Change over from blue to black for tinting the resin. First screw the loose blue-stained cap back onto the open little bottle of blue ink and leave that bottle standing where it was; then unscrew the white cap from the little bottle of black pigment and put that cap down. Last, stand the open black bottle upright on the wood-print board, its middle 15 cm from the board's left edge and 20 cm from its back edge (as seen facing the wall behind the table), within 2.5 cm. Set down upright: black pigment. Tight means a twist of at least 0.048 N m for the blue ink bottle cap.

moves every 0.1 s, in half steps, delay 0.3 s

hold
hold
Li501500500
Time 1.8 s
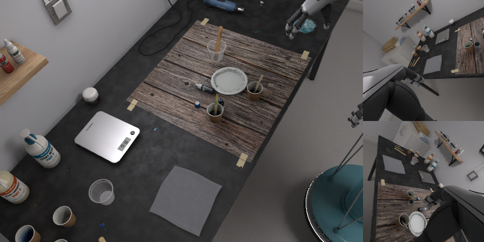C556 R581672442500600500402500481096t515488623i524605624m506606625e668607479 L601667356500600500598500519096t515512623i524395624m506394625e658628295

Li502500500m501500500
Lm502500500
hold
Li501500500
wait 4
Ri501500500
Ri502500500m501500500
Rm502500500
hold
hold
Ri501500500
hold
Ri501498501 Li500502501
R484498499500502503500t500505501i500491501m500494500 L489500495t500495501i500509501m500506500
R459496499500504506500t500511501i500486501m500488500 L470502488t500489501i500514501m500512500
R429492496500506508500t500511501i500488500m500488500 L450502480500502500500t500489501i500512500m500512500
R407490496499508513500t500513500i500490499m500488500 L432502473t500487500i500510499m500512500
R394488495497508514500t500512500i500489500m501488500 L422504469500502500500t500488500i500511500m500512500
R391488495499508516500t500512500i500488500m501488500 L416504466500504500500t500488500i500512500m500512500e456480485
R390486493499510516500t500513500i500488500m500488500 L415502465t500487500i500511500m500512500e453478485
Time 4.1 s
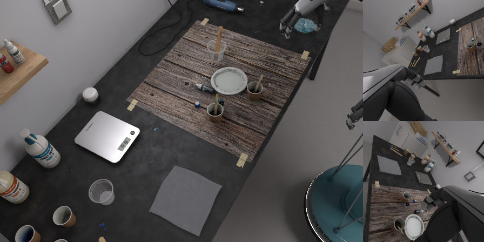C556 R568671441494600500401494485077t515500624i524590625m506593625e660612475 L591668352500600500598500518077t515500624i524410625m506407625e653626294

R388486495499510516500t500511500i500495500m500490500 L413502463501502501500t500489500i500505500m500510500e455476489
R387486493499510516500t500503500i500496500m500495500 L415502465501502501500t500497500i500504500m500505500
R390488493500510517500t500502500m500497500 L413502466t500498500m500504500
R388488495500510517500 L415502468500504500500m500501500
R388488495500508517500t500504500i500497500m500497500 L416502466t500496500i500502500m500503500
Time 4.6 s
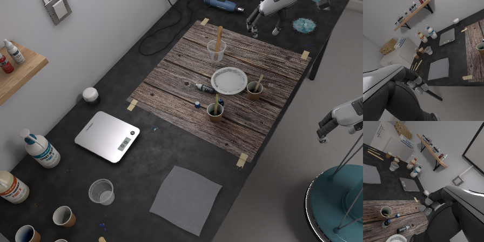C556 R538668440481598499402481493045t515517624i524577625m507577625e639618465 L568668343500600500599500516046t515483624i524423625m506423625e641620291

R391488495499508516500t500501500i500499500m500499500 L422502466t499500500i500501500m500501500
R397490495499510516500t500504500i500498500m500497500 L426502470500502503500t500496500i500502500m500502500
R405490495500510514500t500501500i500501500m500501500 L434502473t500499500i500499500m501499500
R416490494500508511500 L444502477501502501500t500499500
R431492497500506511500t500499500 L453502480
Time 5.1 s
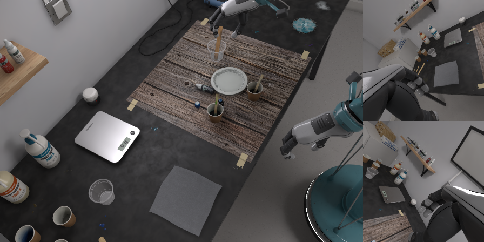C556 R511665439469595501405469501041t515518624i524574625m506575625e617617450 L549669335501600500599499514042t515482624i524426625m506425625e630613294

R443496498500504508500i500501500 L460500484500502500500
R463498498500502506500 L472500489
R484498499500502503500
hold
hold
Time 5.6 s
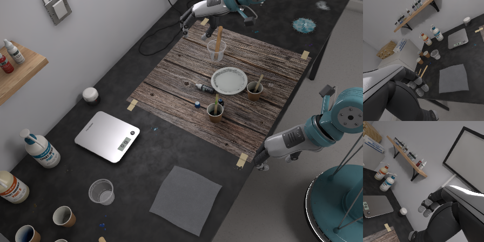C556 R491662438460592503408460506042t515519624i524575625m507576625e601607439 L535670330501600500599499512042t515481624i524425625m507425625e622607299

hold
hold
hold
R500498500e504512507 Le498504490
Re506520508
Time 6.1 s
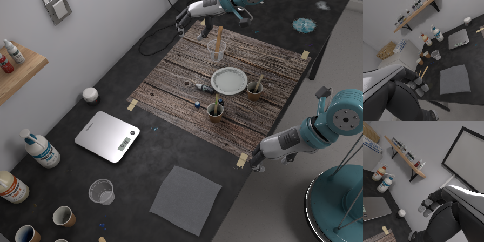C556 R490662438460591503409460507042t515518624i524575625m507576625e601607439 L535670330500600500599500512042t515481624i524425625m507425625e622607299

Re506522508 Le498514490
Re506522508 L499496501e500516492
Re506526508 Le498520490
Re507530510 Le498522490
Re506532511 Le498524490
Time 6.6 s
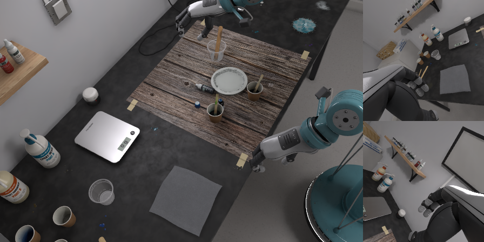C556 R490662438460591503409460507042t515518624i524575625m507576625e602612440 L535670330500600500599500512042t515481624i524425625m507425625e622610297

Re506534511 Le497526489
Re504536510 Le497528489
R499498501e503538511 Le496530490
Re503540511 L499498499e494532489
Re502540513 Le494534489
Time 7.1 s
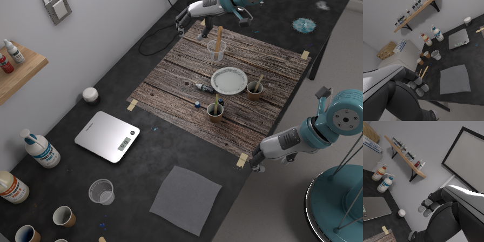C556 R490662438460591503409460507042t515518624i524575625m507576625e603620443 L535670330500600500599500512042t515481624i524425625m507425625e621617294

Re500540511 Le493534490
Re499540510 L500500500500500500500e493534490
Re499540510 Le491532492
Re496538510 L500498500e491532492
Re496536510 Le490532493
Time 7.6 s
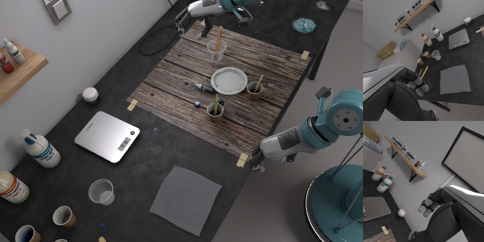C556 R490662438460591503409460507042t515518624i524575625m507576625e603631446 L535670330500600500599500512042t515481624i524425625m507424625e620626291

Re494536509 Le490530493
Re493536507 Le489530495
Re493536507 Le489530495
Re492536509 Le487530496
Re490534507 Le487530496
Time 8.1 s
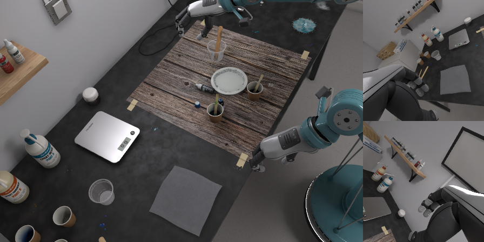C556 R490662438460591503409459507042t515518624i524575625m507576625e602641448 L535669330500600500599500512042t515481624i524425625m507424625e617634289

Re490534507 Le487530496
Re489534506 Le486528497
Re489534506 L500502500e486528497
Re487532504 Le486528497
Re487532504 Le486528497
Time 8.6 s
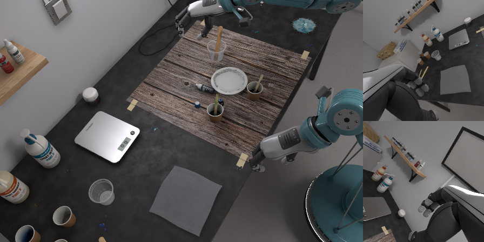C556 R490662438460591503409460507042t515518624i524575625m507576625e599650450 L535669330500600500599500512042t515481624i524425625m507424625e613642288

Re489528503 Le486524500
Re490524504 Le489520500
R500502500e492518503 Le490516499
Re493516502 Le492514500
Re494514500 L500502500e493512499
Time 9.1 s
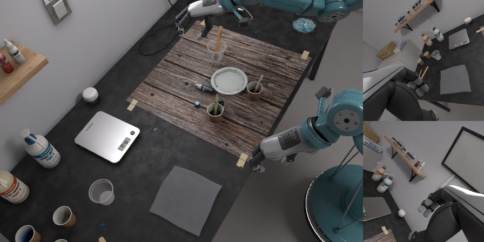C556 R490662438460591503409459507042t515518624i524575625m507576625e596658451 L535670330500600500599500512042t515481624i524425625m507424625e610649287

R500502500 Le494510500
L500502500
hold
Re499504501 Le499504499
hold
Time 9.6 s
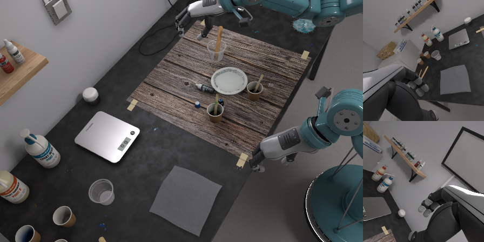C556 R490662438460591503409460507042t515518624i524575625m507576625e595661451 L535670330500600500599500512042t515481624i524425625m507424625e608652287

hold
hold
hold
hold
R500506500 L500506500
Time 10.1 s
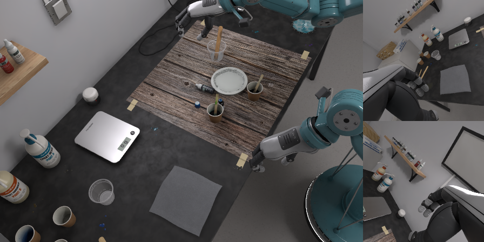C556 R490662438460591503409460507042t515518624i524575625m507576625e594661451 L535670330500600500599500512042t515481624i524425625m507424625e608652287

R500516500e500516497 L500514500e502520507
R500526500e499530496 L500526500e499538510
R499538499e497542497 L497538500e497550511
R497544500e497548497 L497546500e497556509
R499554501e499554499 L500554500e500562508
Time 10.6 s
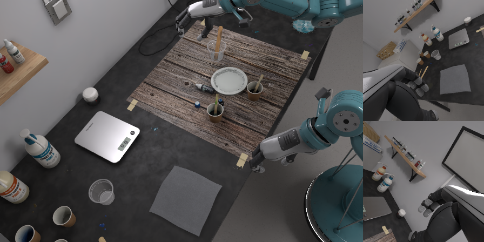C556 R490664438460591503409460507042t515518624i524575625m507576625e594665451 L535672330500600500599500512042t515481624i524425625m507424625e608656288

R500556500e500554500 L500556500e500562506
R500550500e497550500 L500548500e497556506
R500544500e497548500 L500542500e496552504
R500540500e494546500 L500540500e494548503
R500542500e494546500 L500542500e494550503
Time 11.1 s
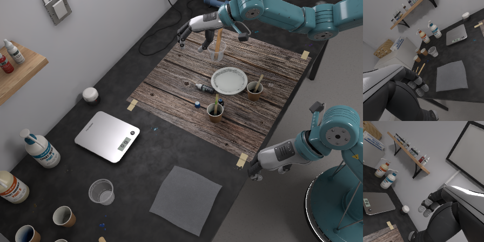C556 R490678438460591503409460507042t515518624i524575625m507576625e594678451 L534685330500600500599500512042t515481624i524425625m507424625e608672290

R499544501e494548500 L500544500e494552503
R499542501e494548500 L500544500e493552504
R500542500e494548500 L500542500e493552504
R500542500e496548501 L500542500e493552504
R500544500e496548501 L500544500e493552504
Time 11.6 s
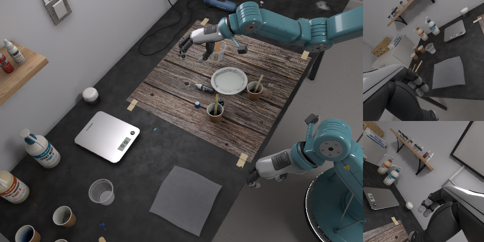C556 R490689438460591503409460507042t515518624i524575625m507576625e593691451 L534696330500600500599500512042t515481624i524425625m507424625e606685291

R500542500e494546503 L499542501e493550504
R500540500e493546502 L500540500e493550504
R500542500e494548500 L500540500e493550504
R500540500e494548500 L500540500e492550506
R500540500e493546502 L500540500e492552506
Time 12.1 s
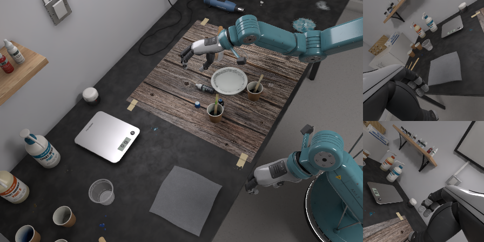C556 R490701438460591503409460507042t515518624i524575625m507576625e592704451 L534708330500600500599500512042t515481624i524425625m507424625e605699292

R500538500e493546502 L500540500e492552506
R500534500e492546503 L500534500e490550507
R501524499e489542503 L500524500e486546512
R503512500e492526500 L501512499e492532511
Le497512509
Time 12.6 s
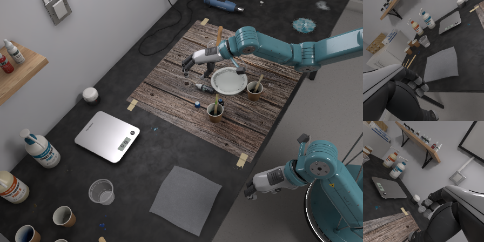C556 R490711438460591503409460507042t515518624i524575625m507576625e590716452 L534718330500600500599500512042t515481624i524425625m507424625e603713293

R501498501
R500502500
L499504501
hold
E506496
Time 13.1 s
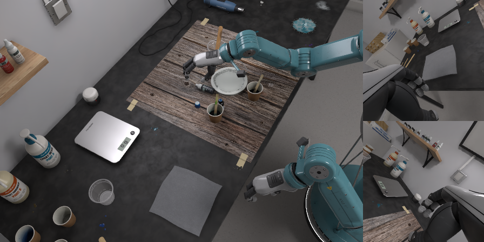C556 R490712438459591503409459507042t515518624i524575625m507576625e589719452 L535720330500600500599500512042t515481624i524425625m507424625e602717295

E526479
E556456
E582436
E592429
E579438
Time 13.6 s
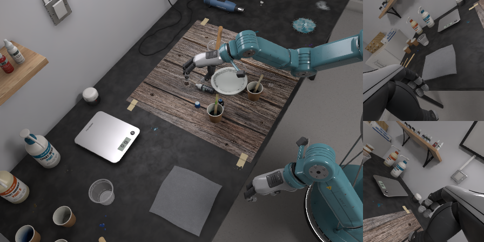C556 R490713438460591503409460507042t515518624i524575625m507576625e589719452 L535720330500600500599500512042t515481624i524425625m507424625e602717295

E550461
hold
hold
hold
hold
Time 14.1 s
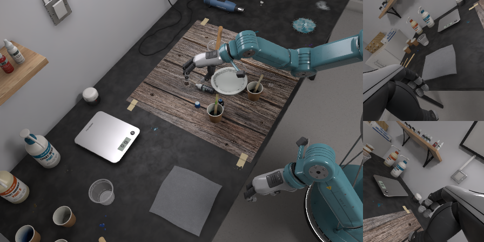C556 R490713438460591503409460507042t515518624i524575625m507576625e589719452 L535720330500600500599500512042t515481624i524425625m507424625e602717295

hold
hold
R498522501499500490500
R496548499499500477500
R494570500498500465500
R494582500497500461500
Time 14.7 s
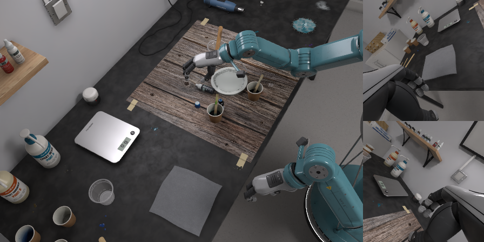C556 R490714438462592503408462507042t515518624i524575625m507576625e589719452 L535720330500600500599500512042t515481624i524425625m507424625e602717295

R496584499497500461500
R496578499499500466500
R496566501499500477500
R498558501500500487500
R500546500
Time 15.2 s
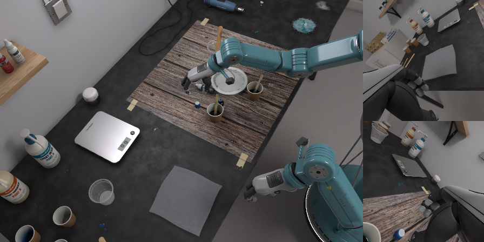C556 R490735438494600501400494507042t515518624i524575625m507576625e583715448 L535720330500600500599500512042t515481624i524425625m507424625e602717295

R500536500
R500520500500500500500
R500506500
hold
R500500500
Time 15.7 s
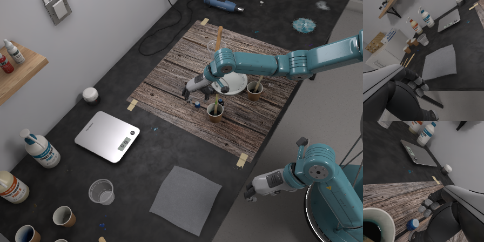C556 R490746438500600500400500507042t515518624i524575625m507576625e583717446 L535720330500600500599500512042t515481624i524425625m507424625e602717295

R500502500t500503500i500497500m500497500
R497514499t500502500i500499500m500499500
R496526499t500506499i500498499m500497499
R496530499t500503500i500497500m500496500
R498526501t500503500i500498500m500498500
R500516500t500500501
Rt500501500m500499500
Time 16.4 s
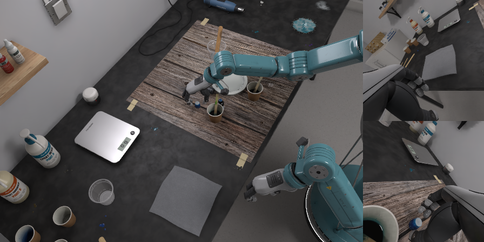C556 R489750438500600500400500507035t515523624i524573625m506573625e584717445 L535720330500600500599500512042t515481624i524425625m507424625e602717295

Rt500505499i500498500m500497499
Rt499500500i500499500m500499500
Rt500502500i500498500m500498500
Rt500503500i500496500m500496500
Rt500504500
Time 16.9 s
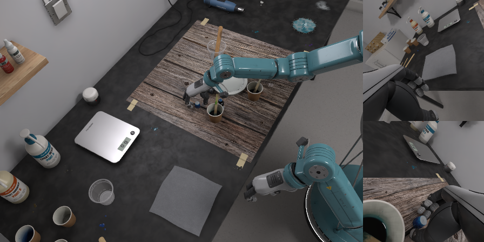C556 R489752438500600500400500507030t515525624i524570625m506570625e584718445 L535720330500600500599500512042t515481624i524425625m507424625e602717295

Rt500504500i500496500m500496500
Rt500504500i500496500m500496500
Rt500504500i500496500m500496500
Rt500504500i500496500m500496500
Rt500504500i500496500m500496500
Rt500504500i500496500m500496500
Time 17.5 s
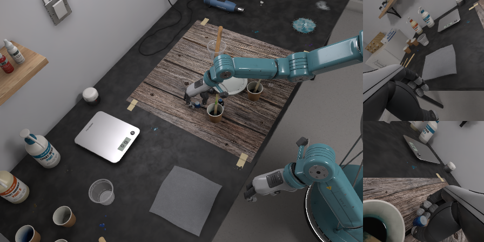C556 R489752438500600500400500507020t515530624i524565625m506564625e584718445 L535720330500600500599500512042t515481624i524425625m507424625e602717295

Rt500499500i500495500m500501500
Ri500495500
Rt500505498i500499499m500498499
Rt500508498m500496499
hold
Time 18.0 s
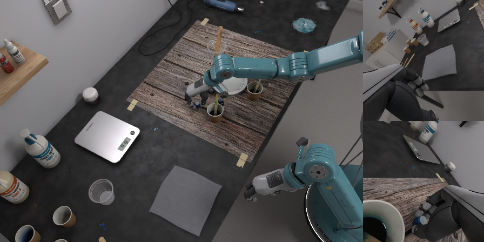C556 R489752438500600500400500507015t515531625i524560626m506562625e584718445 L535720330500600500599500512042t515481624i524425625m507424625e602717295

Rt501505499i499499500m500498500
hold
R500498500m500497499
R500480500
R501456496
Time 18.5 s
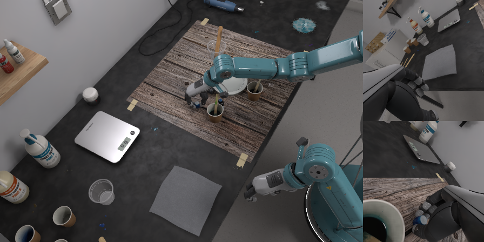C556 R489752438500600500400500507014t515532624i524561625m507562626e584718445 L535720330500600500599500512042t515481624i524425625m507424625e602717295

R507432477500496500500
R514422455500492500500
R523426426500490500500
R531438405499488498500t500505499i500497499
R535464393499486498500
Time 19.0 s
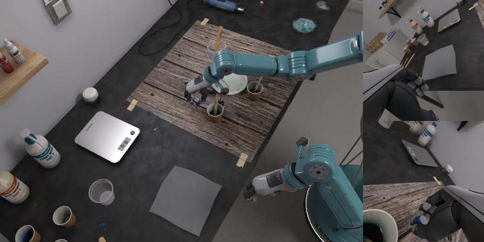C556 R490742435499600500400499505014t516532624i524561626m507561626e582716445 L535720330500600500599500512042t515481624i524425625m507424625e602717295

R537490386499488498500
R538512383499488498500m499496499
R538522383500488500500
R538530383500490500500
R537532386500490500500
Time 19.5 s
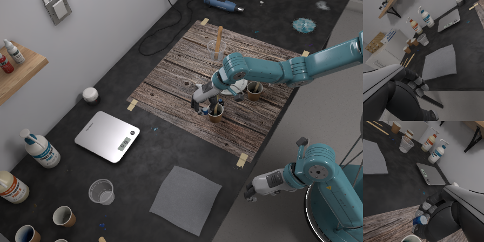C556 R500732405500600500400500493013t516532624i524560625m507561625e581719435 L535720330500600500599500512042t515481624i524425625m507424625e602717295

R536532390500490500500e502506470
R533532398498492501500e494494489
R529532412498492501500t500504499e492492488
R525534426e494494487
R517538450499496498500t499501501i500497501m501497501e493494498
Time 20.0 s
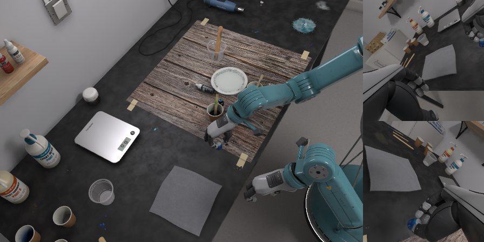C556 R509739378499600501401500485007t516536624i524558625m506558625e583722425 L535720330500600500599500512042t515481624i524425625m507424625e602717295

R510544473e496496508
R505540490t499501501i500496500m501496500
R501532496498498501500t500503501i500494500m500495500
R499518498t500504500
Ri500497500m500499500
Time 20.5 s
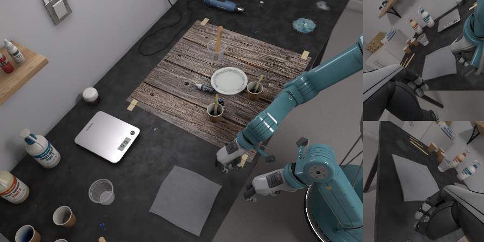C556 R514750364500600501402500482002t515538624i524555626m507555625e582721424 L535720330500600500599500512042t515481624i524425625m507424625e602717295

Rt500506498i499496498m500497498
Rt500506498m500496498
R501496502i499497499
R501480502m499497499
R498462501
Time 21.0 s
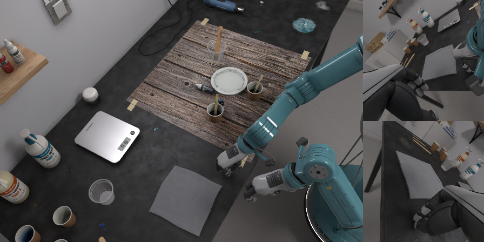C556 R513753364500600500402500481000t515542624i524550625m507551625e583722424 L535720330500600500599500512042t515481624i524425625m507424625e602717295

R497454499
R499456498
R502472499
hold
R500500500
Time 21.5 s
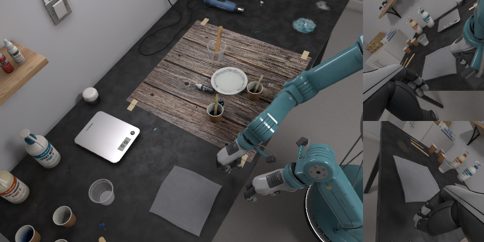C556 R513745364500600500402500481000t515542624i524550626m506551625e580719423 L535720330500600500599500512042t515481624i524425625m507424625e602717295

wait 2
Rt501499500i501506501m500495496
Rt500483503i500524504m499488484
Rt498461502i496543502m499487467
Rt498454499i493547497m500495457
Rt501464497i494529496m501503467
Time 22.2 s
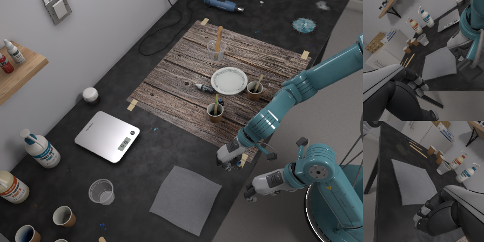C556 R513743364500600500402500481000t515538625i524557627m506547621e580719423 L535720330500600500599500512042t515481624i524425625m507424625e602717295

Rt502477496i495517495
Ri497510497
Rm500502497
hold
R502500506496498499500t500509501i499494501
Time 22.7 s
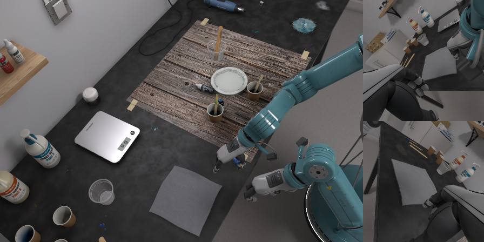C556 R513743364500600500402500481065t515491624i517599626m506542577e580719423 L535720330500600500599500512042t515481624i524425625m507424625e602717295

R505498515488496496500t499511501i499487501
R508500525478492491500t499513501i499487501
R511500532471488489500t500512500i500493499
R512500536466486488500t500512500i500493499
R512500536464486489500t500513500i500490500
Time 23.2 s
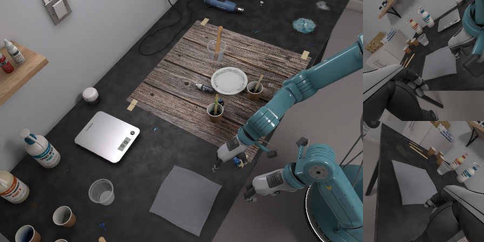C556 R514743366502600494402501479057t515497624i515594627m506544574e582720428 L535720330500600500599500512042t515481624i524425625m507424625e602717295

R512502534466488486500t500513500i500488500
R511504532466488486500t500511500i500488500
R509508526466486488500t500499500i500499500
R508514518467488490500t500503499i500495499m500500498
R506518511471490489500t500501500i500496500m501500500
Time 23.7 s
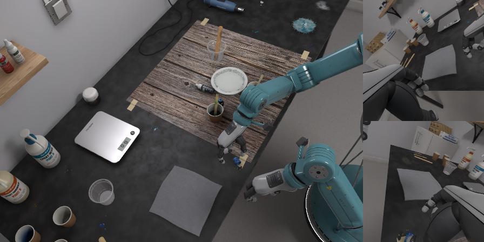C556 R518742373515593465406503467032t515515624i515580626m506544574e588724440 L535720330500600500599500512042t515481624i524425625m507424625e602717295

R502520506476490491500m500500501
R500518500481492494500t500504500
R501516497484494495500i500497500m499500500
R501512497488496496500t501506499i501494499m500500497
Rt500499500i500499500m501500500
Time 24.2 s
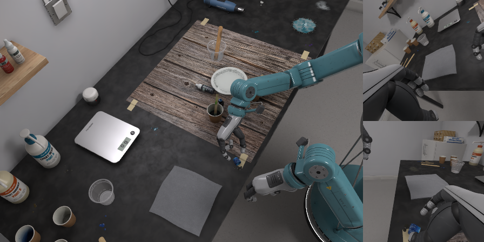C556 R520746376528578444410500456025t515519624i515573626m506544574e592726442 L535720330500600500599500512042t515481624i524425625m507424625e602717295

Rt500500501i500501500m500500501
Rm500500502
hold
R501506497t500502500i500499500
R504516492t500506499i500494499m500500498
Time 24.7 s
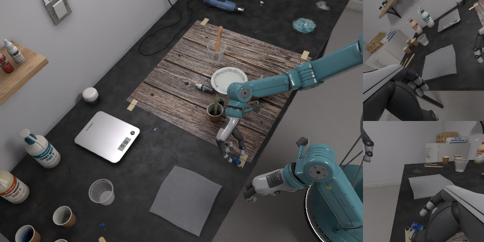C556 R520748376530574440411500454022t515521625i515572625m506544574e592727441 L535720330500600500599500512042t515481624i524425625m507424625e602717295

R505524490t500502500i500498500m500500501
R504522492t500501500m500500501
R502516495t500499500m500500501
hold
hold
hold
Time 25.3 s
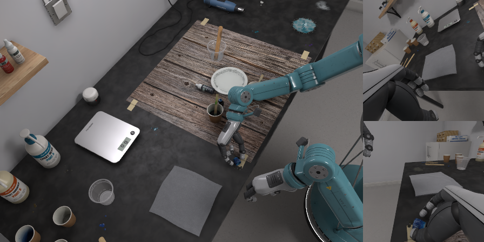C556 R521752374530574440411500454018t515524625i516570625m506543575e594728440 L535720330500600500599500512042t515481624i524425625m507424625e602717295

Rt500505500i500495500
hold
Rt500505500
Rt500505500i500495500
Rt500504500i500495500
Rt500504500i500495500
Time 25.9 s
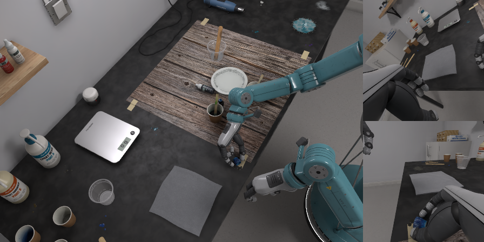C556 R521753374530574440411500454011t515528624i516566625m506543574e594728440 L535720330500600500599500512042t515481624i524425625m507424625e602717295

Rt500501500i500499500
Rt500503499i500497499m500500498
Rm500500497
Rt500505499i500495499m500500497
Rm500500497
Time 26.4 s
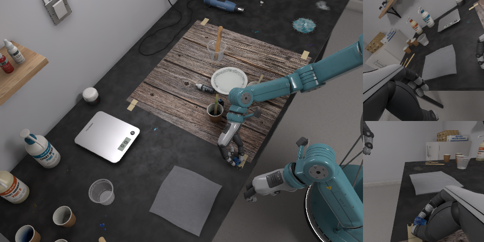C556 R521753374530574440411500454007t515531624i515562626m506544572e594728440 L535720330500600500599500512042t515481624i524425625m507424625e602717295

hold
Rm500500498
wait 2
R500496500
R500492500
R499488498504496507500
R498488494509492514500
R497488491517486524500
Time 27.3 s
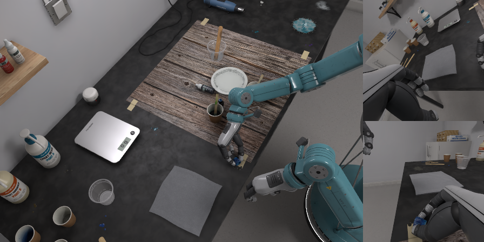C556 R521752374530574440411500454007t515531625i515562626m506544569e594728440 L535720330500600500599500512042t515481624i524425625m507424625e602717295

R496488489522482535500
R497490484530476545500
R496492482535472552500
R497496480536470555500
R499500479536470557500
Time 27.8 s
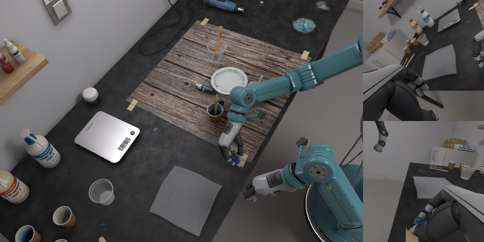C556 R520750372519587455418489444007t515531625i515562626m506544569e592726441 L535720330500600500599500512042t515481624i524425625m507424625e602717295

R498500482537468559500
R498500482537468559500
R498502482537468559500
R500506481536470557500
R499508485536472555500
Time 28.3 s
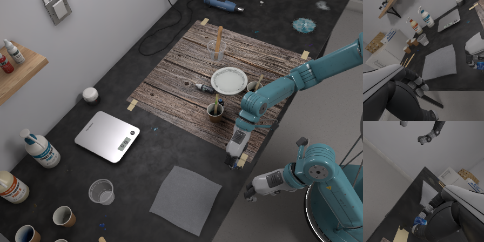C556 R518749368473596490451477416007t515531625i515562626m506544569e591725442 L535720330500600500599500512042t515481624i524425625m507424625e602717295

R500508487535472552500
R498510488530474545500
R499512490526478540500
R498512494519484530500
R499510496511490520500
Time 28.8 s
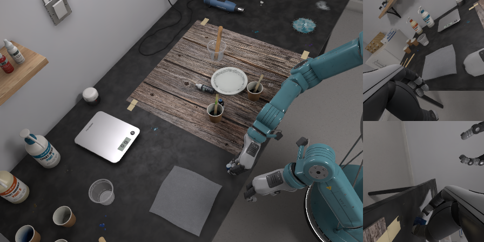C556 R516750365434575504482489402007t515531625i515562626m506544569e592726444 L535720330500600500599500512042t515481624i524425625m507424625e602717295

R499504498505496509500
hold
R500500500500500500500
hold
hold
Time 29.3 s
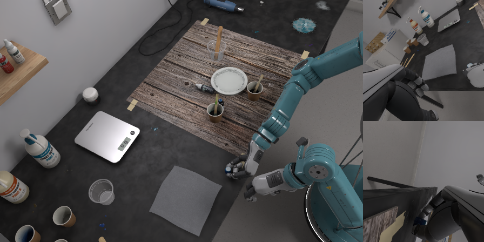C556 R515752363420560505493499400007t515531625i515562626m506544569e593726444 L535720330500600500599500512042t515481624i524425625m507424625e602717295

R500504500
R500508500
R500510500
R500508500
hold
hold
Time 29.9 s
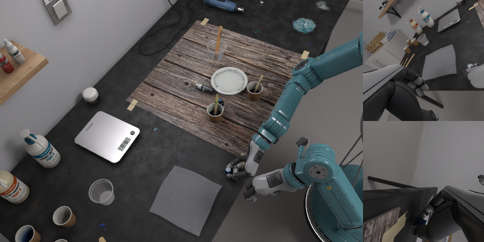C556 R515753364420560505493499400007t515531625i515562626m506544569e594727444 L535720330500600500599500512042t515481624i524425625m507424625e602717295

hold
Rt500502499i500498499
Rt501500500i500499500
Rt500499500i500501500
Rt500498500i500502500
Rt500498500i500503500
Rt500497500i500503500
Rt500493500i500508500m500500502
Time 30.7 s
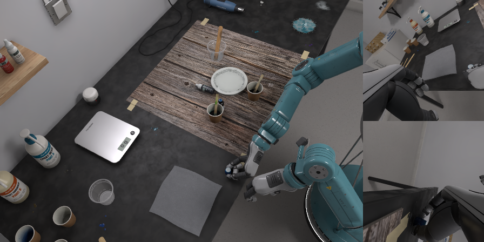C556 R515753363420560505493499400009t515530625i515563626m506544569e594727444 L535720330500600500599500512042t515481624i524425625m507424625e602717295

Rt500488500i500512500
Rt500487500i500514500m500500502
Rm500500502
Rm500500503
Ri500501500
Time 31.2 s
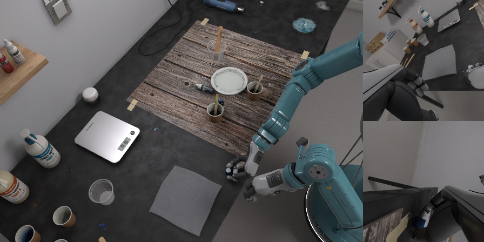C556 R515753363420560505493499400022t515521625i515573626m506544571e594727444 L535720330500600500599500512042t515481624i524425625m507424625e602717295

hold
hold
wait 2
R504492501
R515476499
R521458506496504495500
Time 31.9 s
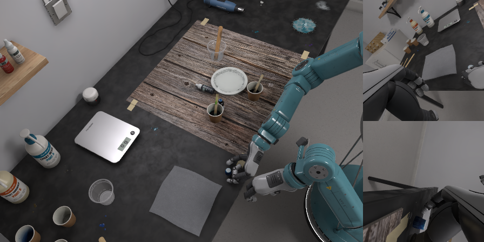C556 R515753363420560505493499400033t515514625i515579626m506544574e594727444 L535720330500600500599500512042t515481624i524425625m507424625e602717295

R520444516487510487500
R514442529478514480500
R507450538470518474500
R500458544467520471500
R498460545467522471500
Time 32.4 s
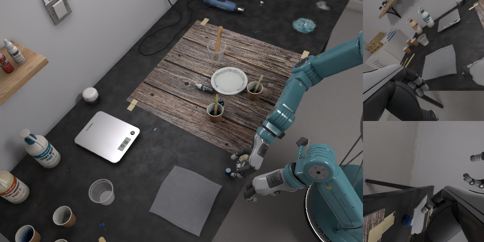C556 R519742367426567504487491401033t515514625i515579626m506544574e594725448 L535720330500600500599500512042t515481624i524425625m507424625e602717295

R496460544469522471500
R498460543469522471500
R498462543469520472500
R499466540470518474500
R498470537473516477500
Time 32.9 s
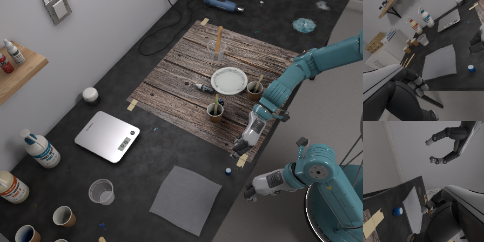C556 R520732378446584494463470412033t515514625i515579626m506544574e596723455 L535720330500600500599500512042t515481624i524425625m507424625e602717295

R498474532478514480500
R500480523485512486500
hold
hold
R498500501500500500500
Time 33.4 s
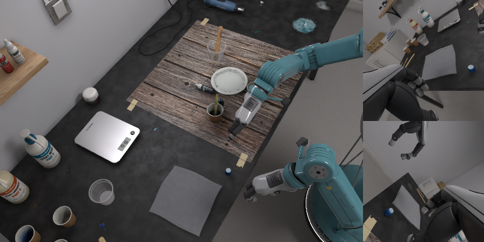C556 R520725386461590481445460426033t515514625i515579626m506544574e598721460 L535720330500600500599500512042t515481624i524425625m507424625e602717295

hold
hold
Ri500501500m500500501
Rt500494501i501508501m499501512
Rt500485501i504515501m498514535
Rt500478499i505523499m499537547
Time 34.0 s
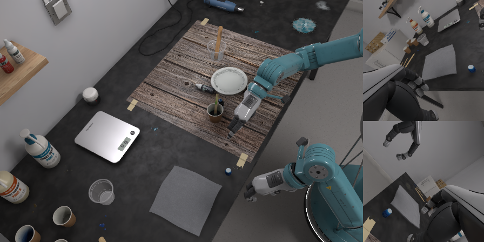C556 R520724387462590480444460427033t515514625i515579626m506544574e598721460 L535720330500600500599500512042t515481624i524425625m507424625e602717295

Rt500480497i506516498m501558538
Ri505512497m502546518
Rm502528503
Rm501513499
Ri501501500m500507500
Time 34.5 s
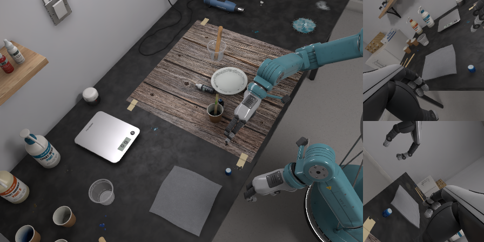C556 R520724387462590480444460427093t515490624i522603625m506594626e598721460 L535720330500600500599500512042t515481624i524425625m507424625e602717295

hold
hold
hold
hold
hold
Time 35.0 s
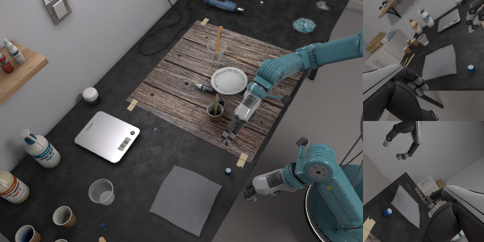C556 R520724387462590480444460427096t515488623i524606624m506606625e598721460 L535720330500600500599500512042t515481624i524425625m507424625e602717295

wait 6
R498500524491506492500t500508502i500498501m500498500 L487510519500508500500e493490492
R492502551482512483500t500514502i500492501m500492500 L473522543500518500500e484478484
R487504580472518474500t500517501i500489501m500488500 L459534567500528500500e475466488
R483504599464522468500t500513500i500488500m500488500 L451542580500536500500e472464505
R483504611460526463500t500510500i500489500m500488500 L445546586500538500500e477470531
R483504616457528462500t500512500i500488500m500488500 L446546590503540501500e474468543
R483506618457528462500t500508500i500488500m500488500 L451546584503536501500e472458535
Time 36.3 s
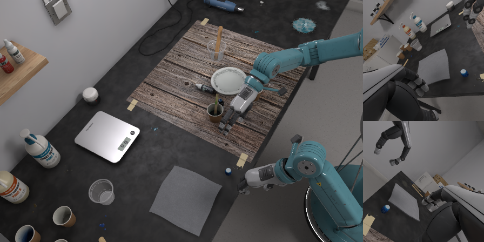C556 R519725398472591469432459440079t515503625i524596626m506597625e603719467 L528726340500600499600500497042t515481624i524425625m507424625e597710294

R483508618457526462500t500506500i500488500m500488500 L456544570503532501500e472450529
R484510615459526461500t500503500i500495500m500495500 L467544551501524502500e479458524
R485516611460528463500i500495500m500495500 L478546535501514502500e489472518
R486526602460528463500t500503500m500497500 L489546517503506501500e494488508
R489540586462526464500t500501500i500498500m500498500 L496538506e497496499
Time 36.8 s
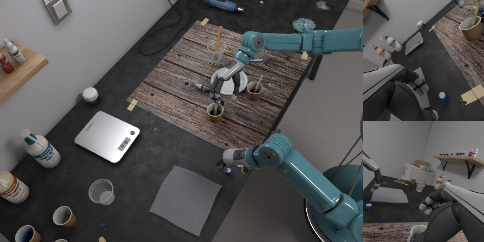C556 R515726428491579439408470474049t515515624i524579625m506579625e609716474 L516738360501600499594499466042t515481624i524425625m507424625e590699304

R493560553469520472500t501510498i500494499m500494498 L500522500e501500496
R497574516478514480500t500502500i500498500m500498500 L500508500
R499570485487510487500i500501500m500499500
R499556471494506494500t500496501m500502501 L500500500
R499540466t500498500i500502500
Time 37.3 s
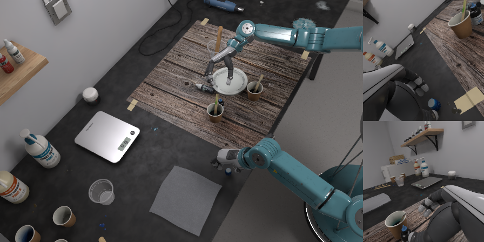C556 R513736448496557418400495501038t515521624i524573625m506574625e608717472 L514746364500600500592500462042t515481624i524425625m507424625e589698305

R499526471
R499512484502500499500
R500504494
hold
hold
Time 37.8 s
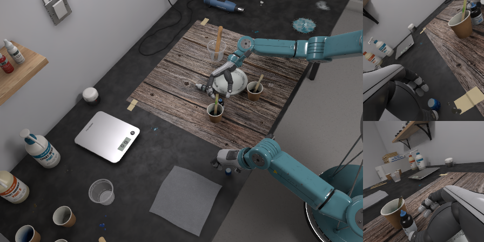C556 R513747442496553415400500505042t515519624i524575625m506575625e609722467 L514746364500600500592500462042t515481624i524425625m507424625e589698305

R497506484 L498514501t500495500i500505500m500505500e498498501
R494512470 L499528503e499496503
R495512466 L501532502t500499500i501500500m500501500e499498503
R497510473 L500524500t500495499i500502499m499502499e501500502
R499506484 L500514500t500499500i500501500m500501500e501500502
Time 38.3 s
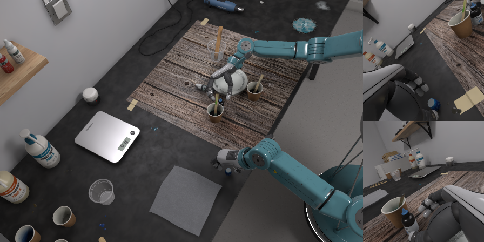C556 R512749438496553415400500505042t515518624i524575625m506575625e609723466 L513749364500600500592500462036t515478625i524428625m507428625e589697305

R500502494 L500506500t500496500i500503500m500503500
Lt500497500i500502500m500503500
Lt500501500i500501500m499500500
Rt500503500i500498500m500497500 Lt500499500i500502500m500502500
Rt500505500i500495500m500495500 Lt500496500i500504500m500505500
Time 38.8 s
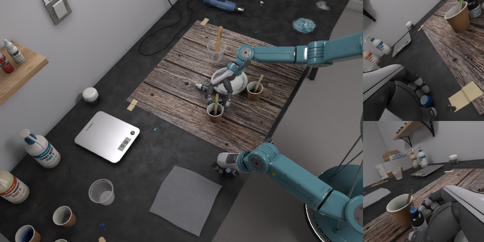C556 R512750434496553415400500505042t515518624i524575625m506575625e609724465 L513753364500600500592500462029t515474624i524430625m507431625e589697305

Rm500495500 Lt500496500m500505500
Rt500504500i500495500m500495500 Lt500496500i500504500m500505500
Rt500504500i500495500m500495500 Lt500496500i500504500m500505500
Ri500495500m500495500 Li500504500m500505500
Rt500503500i500495500m500495500 Lt500496500i500504500m500505500
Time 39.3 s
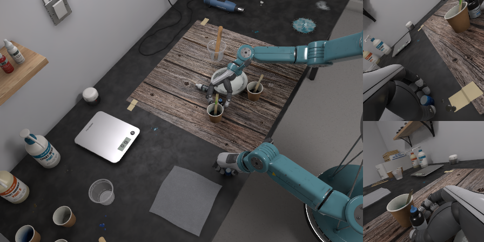C556 R512750434496553415400500505032t515523624i524571625m506570625e609724465 L513753364500600500592500462021t515471624i524434625m506435625e589697305

Rt500504500i500495500m500495500 Lt500501500i500504500m501500500
Rt500499500i500495500m500500499 Li500504500m500499500
Rt500504499i500498499m500497499 Li500504500
Rt501515496i499495498m500493497 Li500505500
Rt502525493i498491497m499489496 Li500503500
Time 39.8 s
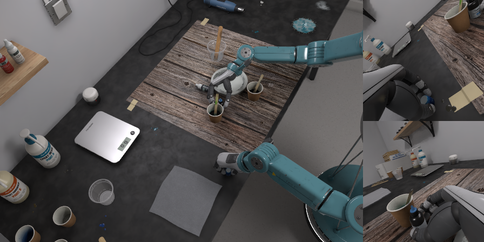C556 R512750434496553415400500505025t515525625i524564626m506565626e609724465 L513753364500600500592500462016t516470625i524440625m507438626e589697305

Rt502527491i498489496m499488495 Lt500495499i499501499m500503499
Ri498488497m499487495 Lt500494499
Ri498487496
R499500503 L500498500
R500492519 L500480500i500502499e493486492
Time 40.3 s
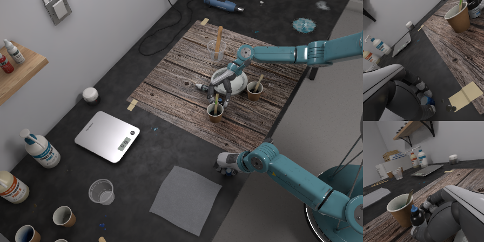C556 R512750434496553415400500505021t516528624i523564625m506564625e609724465 L513753364500600500592500462014t515469624i524442625m506439625e589697305

R502482537 L500458500500496500500e488468483
R502462554 L504434501500486500500i500502500e482446479
R504440560497502499500 L509416501500476500500e479428482
R502410544 L513406500500462500500e482428491
R503394514497504497500 L519404500499450498500m500503499
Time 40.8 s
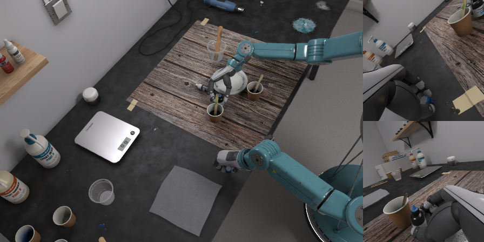C556 R512746441496553415400500505021t516528624i523564625m506564625e608721468 L514745364500600500594500466014t515469624i524442625m506439625e587691302

R506396475494506496500 L520412502499444498500t500495499i500503499
R514414442492510494500 L520426504500442500500e493444534
R521452413490512495500 L520448502500444500500e496448537
R524490392489512493500 L520464502500446500500t501494499
R526518383489510493500 L518480502499450498500t501495499
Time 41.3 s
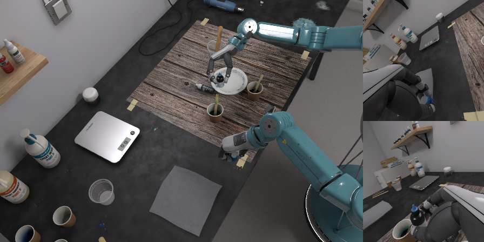C556 R513721441493550414401503510021t516528624i523564625m506564625e611715476 L518722364500600500600500509013t515469624i524442625m507440625e583675305

R526528385489510493500 L515488501499454498500t501496499i499502500
R528532385487512494500 L513496502500460500500
R528532385489512493500t500524492i499487496 L511500501498466501500
R526532385489512493500 L509502501498474501500e505494526
R525530388490512495500 L506500500500482500500e502488518
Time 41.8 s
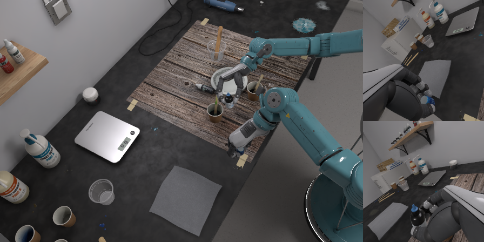C556 R520724411486542411403511520021t516528624i523564625m506564625e617723470 L523716364500600500586500551013t516469625i524442626m507440625e584670315

R524528392490510495500 L504500501500490500500
R523526399492508494500 L502498499
R515522408494508496500
R506514420497506497500
R498506433497504497500
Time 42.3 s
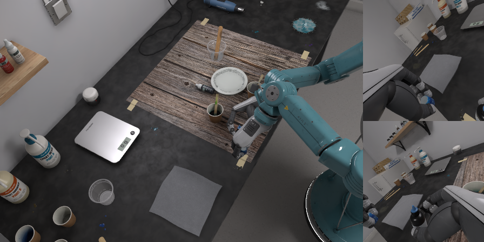C556 R526732382480535409406518528021t515527624i524563625m506564625e621737448 L524716364500600500577500563013t516469625i524442626m507440625e585669320

R492502446e485508456
R490498459e480502477
R492498471e482498489
R495498485t503525492m500486494e490498495
Re496498499
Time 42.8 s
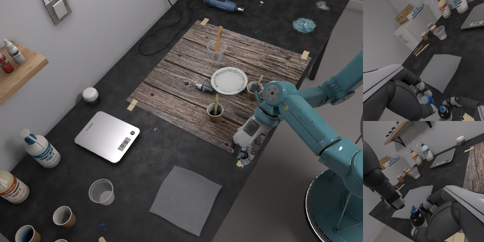C556 R526733365477533408407521531021t514527624i524563625m506564625e619741433 L524716364500600500578500563013t516469625i524442626m507440625e585669319

R500500500
hold
hold
hold
R501500504507500496500 L501514497
R501498504514498493500 L501526497
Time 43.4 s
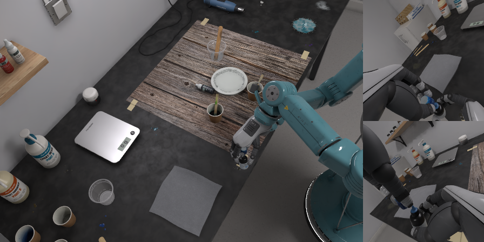C556 R525733363477533408407521531021t515527624i524563625m507564625e618741433 L524716364500600500578500563013t516469625i524442626m507440625e585669319

R501498502511498494500 L501526497
L499516498
R501500502502500499500 L499510498
L500506500
L499504503
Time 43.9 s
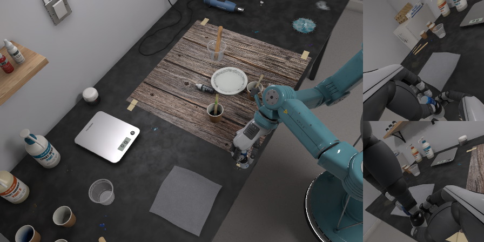C556 R525733364479540411408522531021t515527624i524563625m507564625e616740433 L524721364500600500578500563013t516469625i524442626m507440625e585672319

hold
R500498500503500503500 L498502505
R498498501508500506500 L498504505
R499498503517500507500
R498498505523500511500 L502504499
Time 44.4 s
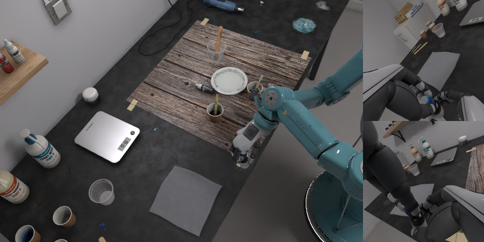C556 R525733364479541411407521532021t515527624i524563625m507564625e615740433 L524722364500600500578500563013t516469625i524442626m507440625e585672320

R498498505525500512500 L501504497
R498498505525500512500 L501504497
R498498505520500510500t504525491 L501504497
R499498503513500506500
Lt499496499i500502499m500501500
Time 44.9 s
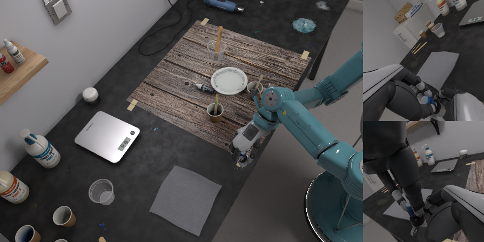C556 R525733366474555421406506534021t515527624i524563625m507564625e613739433 L524723365500600500578500563013t516469625i524442626m507440625e585673320

hold
R498500501500500500500
hold
hold
hold
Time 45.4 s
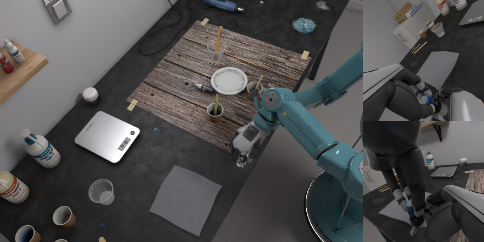C556 R524733366473559424406501534021t516527624i524563625m507563625e613739433 L524723364500600500578500563013t515469624i524442626m507439626e585673319

R498500501500492500500 L500502500500524500500
R498498501500484500500 L500502500500550500500
R496498501500476500500 L499500498500572500500e491496418
R496498501500472500500 L500500500499588498500t500495499m500503499
R494498502500470500500 L500500500499596498500i499503499
R494500502499470498500 L500502500502596499500e504504420
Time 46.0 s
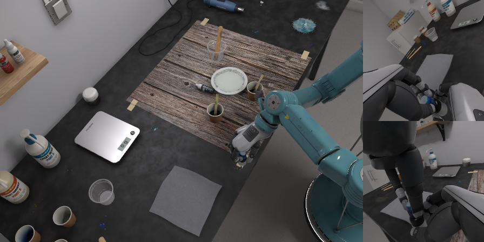C556 R524733366479559422404501527021t516527624i524563625m507563625e610737438 L524723364500600500590500543013t515469624i524442625m507439626e584673309

R494498500499468498500 L499502498502596499500
R496498499500468500500 L501500497502598499500
R496498501500470500500 L500500500502594499500
R496498501500472500500 L499500498500590500500
R494498500498472501500 L497500499500588500500
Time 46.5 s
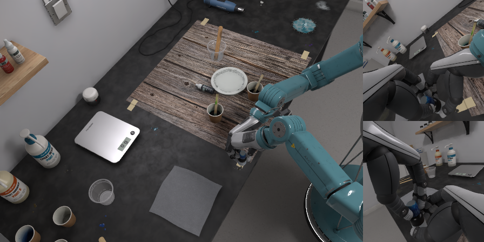C556 R524733366501560420400501500021t516527624i524563625m507563625e601730448 L524723365500600499591499460013t515469624i524442625m507439626e585674291

R496498499498472501500 L497500499502588499500
R496500499499474498500 L500502500502582499500e492500558
R496498501499478498500e473480501 L500502500500570500500e491478566
R498496501500486500500 L500500500499546503500
L500500500499520503500
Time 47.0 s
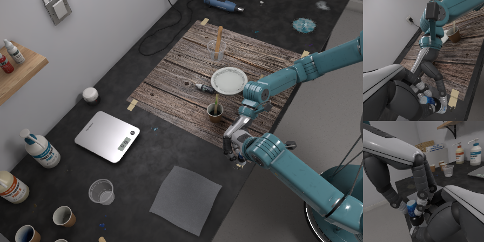C556 R523733366523559423404501472021t517527624i524563625m507563625e593724450 L524723364501600500527500404013t515469625i524442625m507440626e584678297

R500498500500498500500
R500500500
hold
Lm499503499
Lt500498499i500501499m500501499
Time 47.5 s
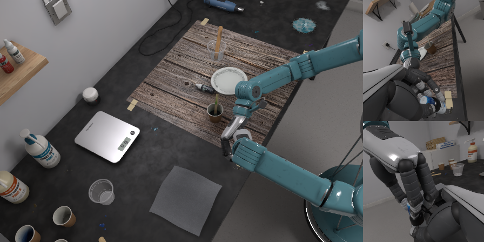C556 R523733366528559425406501466021t517527624i524563625m507563625e591722450 L524723365500600500506500400013t516469625i524442625m507440626e583675304

Lt500501500i500499500m501500500
Lm500499500
Rt501525491i498489496 Lt500502500i500498500m500498500
Lt500502500i500497500m500497500
Lt500504500i500496500m500496500
Lt500506500i500490500m500492500
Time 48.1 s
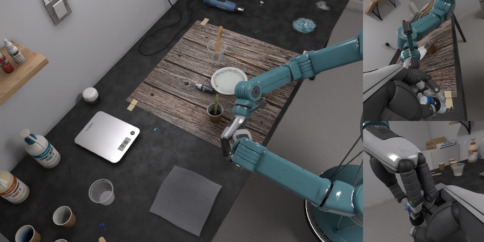C556 R523733366528559425406501466021t517527624i524563625m507563625e591722450 L524723364499600500507500400016t516470625i524441625m507439625e583675304

Lt500504500i500492500m500494500
hold
hold
R500500500500504500500 L500500500500486500500
R502500499500512500500 L500500500500464500500e502494451
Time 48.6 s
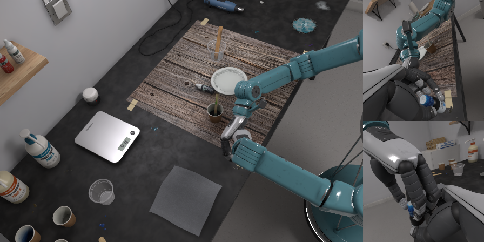C556 R523733366528559425406501466021t517527624i524563625m507563625e591722450 L524723364500600500507500400030t515476625i524432625m507431625e583675304

R504500501500520500500t500525491 L500500500500442500500
R504500501500524500500 L500498500502426499500
R504500501500526500500 L501500502502418499500
R504500501500526500500 L503500501502418499500
R504500501500526500500 L503500501502418499500m499500500e500482494
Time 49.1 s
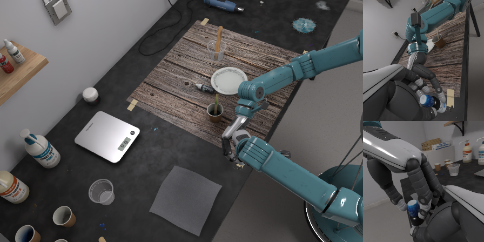C556 R523733366520559422403501476021t517527624i524563625m507563625e594724452 L524723364500600499537499407030t515476625i524431625m507431625e584673293

R506500500501526502500 L500500500502412499500e498504511
R506500498500528500500 L498500501500406500500
R504500501500530500500 L498498501501402502500
R504500501500532500500 L499498503501402502500e494512570
R506500498500532500500 L498498501500402500500
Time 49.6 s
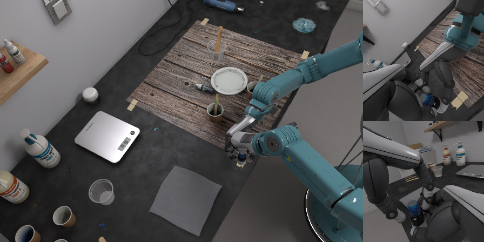C556 R524733366501560420400501500021t516527624i524563625m507563625e602730449 L524724364501600500591499459030t515476625i524431625m506431625e584669293

R506500498500530500500 L500500500499404498500
R504502499501526502500 L502500499498416501500
R502500499500520500500 L503502501498434501500
R502500499500512500500 L503502501499460498500
L503500501499484498500
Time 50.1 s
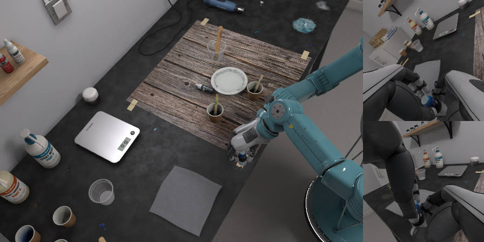C556 R524733366479559422404501527021t516527624i524563625m507563625e610737438 L524723364500600501590500543030t515476625i524431625m506431625e584671313

L502500499
hold
Lt500497500i500502500m500502500
Lt500494500i500504500m500505500
Li500504500
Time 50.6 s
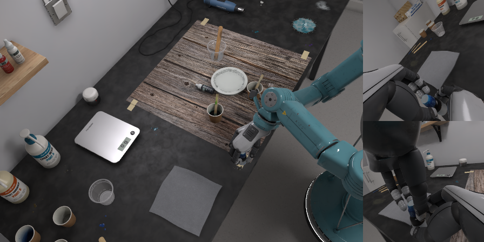C556 R524733366473559424406501535021t516527624i524563625m507563625e611738436 L524723364500600500577500563030t515476625i524431625m506431625e585671320

Lt500495500i500505500m500505500
Lt500495500i500505500m500505500
Li500505500m500505500
Lt499500500i500505500m500505500
Li500501500m500505500
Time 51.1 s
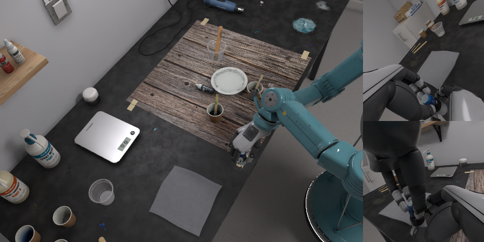C556 R524733366473559424406501534021t516527624i524563625m507563625e611738436 L524723364500600500577500563018t515470625i524437625m506437625e585671320

Lm500505500
Lt500496499i499502499m500501499
Lt501492498i499503499m500501499
hold
Lt500494499
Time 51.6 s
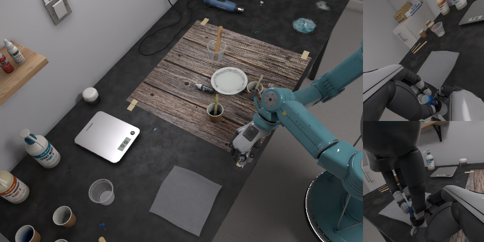C556 R524733366473559424406501534021t516527624i524563625m507563625e611738436 L524723364500600500577500563015t515470625i524439625m506442626e585671320

hold
hold
R500500500500492500500 L498500501500524500500
R498500501500484500500 L498500501500550500500
R496500499500476500500 L499500498500572500500e491492417
R496498499500472500500 L499500498500588500500m500502499
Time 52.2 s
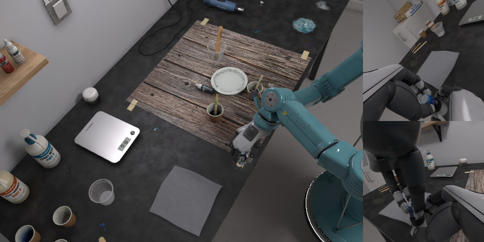C556 R524733366476559423405501531021t516527624i524563625m507563625e611738437 L524723365500600500584500554013t515469625i524439625m506442626e585672318

R496498501500470500500 L500500500500596500500t501494498i500503499
R496498499500470500500 L500500500502596499500e504502420
R494500500500468500500 L502500499502596499500
R494500502500468500500 L500500500502596499500
R494498502500472500500 L500500500502594499500
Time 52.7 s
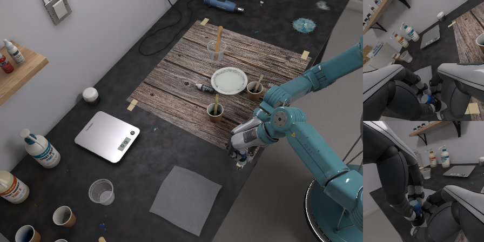C556 R524733366494559420400501508021t516527624i524563625m507563625e603732447 L524723365500600499599500485013t515468624i524439625m506442625e583671296

R494498500500472500500e467466522 L500500500500590500500
R494498500500472500500 L499500498500588500500
R494500502500472500500 L500500500500588500500
R496502499500476500500 L502502499500582500500
R496500499500478500500 L500502500500570500500e493488572
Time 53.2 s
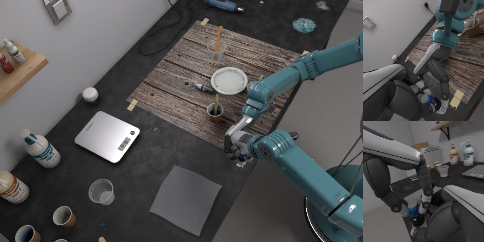C556 R524732366515559421402501481021t515527624i524563625m507563625e595723453 L524723364500600500555500416013t515468624i524439625m506441625e585676291

R498500501500484500500 L500500500500548500500
R498498501 L500498500498522501500
hold
hold
Lt500495499i499504499
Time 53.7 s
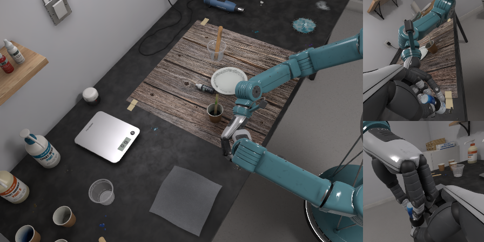C556 R523733366528559424406500466021t515526624i524563625m507563625e590720452 L524723365500600500506500400013t515468624i524439625m506441625e584675305

Ri498491497m498486493 Lt500498500i500502500m500501500
Lt500501500i500499500m500499500
hold
Lt500501500i500498500m500498500
Lt500502500i500497500m500497500
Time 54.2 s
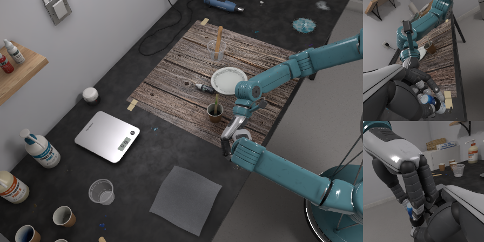C556 R523733366528559424406500466021t515526624i524563625m506563624e590720452 L524723365500600500506500400014t515469625i524439625m506441626e583675305

Lt500503500i500496500m500496500
Lt500506500i500494500m500490500
hold
Lm500495500
hold
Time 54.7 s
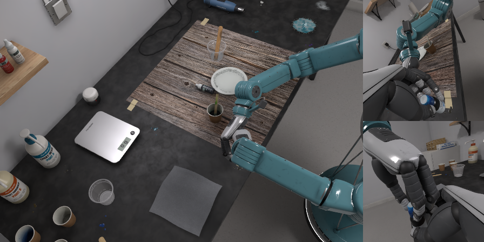C556 R523733366528559424406500466021t515527624i523563625m505563624e590720452 L524723364500600500506500400023t515473625i524434625m506436625e583675305

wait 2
R500500500501506497500t502526492i499490497m500487495 L500500500500486500500
R503500501501512497500 L500500500500462500500e501496442
R504500501500518500500 L499500498500440500500
R504500501501524502500 L502498499501426502500
R504500501500526500500 L501498502503420501500
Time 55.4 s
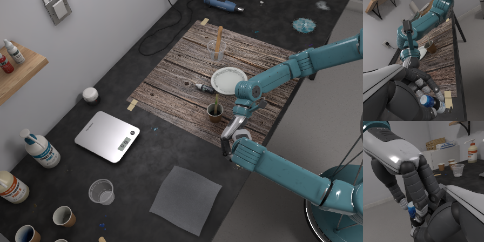C556 R523733366526559424405502469021t515527624i523563625m506563625e591720453 L524723365500600499514499401030t515476625i524431625m506431625e583675300

R504498501500526500500 L503500501502418499500
R504500501498526501500 L500500500502418499500e501484496
R504500501498528501500 L500500500502412499500m500499500e499504511
R506500500500530500500 L500500500502406499500
R506500500501530502500 L498498501500402500500
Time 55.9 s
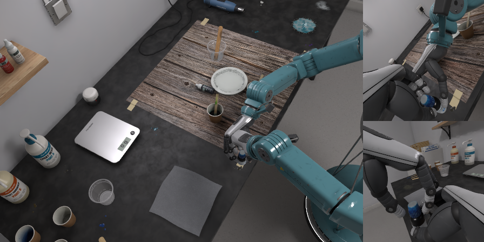C556 R524733366509560420401502490021t515527624i524563625m506563625e597725453 L524723364500600499573499432030t515476625i524431625m506431625e584668290

R504500501501530502500 L499498503500402500500e494512570
R504500499500530500500 L499500503500402500500
R504500499500530500500 L500502500498404501500
R504500499500526500500e519522464 L502500499498416501500
R504500499502520499500 L503500501498432501500
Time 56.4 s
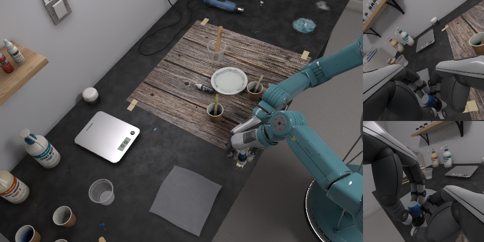C556 R524732366485559421402501519021t515527624i524563625m506563625e605733445 L524723364501600501598499519030t515476625i524431625m506431625e583670304

R501500497502512499500 L503502501499460498500
hold
R502500499 L502500499500498500500
R502500499500500500500
hold
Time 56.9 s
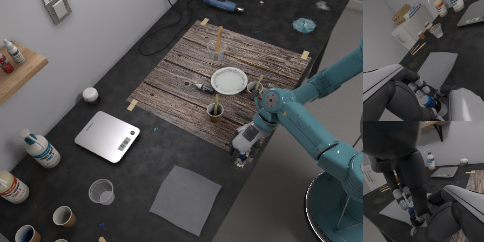C556 R524732366473560424406501534021t515527624i524563625m506563625e609737439 L524723364500600500578500563030t515476625i524431625m506431625e585672319

R500500500 Lt500497500i500502500m500502500
Lt500494500i500505500m500505500
Lt500494500
Lt500494500i500505500m500505500
Lt500495500i500505500m500505500
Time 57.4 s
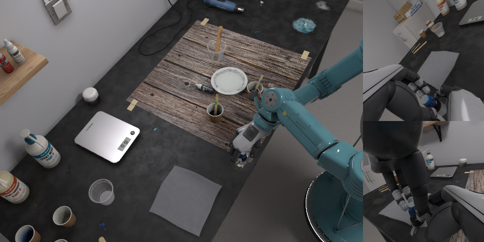C556 R524732366473560424406501534021t515527624i524563625m506563625e609737439 L524723364500600500578500563024t515473625i524434625m506433625e585671319

Lt500495500i500505500m500505500
Lt500500499i500505500m500505500
Li499501500m500505500
Lt500498500i499502500m500501500
Lt501491499i499503499m500501499
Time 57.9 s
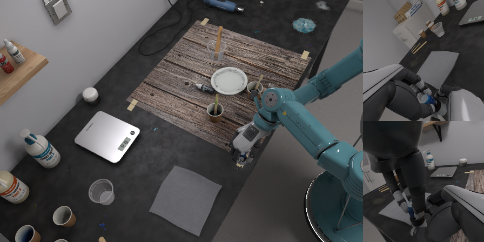C556 R524733366473560424406501534021t515527624i524563625m506563625e609737439 L524723365500600500578500563014t515469625i525439626m506440626e585671319

Lt501486497i499505498m500502498
Lm500504498
Li499506498m500505498
Li499507498
hold
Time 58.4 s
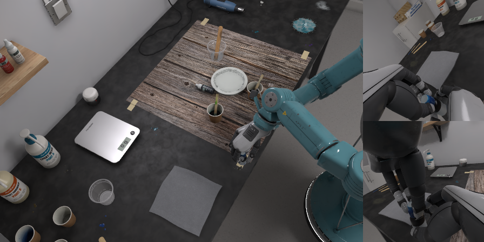C556 R524732366473560424406501534021t515527624i524563625m506563625e609737439 L524723365500600500578500563012t515467625i524440626m507440625e585671319

L500500500500502500500t501490497
R498500501500494500500 L500500500500520500500
R498500501500486500500 L497500499500546500500
R496500499500478500500 L497500499500570500500e491492423
R496500501500472500500 L500500500500588500500
R496498501500470500500 L502500499500596500500t501487496m499506498
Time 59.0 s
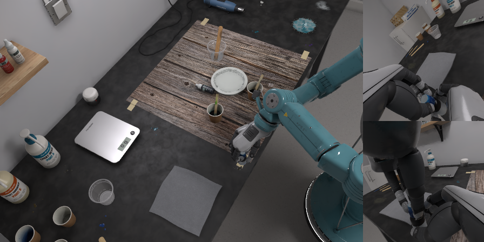C556 R524733366477560423405501530021t516527624i524563625m506563625e608736441 L524723365500600500587500550012t515467625i524440626m507441625e584672314

R494498502498470501500 L500500500500598500500t501486496i499507498e504502420
R494498500498470501500 L500500500500598500500t501485495m499507497
R494498502500470500500 L500500500502596499500i498508498m500506497
R494500502500470500500t500525491m500486493 L499500498501592497500
R494498500500472500500 L499500498502588499500t501486496
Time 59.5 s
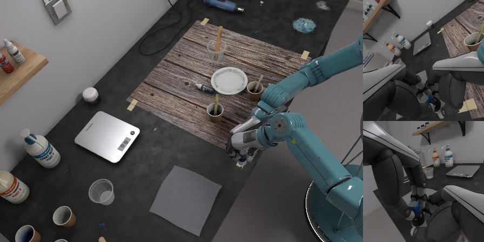C556 R524732366500559419400501501021t516527624i524563625m506563625e601728451 L524723365500600499592500460011t515467624i525441626m506441625e584671293

R494498502500476500500 L500500500502582499500
R496498501500478500500 L500500500500576500500
R496500501500480500500 L500502500500568500500
R496500499500482500500 L500502500498560501500t497490497i499507497m500504498e494500551
R497500499500482500500 L502502499498554501500i499508497m500503499e493484555
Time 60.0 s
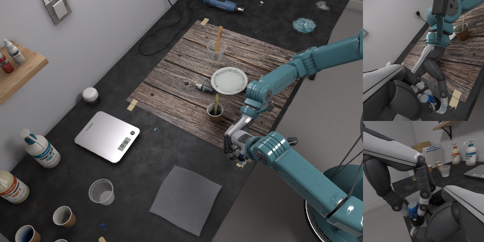C556 R524732366517559421402501480021t516526624i524563625m507563624e593721455 L524723364500600500546500411011t517467625i524440626m506441625e584677293

R497498499500484500500i499492498m499488495 L502500499498548501500t494489496i499509497
R498498501500488500500e487488498 L502500499500534500500t493487496i498510497e499480553
R498498501 L503500501500516500500t496486495i498511496m500502499
L500500500
Lt496487496m500501500
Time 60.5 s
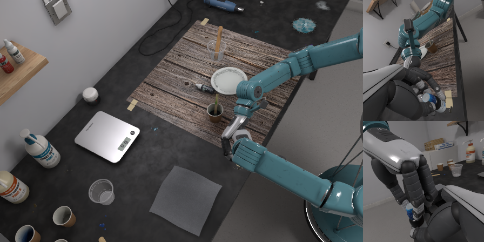C556 R523732366527559424406501466021t515525625i524561625m507562624e590718454 L524723364500600500503500400010t517466625i524438626m506444624e583674306

Li499511497
Rt501528491i499493498m499489496 Li499510497
Lt498494498i499505499m501500500
Lt501500500i499500500m500500499
Lt500501500i500499500m500499500
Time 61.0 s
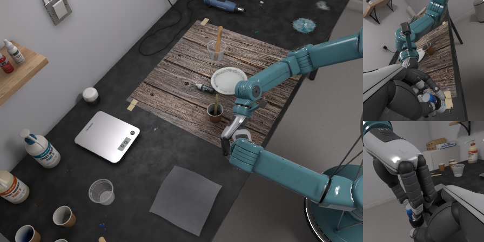C556 R523732366528559424406501466021t515525625i524561625m507562624e589718454 L524723364500600501502501400010t517466625i525438626m506444624e583674307

Lt500502500i500498500m500498500
Li500498499m500496500
Lt499503499i500497499m500495500
Lt499508500i500492499m500486501
Lt498513500i500488499m500478501
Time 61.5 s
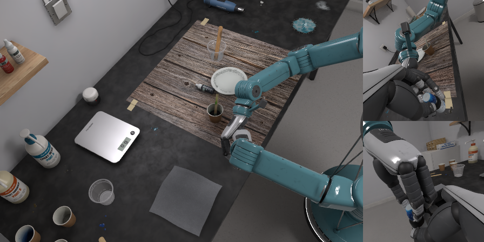C556 R523732366528559424406501466022t514525624i524562625m506562624e589718454 L524723364500600500501500400014t518468625i524435626m506444624e583674308

Li500491500
L500500500i500496500m501492501
Lm501500501
Lm500503501
L500492500m500502500
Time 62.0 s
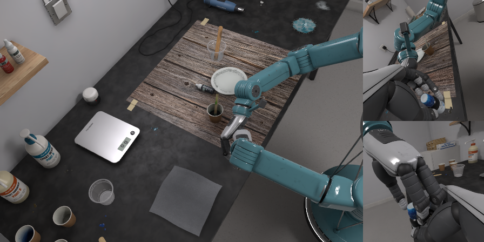C556 R523732366528559424406501466021t514527624i524563625m506563625e589718454 L524723364500600500501500400043t516481625i524424625m506422625e583674307

Rt504526491i498491497m499487494 L500478500
L500468500
L499466498
R496502514 L499470498
R488502538500502500500 L500474500
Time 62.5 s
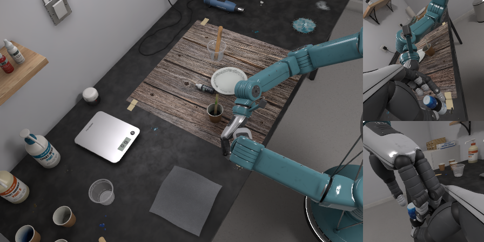C556 R523732366528559425406501466021t515527624i524563625m506563625e589718454 L524718365500600500501500400043t516482625i524424625m506425625e583672307

R482498565500504500500 L501482502
R481488587500508500500
R484480603500512500500 L500498500
R487474610500514500500
R488472614500514500500
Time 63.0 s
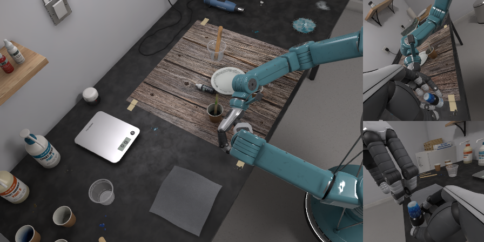C556 R520731378526559424405501469021t516527624i524563625m506563625e592716460 L524714365500600500501500400043t516482625i524424625m506425625e583669307

R488470614500514500500
R489470611500514500500
R488470612500516500500
R488472614500516500500
R488472614500516500500t501526491i499489497
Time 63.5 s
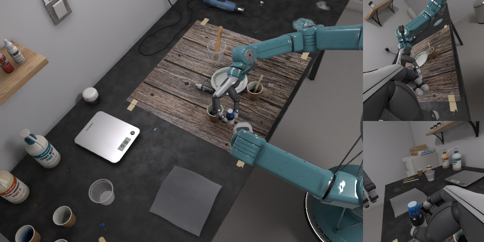C556 R517724408515559421402501482021t516527624i524563625m506563625e600708475 L524714365500600500501500400043t516482625i524424625m506425625e583669307

R488484612501516497500
R488500612501516497500e519476523
R492534594500514500500
R494572563501512502500
R498596530500510500500
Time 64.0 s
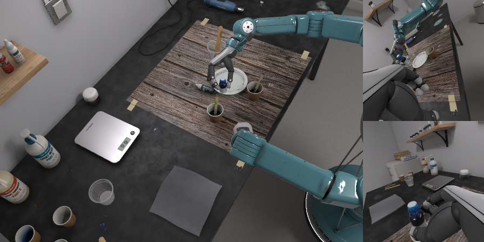C556 R513720441502559420400501498021t516527624i524563626m506563625e607701483 L524714364500600500501500400043t516482625i524424625m506425625e583669307

R498600507
R499586485502504499500
R498566465
R499546454
R499528454
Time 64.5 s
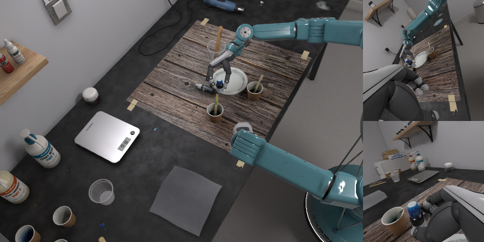C556 R512742445497560420400501504021t516527624i524563626m506563625e609710479 L524714365500600500501500400043t516482625i524424625m506425625e583669307

R500520462
R499516473
R499512484
hold
hold
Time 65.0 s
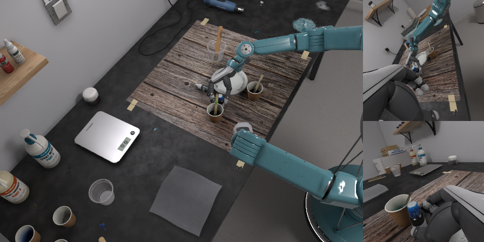C556 R512749435497560420400501505021t516527624i524563626m506563625e609715475 L524714364500600500501500400043t516482625i524424625m506425625e583669307

Rt501525492i498490496m500488495
Rt500512497i499495499m500494498
Rt500499500i500501500m499500500
R500500500m499501500
Rt500499500i500502500m500501500
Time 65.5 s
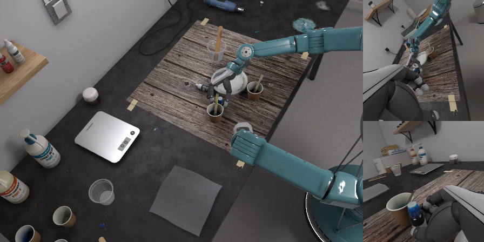C556 R511750435497560420400501505022t516526624i524563626m506564625e609715474 L524714364500600500501500400043t516482625i524424625m506425625e583669307

Rt500499500i500502500m500502500
Rt500497500i500503500m500503500
Rt500492500i500509500m500510500
Ri500509500
Rt500496500m501507500
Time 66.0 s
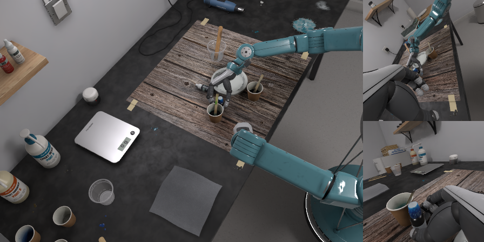C556 R512750435497560420400501505029t515523625i524567626m506567625e609715474 L524714364500600500501500400043t516482625i524424625m506425625e583669307

hold
hold
hold
R500494513
R502486535
R500470557503498501500
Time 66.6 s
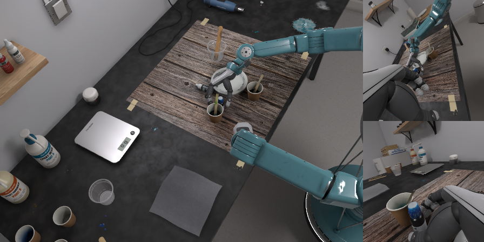C556 R511750435497560420400501505043t515518625i524575626m507575625e609715474 L524714364500600500501500400043t516482625i524424625m506425625e583669307

R497454566508492506500
R490454556518480511500
R483466536531468517500
R479478518538462519500
R479484512539458521500
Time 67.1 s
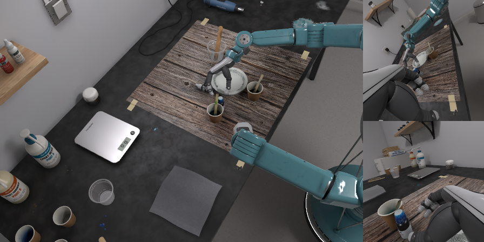C556 R511742448500565424400497498043t515518625i524575626m507575625e606710478 L524714364500600500501500400043t516482625i524424625m506425625e583669307

R478486510539458521500
R477488508539460522500
R479488507539460522500
R479488507541460522500
R479488507539460521500
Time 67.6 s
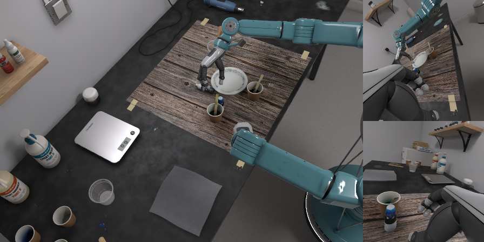C556 R506738453508588453410486459043t515518625i524575626m507575625e592702473 L524714364500600500501500400043t516482625i524424625m506425625e583669307

R482488508536462519500
R484492508534464518500
R486494507531468517500
R487500506526474514500
R487506506523478511500
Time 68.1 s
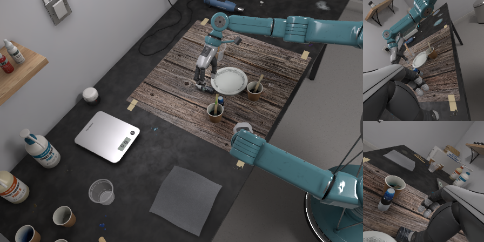C556 R500736456501599487433491426043t515518625i524575626m507575625e582695468 L524714364500600500501500400043t516482625i524424625m506425625e583669307

R487516506516484509500
R487524506508492506500
R493524504
hold
R498502501
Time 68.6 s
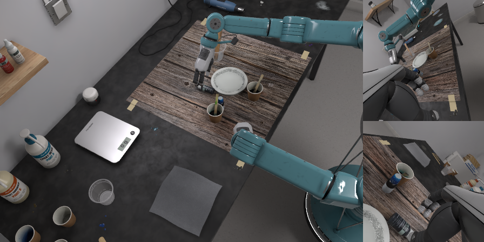C556 R497739458492600504448500415043t515518625i524575626m507575625e579693465 L524714364500600500501500400043t516482625i524424625m506425625e583669307

hold
hold
R502502499t500502500i499498500m500499500
R509514495
R516530490t500509499i499495499m500496499
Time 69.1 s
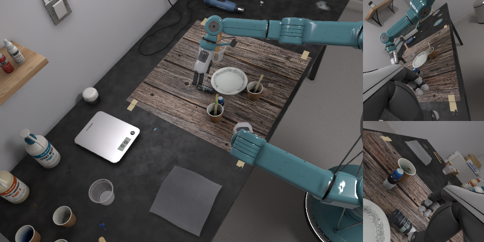C556 R496740459492600504448500415043t515518625i524575626m507575625e578693464 L524714364500600500501500400043t516482625i524424625m506425625e583669307

R514540491t500503500i500497500m500498500
R509540495t500506499i500496499m500497499
R505534496t501513497i500492499m500493499
R502526499t500499500i500501500m500499500
R500516500
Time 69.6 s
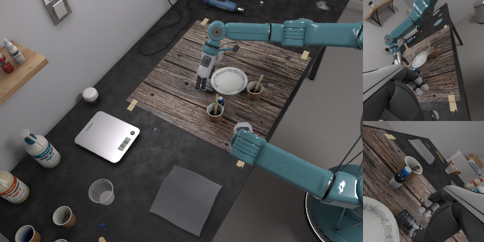C556 R499747457492600504448500415033t515523624i523571625m507572625e582698466 L524714364500600500501500400043t516482625i524424625m506425625e583669307

Rt499492502m500503501
hold
Rt500499500
Rt500504500i500498500m500498500
Rt500507500i500495500m500495500
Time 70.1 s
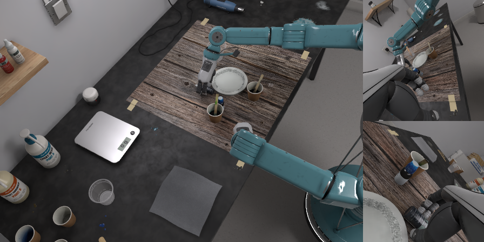C556 R499751457492600504448500415035t515522625i524571625m507571625e582699465 L524714364500600500501500400043t516482625i524424625m506425625e583669307

hold
Rt500505500i500495500m500495500
Rt500501500i500498500m499500500
Rt500506498m500498499
Rt501511497i500496499m500496498
Rt501515496i499494498m500494498
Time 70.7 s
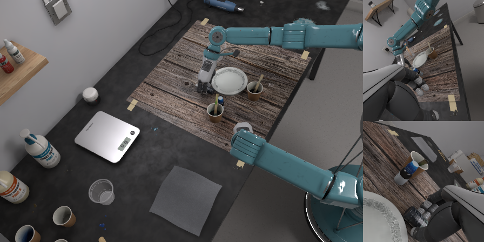C556 R499751457492600504448500415026t515526625i524567626m506567626e582699465 L524714364500600500501500400043t516482625i524424625m506425625e583669307

Rt501513497
Ri499493498m500493498
hold
hold
R500478500 L500480500
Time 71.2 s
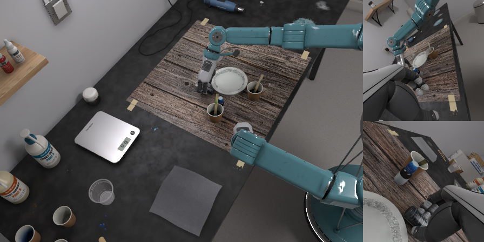C556 R499751457492600504447500415023t515529624i523567625m506567625e582699465 L524714364500600500501500400043t516482625i524424625m506425625e583669307

R501454497501498502500e506484519 L500458500500498500500
R505426490501494508500e520482533 L500442500500496500500
R514410478500490519500 L499438498500496500500
R524402458499482534500 L500442500500496500500
R532404440500476549500 L500448500500496500500
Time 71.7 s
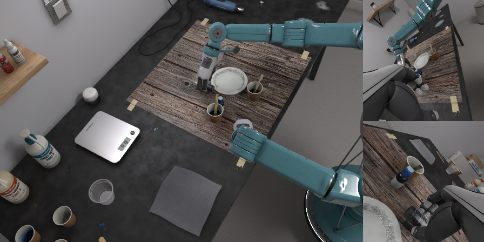C556 R499742456490599505449499414023t515528624i524566625m507567625e584696468 L524706364500600500503500400043t516482625i524424625m506425625e583665307

R539410428500472555500 L502458499500496500500
R542420418499470558500 L500470500
R544438411499468559500 L500484500
R545456404499468559500
R549476395500470557500 L500500500
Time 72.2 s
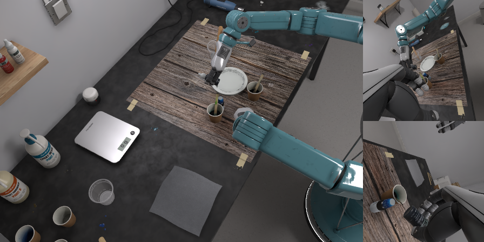C556 R506718440449586499472483405023t515528624i524566625m507567625e601696482 L524694364500600500506500400043t516482625i524424625m506425625e584658308

R549490390500470555500
R550502388500470555500
R548510388500472555500
R548516386499472553500
R548516386500472551500
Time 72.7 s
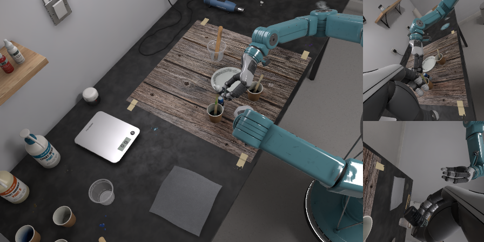C556 R518710411416550480510479403023t515528624i524566625m507567625e611706482 L524693364500600500506500400043t516482625i524424625m506425625e584658309

R545514391500474551500
R540512400500476549500
R528510410502478542500
R515508419501482534500
R494504434501488523500
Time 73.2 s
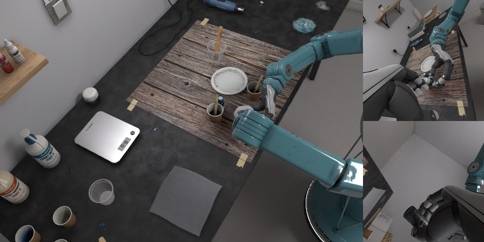C556 R529712382409508459540491409023t515528624i524566625m507567625e615723469 L524693364500600500506500400043t516482625i524424625m506425625e584658309

R478500453500494513500
R471498470500496506500
R475498481
R485498493
hold
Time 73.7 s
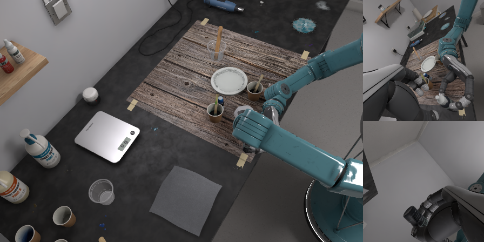C556 R527712366413491451549500413023t515528624i524566625m507567625e610731455 L524693364500600500506500400043t516482625i524424625m506425625e584658309

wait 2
R500500500
Lt500497500i500503500m500503500
L500504500i499501500m500501500
Rt502513497 L500510500t500493499i499503500m500503499
L500518500t499500500i499500500m500501500
R499500503 L500524500t500496499i500503500m500503500
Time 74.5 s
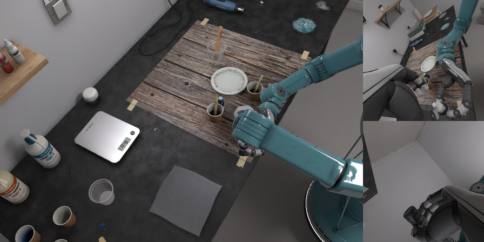C556 R525712365414491450550500413023t515528624i524566625m507567625e608731453 L524693364500600500506500400039t516480625i524426625m506426625e584658309

L500526500t500501500i501502500m500501500
L500526500t500497500i500501500
L499524498t500492499i500503499m500503499
L499522498t500501500i500501500m500500501e500504494
L500516500e501502496
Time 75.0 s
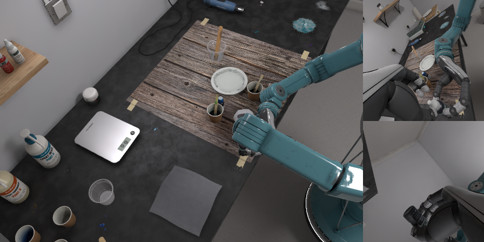C556 R525712365414491450550500413023t516528625i524566625m507566625e608731454 L524699364500600500506500400034t515477624i524428625m506428625e583662307

L500510500i500499501m500499501
hold
hold
hold
Lt500498501i500504500m500504500
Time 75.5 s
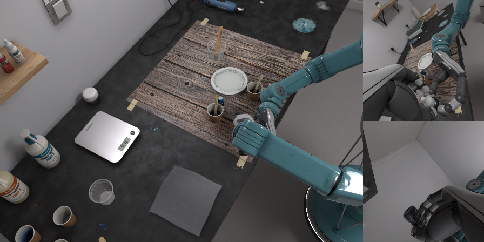C556 R525712365414491450550500413023t516528625i524566625m507566625e608731453 L524703364500600500506500400034t515477624i524429625m506429626e583663306

Lt500496501i500506500m500506500
Lt500495501i500506500
Lt500494500i500506500m500506500
Lt500493500i500506500m500506500
Lt500494500i500506500m500506500
Lt500494500i500506500m500506500
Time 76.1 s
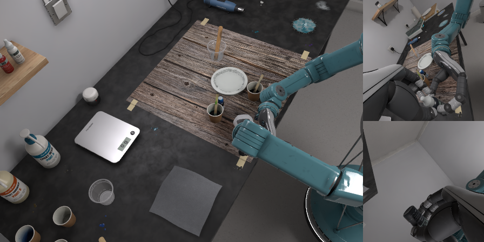C556 R525712365414491450550500413023t516528625i524566625m507566625e608731453 L524703364500600500506500400025t515474625i524434626m506434626e583663306

Lt500494499i500507499m500501499
Lt500496499i500502499m500502499
Lt500492497i499503498m500504498
Lt501489497i499504498m500506498
Lt500491497m500505498
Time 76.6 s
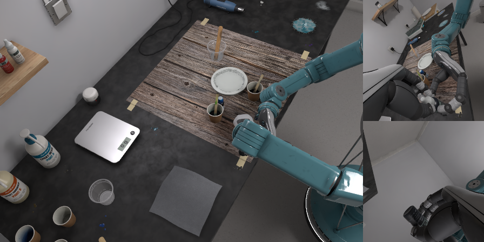C556 R525712365414491450550500413023t516528625i524566625m507566625e608731453 L524703364500600500506500400013t515468625i524441626m506439626e583663306

Rt500513496
hold
hold
hold
Rt500507499i500497500m499497499 Lt501491498
Rt501500500i500500501m500499500
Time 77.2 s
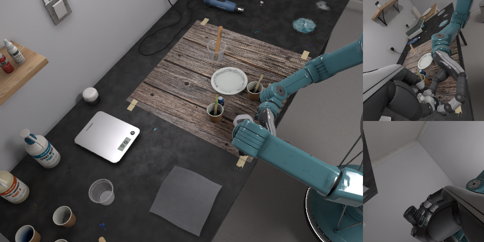C556 R525712365414491451550500413023t515528624i524566625m507567625e608731453 L524703364500600500506500400012t515467624i524441625m507440626e583663306

Rt500499500i500501500m500501500
Rt500499500i500502500m500502500 Lt501491497
Rt500498500i500502499m500502500 Lm499505498
Rt500497500i500503500m500503500 Lt501490497
Rt500495500i500504500m500504500 Li499505499
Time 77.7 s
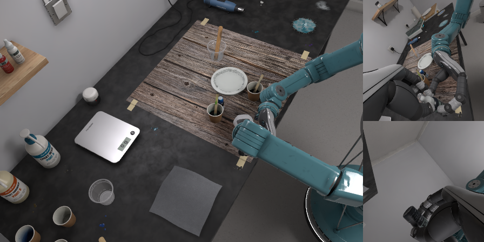C556 R525712365414491450550500413027t515526625i524568626m507568626e608731453 L524703364500600500506500400012t516467625i524441625m507440626e583663306

hold
Ri500502500
Lt501492498
R500500500503498497500 Lt501493498i499504498m500504498
R499498503508492493500
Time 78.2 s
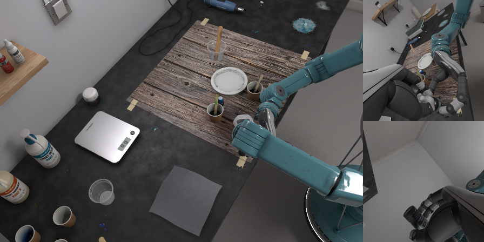C556 R525712365414491450550500413036t515522625i524572626m507572626e608731453 L524703364500600500506500400012t516467624i524441626m506440626e583663306

R499498503514486487500
R499498503517480482500
R497496503520478478500
R497496503522476478500
R497496503522476478500
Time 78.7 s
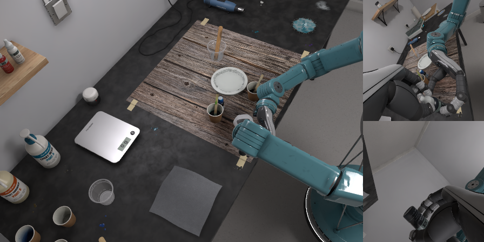C556 R525712365418503442558503418036t515522625i524573626m507573626e602725457 L524703364500600500506500400012t516468624i524441625m506440625e583663306

R496496501520476478500
R496496501521476480500
R496496499523476480500
R496496499521478480500
R496496499519480481500
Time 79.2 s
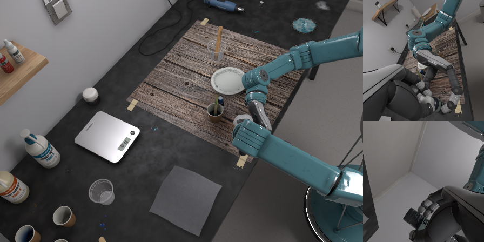C556 R525713365438533429576504435036t515522625i524573626m507573626e588715457 L524703364500600500506500400012t516468624i524441625m506440625e583663306

R496498501516484484500
R498496501514486485500
R498498501509490490500
hold
R500500500
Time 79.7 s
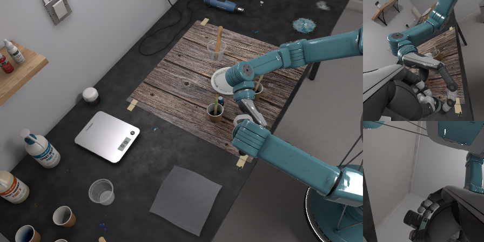C556 R525712365456552426586500449036t515522625i524573626m507573626e578707451 L524703364500600500506500400012t516468624i524441625m506440625e583663306

R500498500500500500500
hold
hold
Rt500506500i500494500m500494500 Lt500488496i498506498m500505498
Lt501485496i498508498m500506498
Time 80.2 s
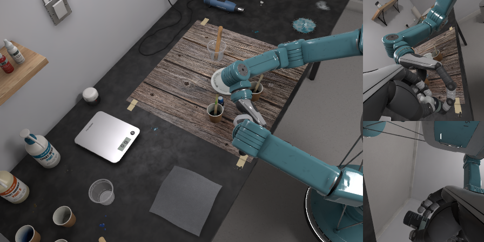C556 R525712365457553427586500450036t515522625i524573626m507573626e577705450 L524703364500600500506500400012t516468624i524441625m506440625e583663306

Rt500506500i500494500 Lt501485495
Rt500505500i500494500m500494500 Lm500507497
Rt499500500i500499500m500494500
Rt500502499i500498499m500499499
Rt501510497i499495498m499497498
Rt502519495i499491498m499494497
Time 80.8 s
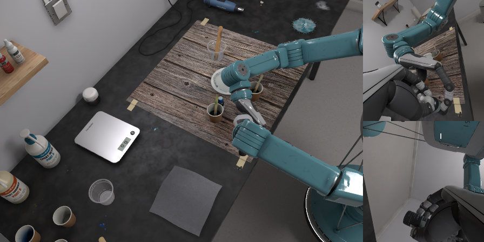C556 R525712365457553427586500450025t515526625i524566626m507566626e577705450 L524703364500600500506500400011t515467624i524441626m506440625e583663306

Rt502523493i498489497m499490496
hold
Rm500490496
Ri498489497
hold
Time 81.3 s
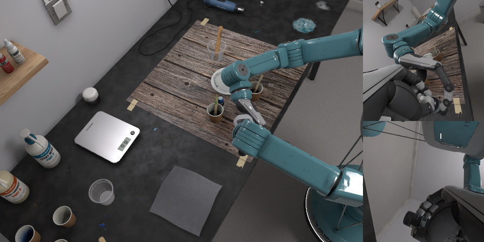C556 R525712366457553427586500449022t515528624i524565625m506565625e577705450 L524703364500600500506500400011t515467624i524441626m506440625e583663306

hold
R502502499500508500500 L498500501500476500500
R503502497500516500500 L500500500500450500500
R505500496502522499500 L501498497500428500500
R503500497500526500500 L500498500500416500500t504485496i498508497m500508497e513456439
R504502499500530500500e519504530 L501498502502410499500
R504502499500530500500 L501500502502408499500t506484495m499509496
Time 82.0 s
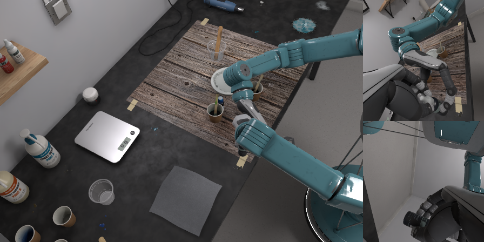C556 R525713365452553430582500443022t515528624i523565625m507565625e579707453 L524703364500600499529499404011t513467624i524442626m507440625e584662295

R503500497500530500500 L501498502502406499500t505481493i498509496m499509496
R503500497500530500500 L500498500502404499500t504479493i498511496m499510496
R503500497500530500500 L500500500501404502500e501474552
R503502497500530500500 L501500502501402502500e491516560
R502502495498530501500 L499498503500402500500e485552573
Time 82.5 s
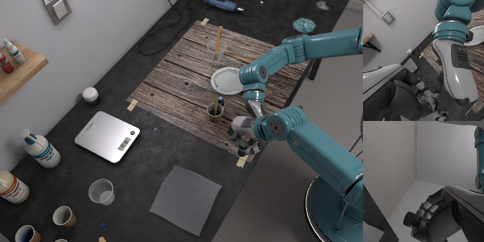C556 R525713365434553447562500422022t515528624i523565625m507565625e583708459 L524703364501600500593499464011t516467624i524442625m506440625e587647295

R502502495500530500500 L498500501502402499500e488562582
R503500497500526500500 L502500499500414500500
R503502497500522500500 L504500501499432498500
L503500501499458498500
R499500498500504500500 L502500499499482498500t502484495i498508497m500508497
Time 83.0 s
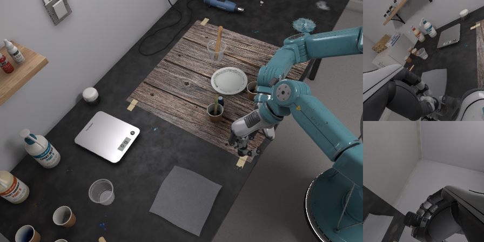C556 R525713365423553465541500409022t515528624i523564625m507565625e585710459 L523703364499600501591500540011t516467625i524442625m506440626e585656313

L502500499t502486495m500507497
hold
hold
hold
Lt501491497i499505498m500504498
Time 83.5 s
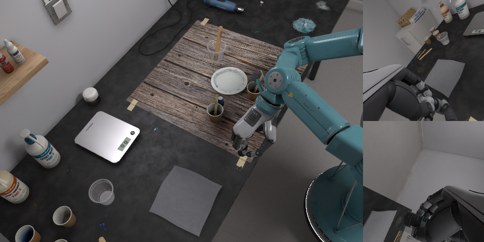C556 R525713364421553471534500406022t514528624i523564625m507565625e585711458 L524703364500600500578500563011t515467625i524442625m507440626e586656320

Lt500498500i500501500m500501500
Lt500501500i500499500m500499500
Lt500501500i500498500m500498500
R500500500 Lt500501500i500498500m500497500
Lt500502500i500497500m500497500
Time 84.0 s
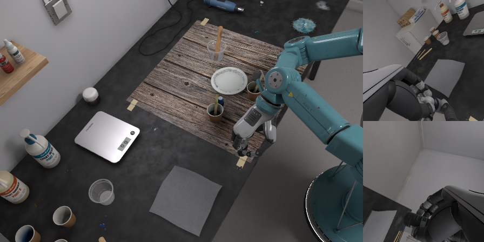C556 R525713364420553471534500406022t515528624i523565625m507565625e585711458 L524703364500600500578500562014t515469625i524441626m507440626e586656320

Lt500507500i500491500m500492500
Li500490500m500492500
Li500493500m500495500
Rt504522493 Lt500501500i500498500
hold
hold
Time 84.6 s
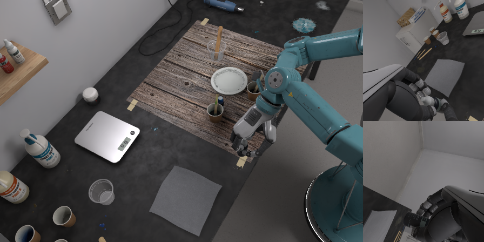C556 R525713364420553471534500406022t515528624i523565625m507565625e585711458 L524703364500600500578500562030t515476625i524430626m507430626e586656320

R500500500500498500500 L500500500500508500500
R501500502500492500500 L498500501500530500500
R499500503500482500500 L498500501500556500500
R497500503500474500500 L499500498500578500500
R499500504500472500500 L501500497502590499500
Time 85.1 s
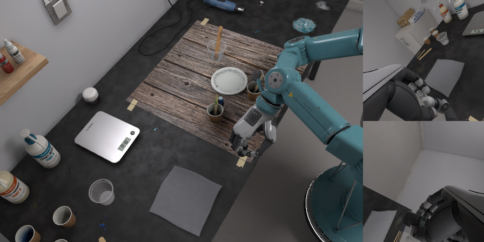C556 R525713364421553470535500406022t516528624i523565626m507565625e585710459 L524703364500600500581500558030t515475625i524431626m507431626e585656317

R498500505500470500500 L502500499502594499500e500510413
R497500503500470500500 L500500500500596500500
R497500503500470500500 L500500500500596500500
R497500503500468500500 L500500500502596499500
R497500503500468500500 L497500499502596499500
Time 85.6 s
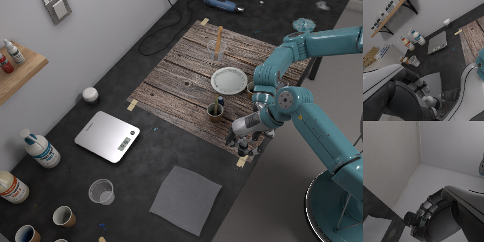C556 R525713365430553452556500417022t516528624i523565626m507565625e583706460 L524703364500600499599500487030t515475625i524431626m507431626e584658295

R497498503500470500500 L497500499502596499500
R497500503500470500500t501522493i499489497 L498500501500596500500
R497500503500472500500 L501502502500592500500e493506560
R497500503500476500500 L501502502500578500500e496484569
R499500503500482500500 L500500500500556500500
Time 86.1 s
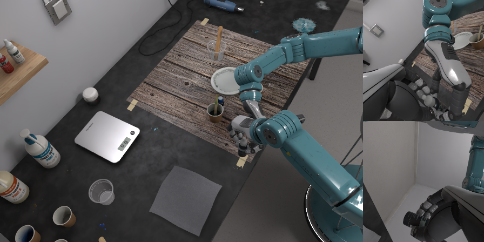C556 R525713365446553434577500436022t516528624i523565626m507565625e579705455 L524703364500600500554500416030t515475625i524431626m507431626e584667294

L500498500500528500500
hold
hold
Lt500497500i500502500m500502500
Lt500493500i500506500m500506500
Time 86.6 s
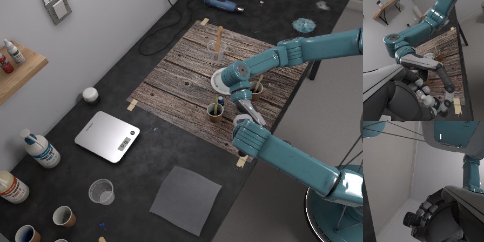C556 R525713366458553426586500450022t515528624i524565626m507565625e576704452 L524703365501600501506501400030t515475625i524431626m507431626e583665306

hold
Lt500494500i500506500m500506500
Lt500494500i500506500m500506500
Lt500495500i500506500m500506500
Lt500500499i500501499m500506499
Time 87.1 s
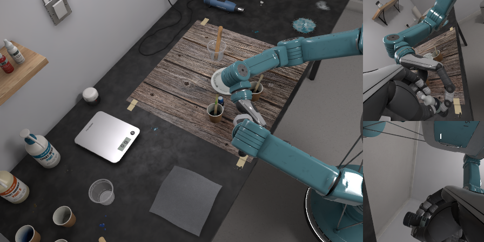C556 R525713365457553427586500450022t515528624i524565626m507565625e576704452 L524703364500600500506500400018t515469625i524437626m507436626e583664306

Lt500496499i499503499m500502499
Lt501491497i499504498m500502498
Lt501491498i499504499m500501499
Lt500493498
hold
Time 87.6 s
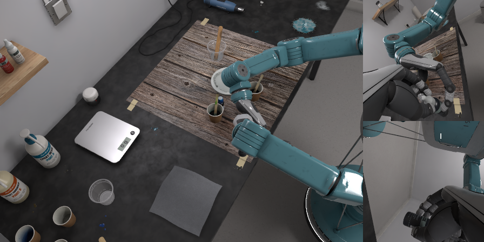C556 R525713365457553427586500450022t515528624i524565626m507565625e576704452 L524703364500600500507500400014t515469625i524439626m507441626e583664306

hold
R499500498500508500500 L500500500499478503500t501494499e499488460
R501500497500516500500 L500500500499452503500
R505500496500522500500 L501500497502430499500
R504500499500526500500t503522493 L500500500502416499500t501492498m499503499e511462439
R504500499500528500500e517500530 L501498502502410499500
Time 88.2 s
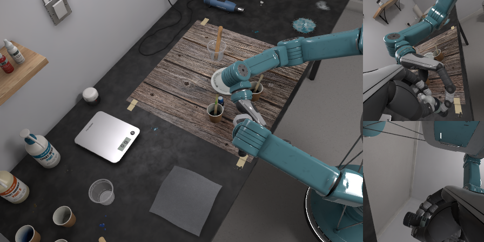C556 R525713365453553429583500445022t515528624i524564626m507565625e578705453 L524703364499600499523499403013t515468625i524439626m507440626e583663299

R504500499500530500500 L503498501502408499500
R503500497500530500500 L501500502502406499500
R503500497500530500500 L501500502502404499500
R503500497500530500500 L501500502501404502500e501474552
R502500495500530500500 L498498501501402502500e490514565
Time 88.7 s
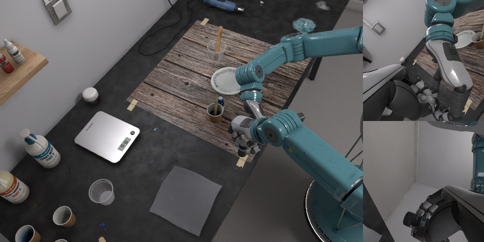C556 R525713365438553442568500427022t515528624i524565626m507565625e582705460 L524703364500600499581499442013t514467625i524439626m506441625e586650292

R502500495500530500500 L498498501500402500500e486550570
R502500495500530500500 L501500502500402500500e491552585
R503504497500526500500 L503502501500414500500
R503502497500522500500 L503500501499432498500
L502500499499458498500
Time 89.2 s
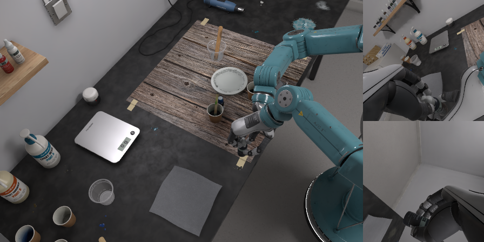C556 R525713365425553461546500411022t516528624i524565626m507565625e584706461 L524703364500600500597500525013t514467625i524439626m506441625e585654309

R501500497500504500500
L500500500500496500500
R500500500
Lt502494498m500502499
Lt501497500i500501500m500501500
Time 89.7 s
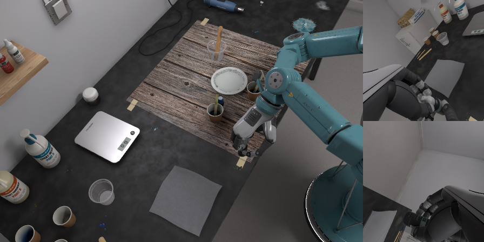C556 R525713364421553471534500406022t515528624i524565626m507565625e584708460 L524703364500600500578500562013t514467625i524439626m506440626e586655320

Lt500501500i500499500m500499500
Lt500501500
Lt500501500i500498500m500498500
Lt500502500i500497500m500497500
Lt500504500i500495500m500495500
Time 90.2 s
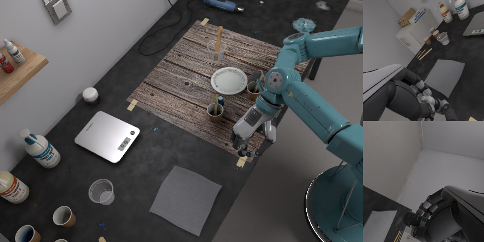C556 R525713364421553471534500406022t516528624i524565626m507565625e584708460 L524703364500600500578500562015t514469625i524439626m506440626e586656320

Lt501508499i500493500m500492500
Lt502506499i500495500
Lt501503499
hold
Lt500499500
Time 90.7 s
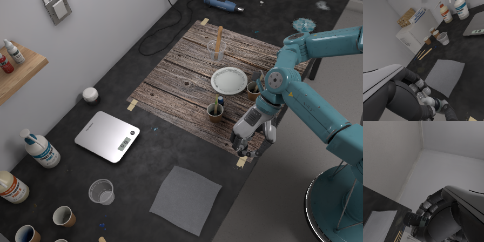C556 R525713364421553471534500406022t515528624i524565626m507565625e585708460 L524703364500600500578500562027t514475625i524432626m506433626e586655320

L500500500500502500500
R500500500500494500500 L500500500500518500500
R499500503500486500500 L500500500500542500500
R499500504500480500500 L499500498500566500500
R499500503500474500500 L500500500500586500500
R498500505500470500500 L500500500500594500500e499504410
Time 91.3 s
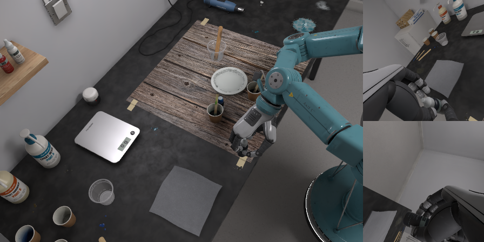C556 R525713364421553469537500407022t515528624i524565626m507565625e584707461 L524703364500600500584500555030t515476624i524431626m506431626e585655315

R498500505500468500500 L502500499501596497500
R498500505500470500500 L502500499501596497500
R497500503500470500500i498489496m499491497 L500500500502596499500
R496500501500470500500 L497502499500596500500
R497498503500468500500 L497500499500596500500
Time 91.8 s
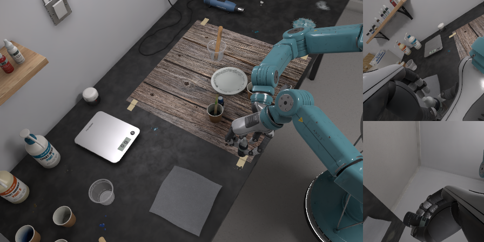C556 R525713365432553450559500419022t515528624i524565626m507565625e583703462 L524703364500600499598500479030t515476624i524431626m506431626e584658294

R495498504500468500500 L499500498500596500500
R495500504500470500500 L500502500502596499500
R496500501500474500500 L501502502502586499500e492498564
R499500503500480500500 L501502502500568500500e497476571
R499500503500488500500 L500498500499542503500
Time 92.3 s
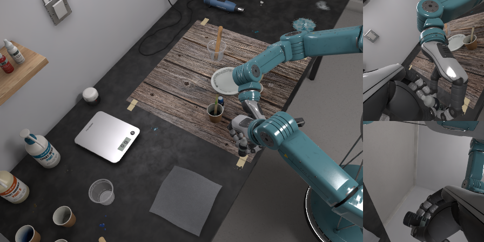C556 R525713365448553433579500439022t515528624i524565625m506565625e578703456 L524703364500600499546499411030t515476624i524431626m506431626e584667295

L500498500
hold
hold
Lt500498500i500503500m500502500
Lt500495500i500506500m500506500
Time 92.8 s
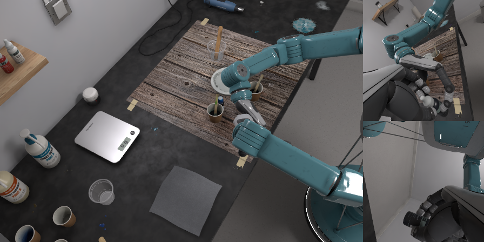C556 R525713365457553427586500450022t515528624i524565625m506565625e576703453 L524703364500600500506500400030t515476624i524431626m506431626e583664306

hold
Lt500495500i500506500m500506500
Lt500496500i500506500m500506500
Lt500496500i500506500m500506500
Lt500496500i500506499m500506499
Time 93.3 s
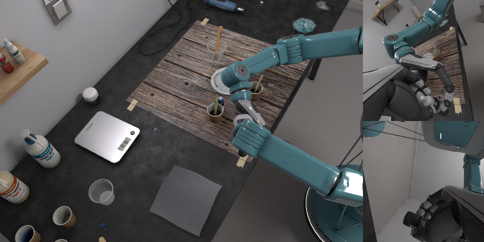C556 R525713365457553427586500449022t515528624i524565625m506565625e576703453 L524703364500600500506500400020t515471624i524437626m506436626e583664306

Rt501521494 Lt500499500i499502499m500502499
Lt500495498i499503499m500503498
Lt501494498i499502499
Lt501492498i499503499m500503499
Lt500493499
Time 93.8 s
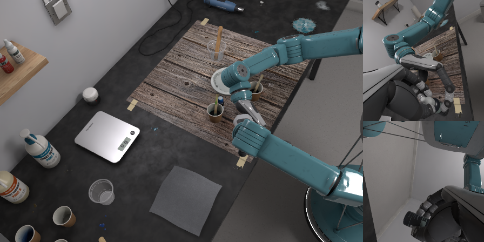C556 R525713365457553427586500449022t515528624i524565625m506565626e576703453 L524703364500600500506500400014t515470625i524441625m506440626e583664306

hold
hold
hold
R502500499500508500500 L500500500500476500500
R501500497500516500500 L500500500500452500500
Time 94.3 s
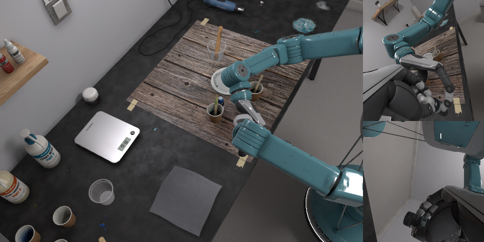C556 R525713365457553427586500449022t514528625i524565625m506565626e576703453 L524703364500600500506500400013t515469625i524441625m506440626e583664306

R503500497500522500500e515500526 L501500497500430500500e508480425
R504500499500526500500 L500498500500416500500
R506500498500528500500 L501500502502410499500
R503500497500530500500t503521493 L501500502503408501500
R503500497500530500500 L500500500503406501500e511436513
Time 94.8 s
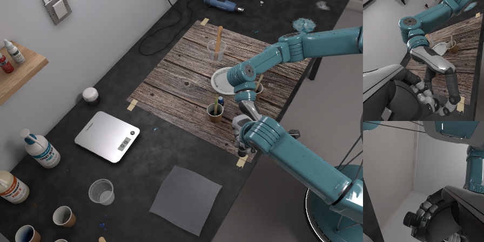C556 R525713365447553434578500437022t514528625i524564625m506565626e579703457 L524703364500600499551499414013t514468625i524441625m506440626e584660292

R503500497500530500500 L501500502502404499500
R503500497501530502500 L501500502502404499500
R503502497501530502500 L500500500500402500500e494506563
R502500495498530501500 L500498500500402500500e486548570
R502502495497530499500 L501500502502404499500e488556582
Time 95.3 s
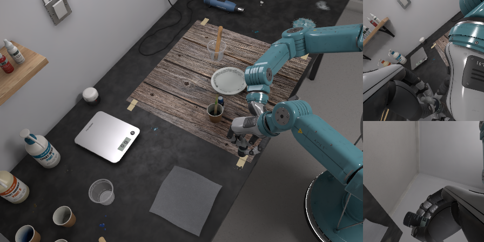C556 R525713365429553453555501417022t515528624i524564625m506565626e582703463 L524703364500600499599500490013t514468625i524441625m506440626e586646298

R501502496500526500500 L500500500500414500500
R501500497500520500500 L503502501500430500500
R502498499500514500500 L503500501500458500500
R502502499 L502500499499484498500
R499504498 L502498499
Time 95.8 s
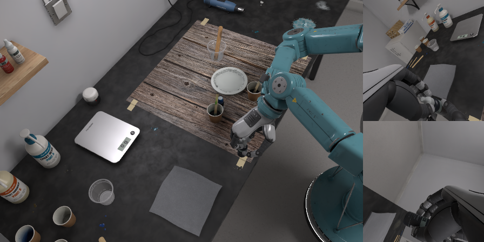C556 R525714365421553470535500406022t515528624i524564625m506565626e584705462 L524703364499600500580500560013t514469625i524441625m506440626e585655317

R500506500 L500496500
R500508500 L501492502
R500508500 L500490500
R500510500 L502490499t502494498m500504498
R500512500 L500490500
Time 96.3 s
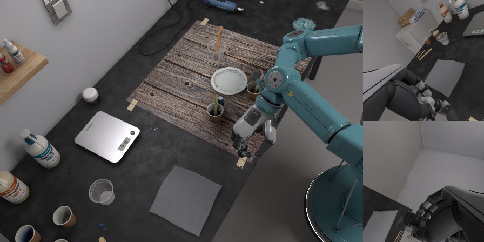C556 R525715365420553472533500406022t515528624i524564625m506565626e584706462 L524702364500600500578500562013t514469625i524441625m506440626e586655320

R498510501 L500490500
R500508500 L500492500
R500504500
hold
hold
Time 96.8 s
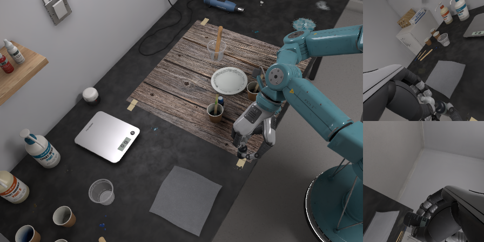C556 R525717364420553472533500406022t515528624i524565625m506565626e585707462 L524699364500600500578500562013t516469624i524441625m506441625e586654320

R522500514
R539502533500502500500
R519508563500506500500
R485514585500510500500 L500502500500502500500
R456518600500512500500 L496518499500512500500
R440518603500514500500 L492538501500526500500
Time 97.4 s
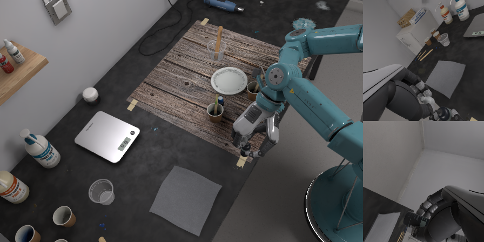C556 R530718369420553472533500405022t515528624i524565625m506565626e590706469 L524699364500600500578500562013t516469624i524441625m506441625e586654320

R431518602500514500500 L485558499500540500500
R431520602500514500500 L482570498500550500500e487548450
R431520602500514500500 L480580498500556500500e490558446
R433518601500516500500 L481584500500558500500e495568449
R433518601500516500500 L480586498500560500500e497568454
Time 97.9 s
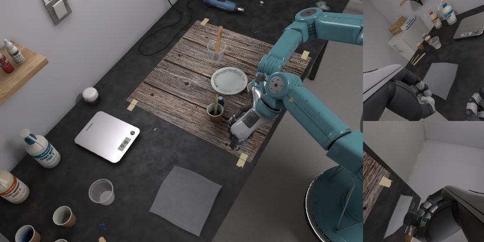C556 R515723399417553483520500402022t515528624i524565625m506565626e598696481 L521710364500600499592500539013t516469624i524441625m506441625e584660312

R434520603500514500500 L478584499503560501500t500493498m500503499e502558461
R434518603501514502500 L480578498503556501500
R433518601501514502500 L482574498500550500500
R434520599500514500500 L485572499500542500500
R435518594500514500500 L487568500503532501500e510554503
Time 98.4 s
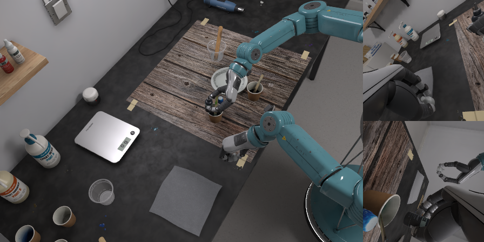C556 R497728426415553494507499400022t515528624i524565625m506565626e599695482 L516732364500600500599500486013t515469624i524441625m506440626e584676302

R442518585502514499500 L494560500503520501500e509548508
R451522574503512501500 L497552499500510500500e508534510
R464532557501510502500 L499538498
R477544537 L500528500
R489542517 L500514500
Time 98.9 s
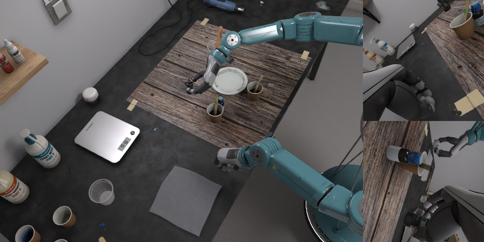C556 R482732448415553502497499400022t515528624i524565625m506565626e591700474 L514748364500600500592500462013t515469624i524441625m506440626e586688303

R496538506502502499500
R498522501
R500508500
hold
hold
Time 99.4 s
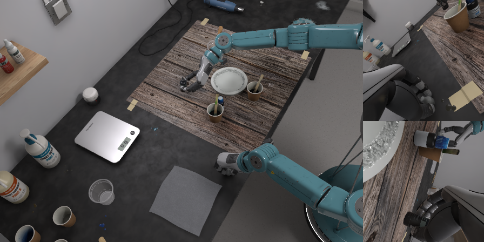C556 R478742455415552505493500400022t515528624i524565625m506565626e587703468 L513753364500600500592500461013t515469624i524441625m506440626e586690304

Lt500495499i500502500m500503499
Lt500498500i500501500m500501500
Lt500501500i500499500m500499500
Lt500501500m500498500
Lt500502500i500498500m500498500
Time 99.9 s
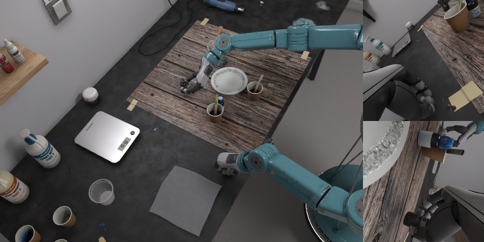C556 R478743455415552506493500400022t515528624i524565625m506565626e587703468 L514753364500600500592500461014t515469625i524441626m506440626e586690304

R500500500 Lt500502500i500497500m500497500
Lt500505500i500492500m500493500
Lt500510500i500487500m500488500
Lt500510500i500487500m500488500
hold
Rt503521493i499490497m500490495
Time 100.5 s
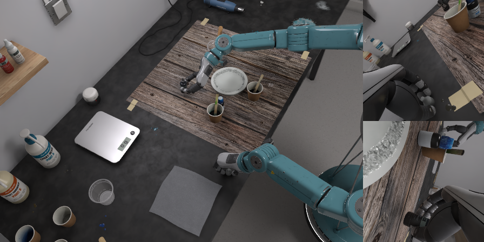C556 R478743455415552506493500400022t515528624i524565625m506565626e587703468 L514753364500600500592500461027t515475625i524433626m506432626e586690304

Li500499500
hold
hold
L500496500
L500478500
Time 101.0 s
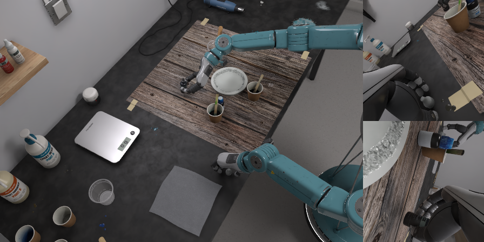C556 R478743455415552506493500400022t515528624i524564625m507565625e587703468 L514753364500600500592500461043t515482625i524425626m506424626e586690304

R500502500 L501456497
R500512500 L503434484
R500524500 L509424470
R500528500 L515426457
R500522500 L519438449e505464433
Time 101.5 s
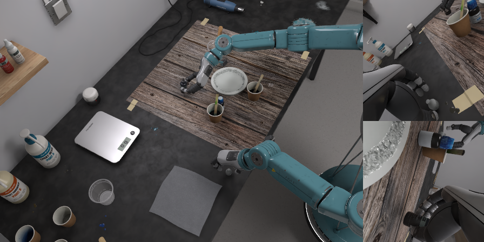C556 R478744455415552506493500400022t515528624i524564625m507565625e587704467 L514742362500600500592500461043t515482625i524425626m506424626e585686300

R500512500 L519450449e506468439
L516458454
L511468464
L508474474
L504486486
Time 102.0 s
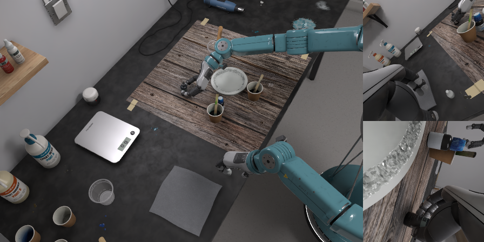C556 R478748455415552506493500400022t514528624i524564625m507565625e586705465 L518728350500600500592500461043t515482625i524425626m506424626e586677284

hold
hold
hold
Rt503516495i499492498m499493497
Rt501506499i500497499m500497499 L500500500
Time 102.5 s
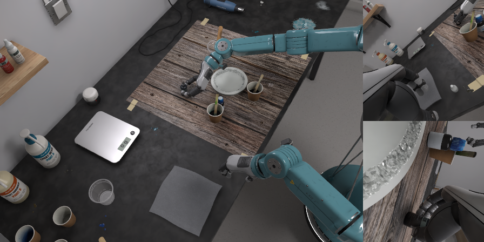C556 R478748455415552506493500400022t514528624i524564625m507565625e586705465 L519725347500600500592500461043t515482625i524425626m506424626e587676280

Rt500499500i500501500m500501500
Rt500499500
Rt500499500i500502500m500502500
Rt500498500i500503500m500502500
Rt501494500i500506500m500506500
Rt501489500i500511500m500511500
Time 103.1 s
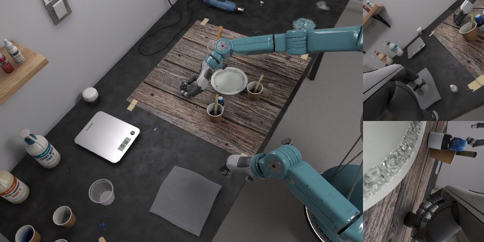C556 R478748455415552506493500400026t514526625i524566625m507567625e586705465 L519725347500600500592500461043t515482625i524425626m506424626e587676280

hold
Rt501494500i499507500m500506500
hold
hold
R504498499
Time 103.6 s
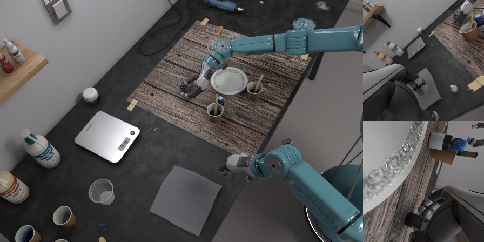C556 R478748455415552506493500400046t515516625i525577625m507578625e586705465 L519725347500600500592500461043t515482625i524425626m506424626e587676280

R519490500
R536478500e547494550
R548454498e559478568
R554436496
R551430493
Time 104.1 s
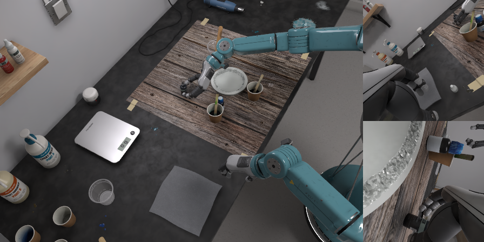C556 R482746455415552506493500400049t515515625i524578625m507578625e591705470 L519725347500600500592500461043t515482625i524425626m506424626e587676280

R540430495
R533440497
R525454498
R515474499
hold
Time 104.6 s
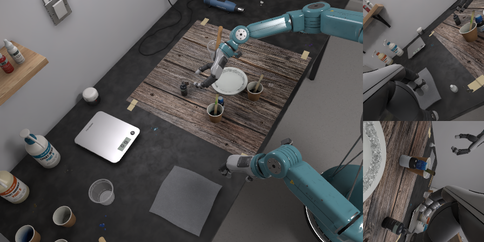C556 R494729454415552506493500400049t515515625i524578625m507578625e604694485 L519725347500600500592500461043t515482625i524425626m506424626e587676280

hold
hold
hold
hold
hold
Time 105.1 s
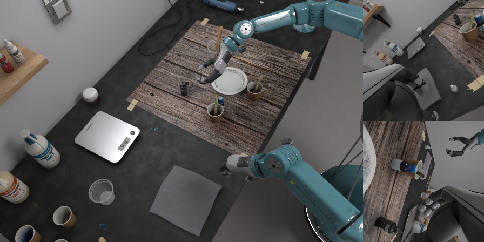C556 R495726454415552506493500400049t515515625i524578625m507578625e606691487 L519725347500600500592500461043t515482625i524425626m506424626e587676280

hold
hold
hold
hold
hold
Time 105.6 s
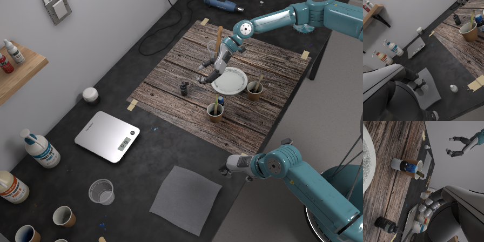C556 R495726454415552506493500400049t515515625i524578625m507578625e606691487 L519725347500600500592500461043t515482625i524425626m506424626e587676280

hold
hold
hold
hold
hold
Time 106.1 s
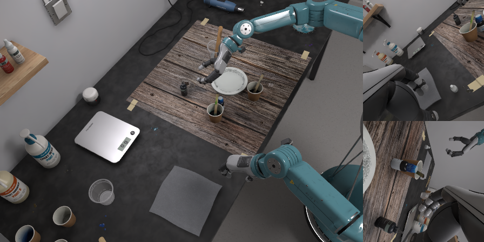C556 R495726454415552506493500400049t515515625i524578625m507578625e606691487 L519725347500600500592500461043t515482625i524425626m506424626e587676280

done
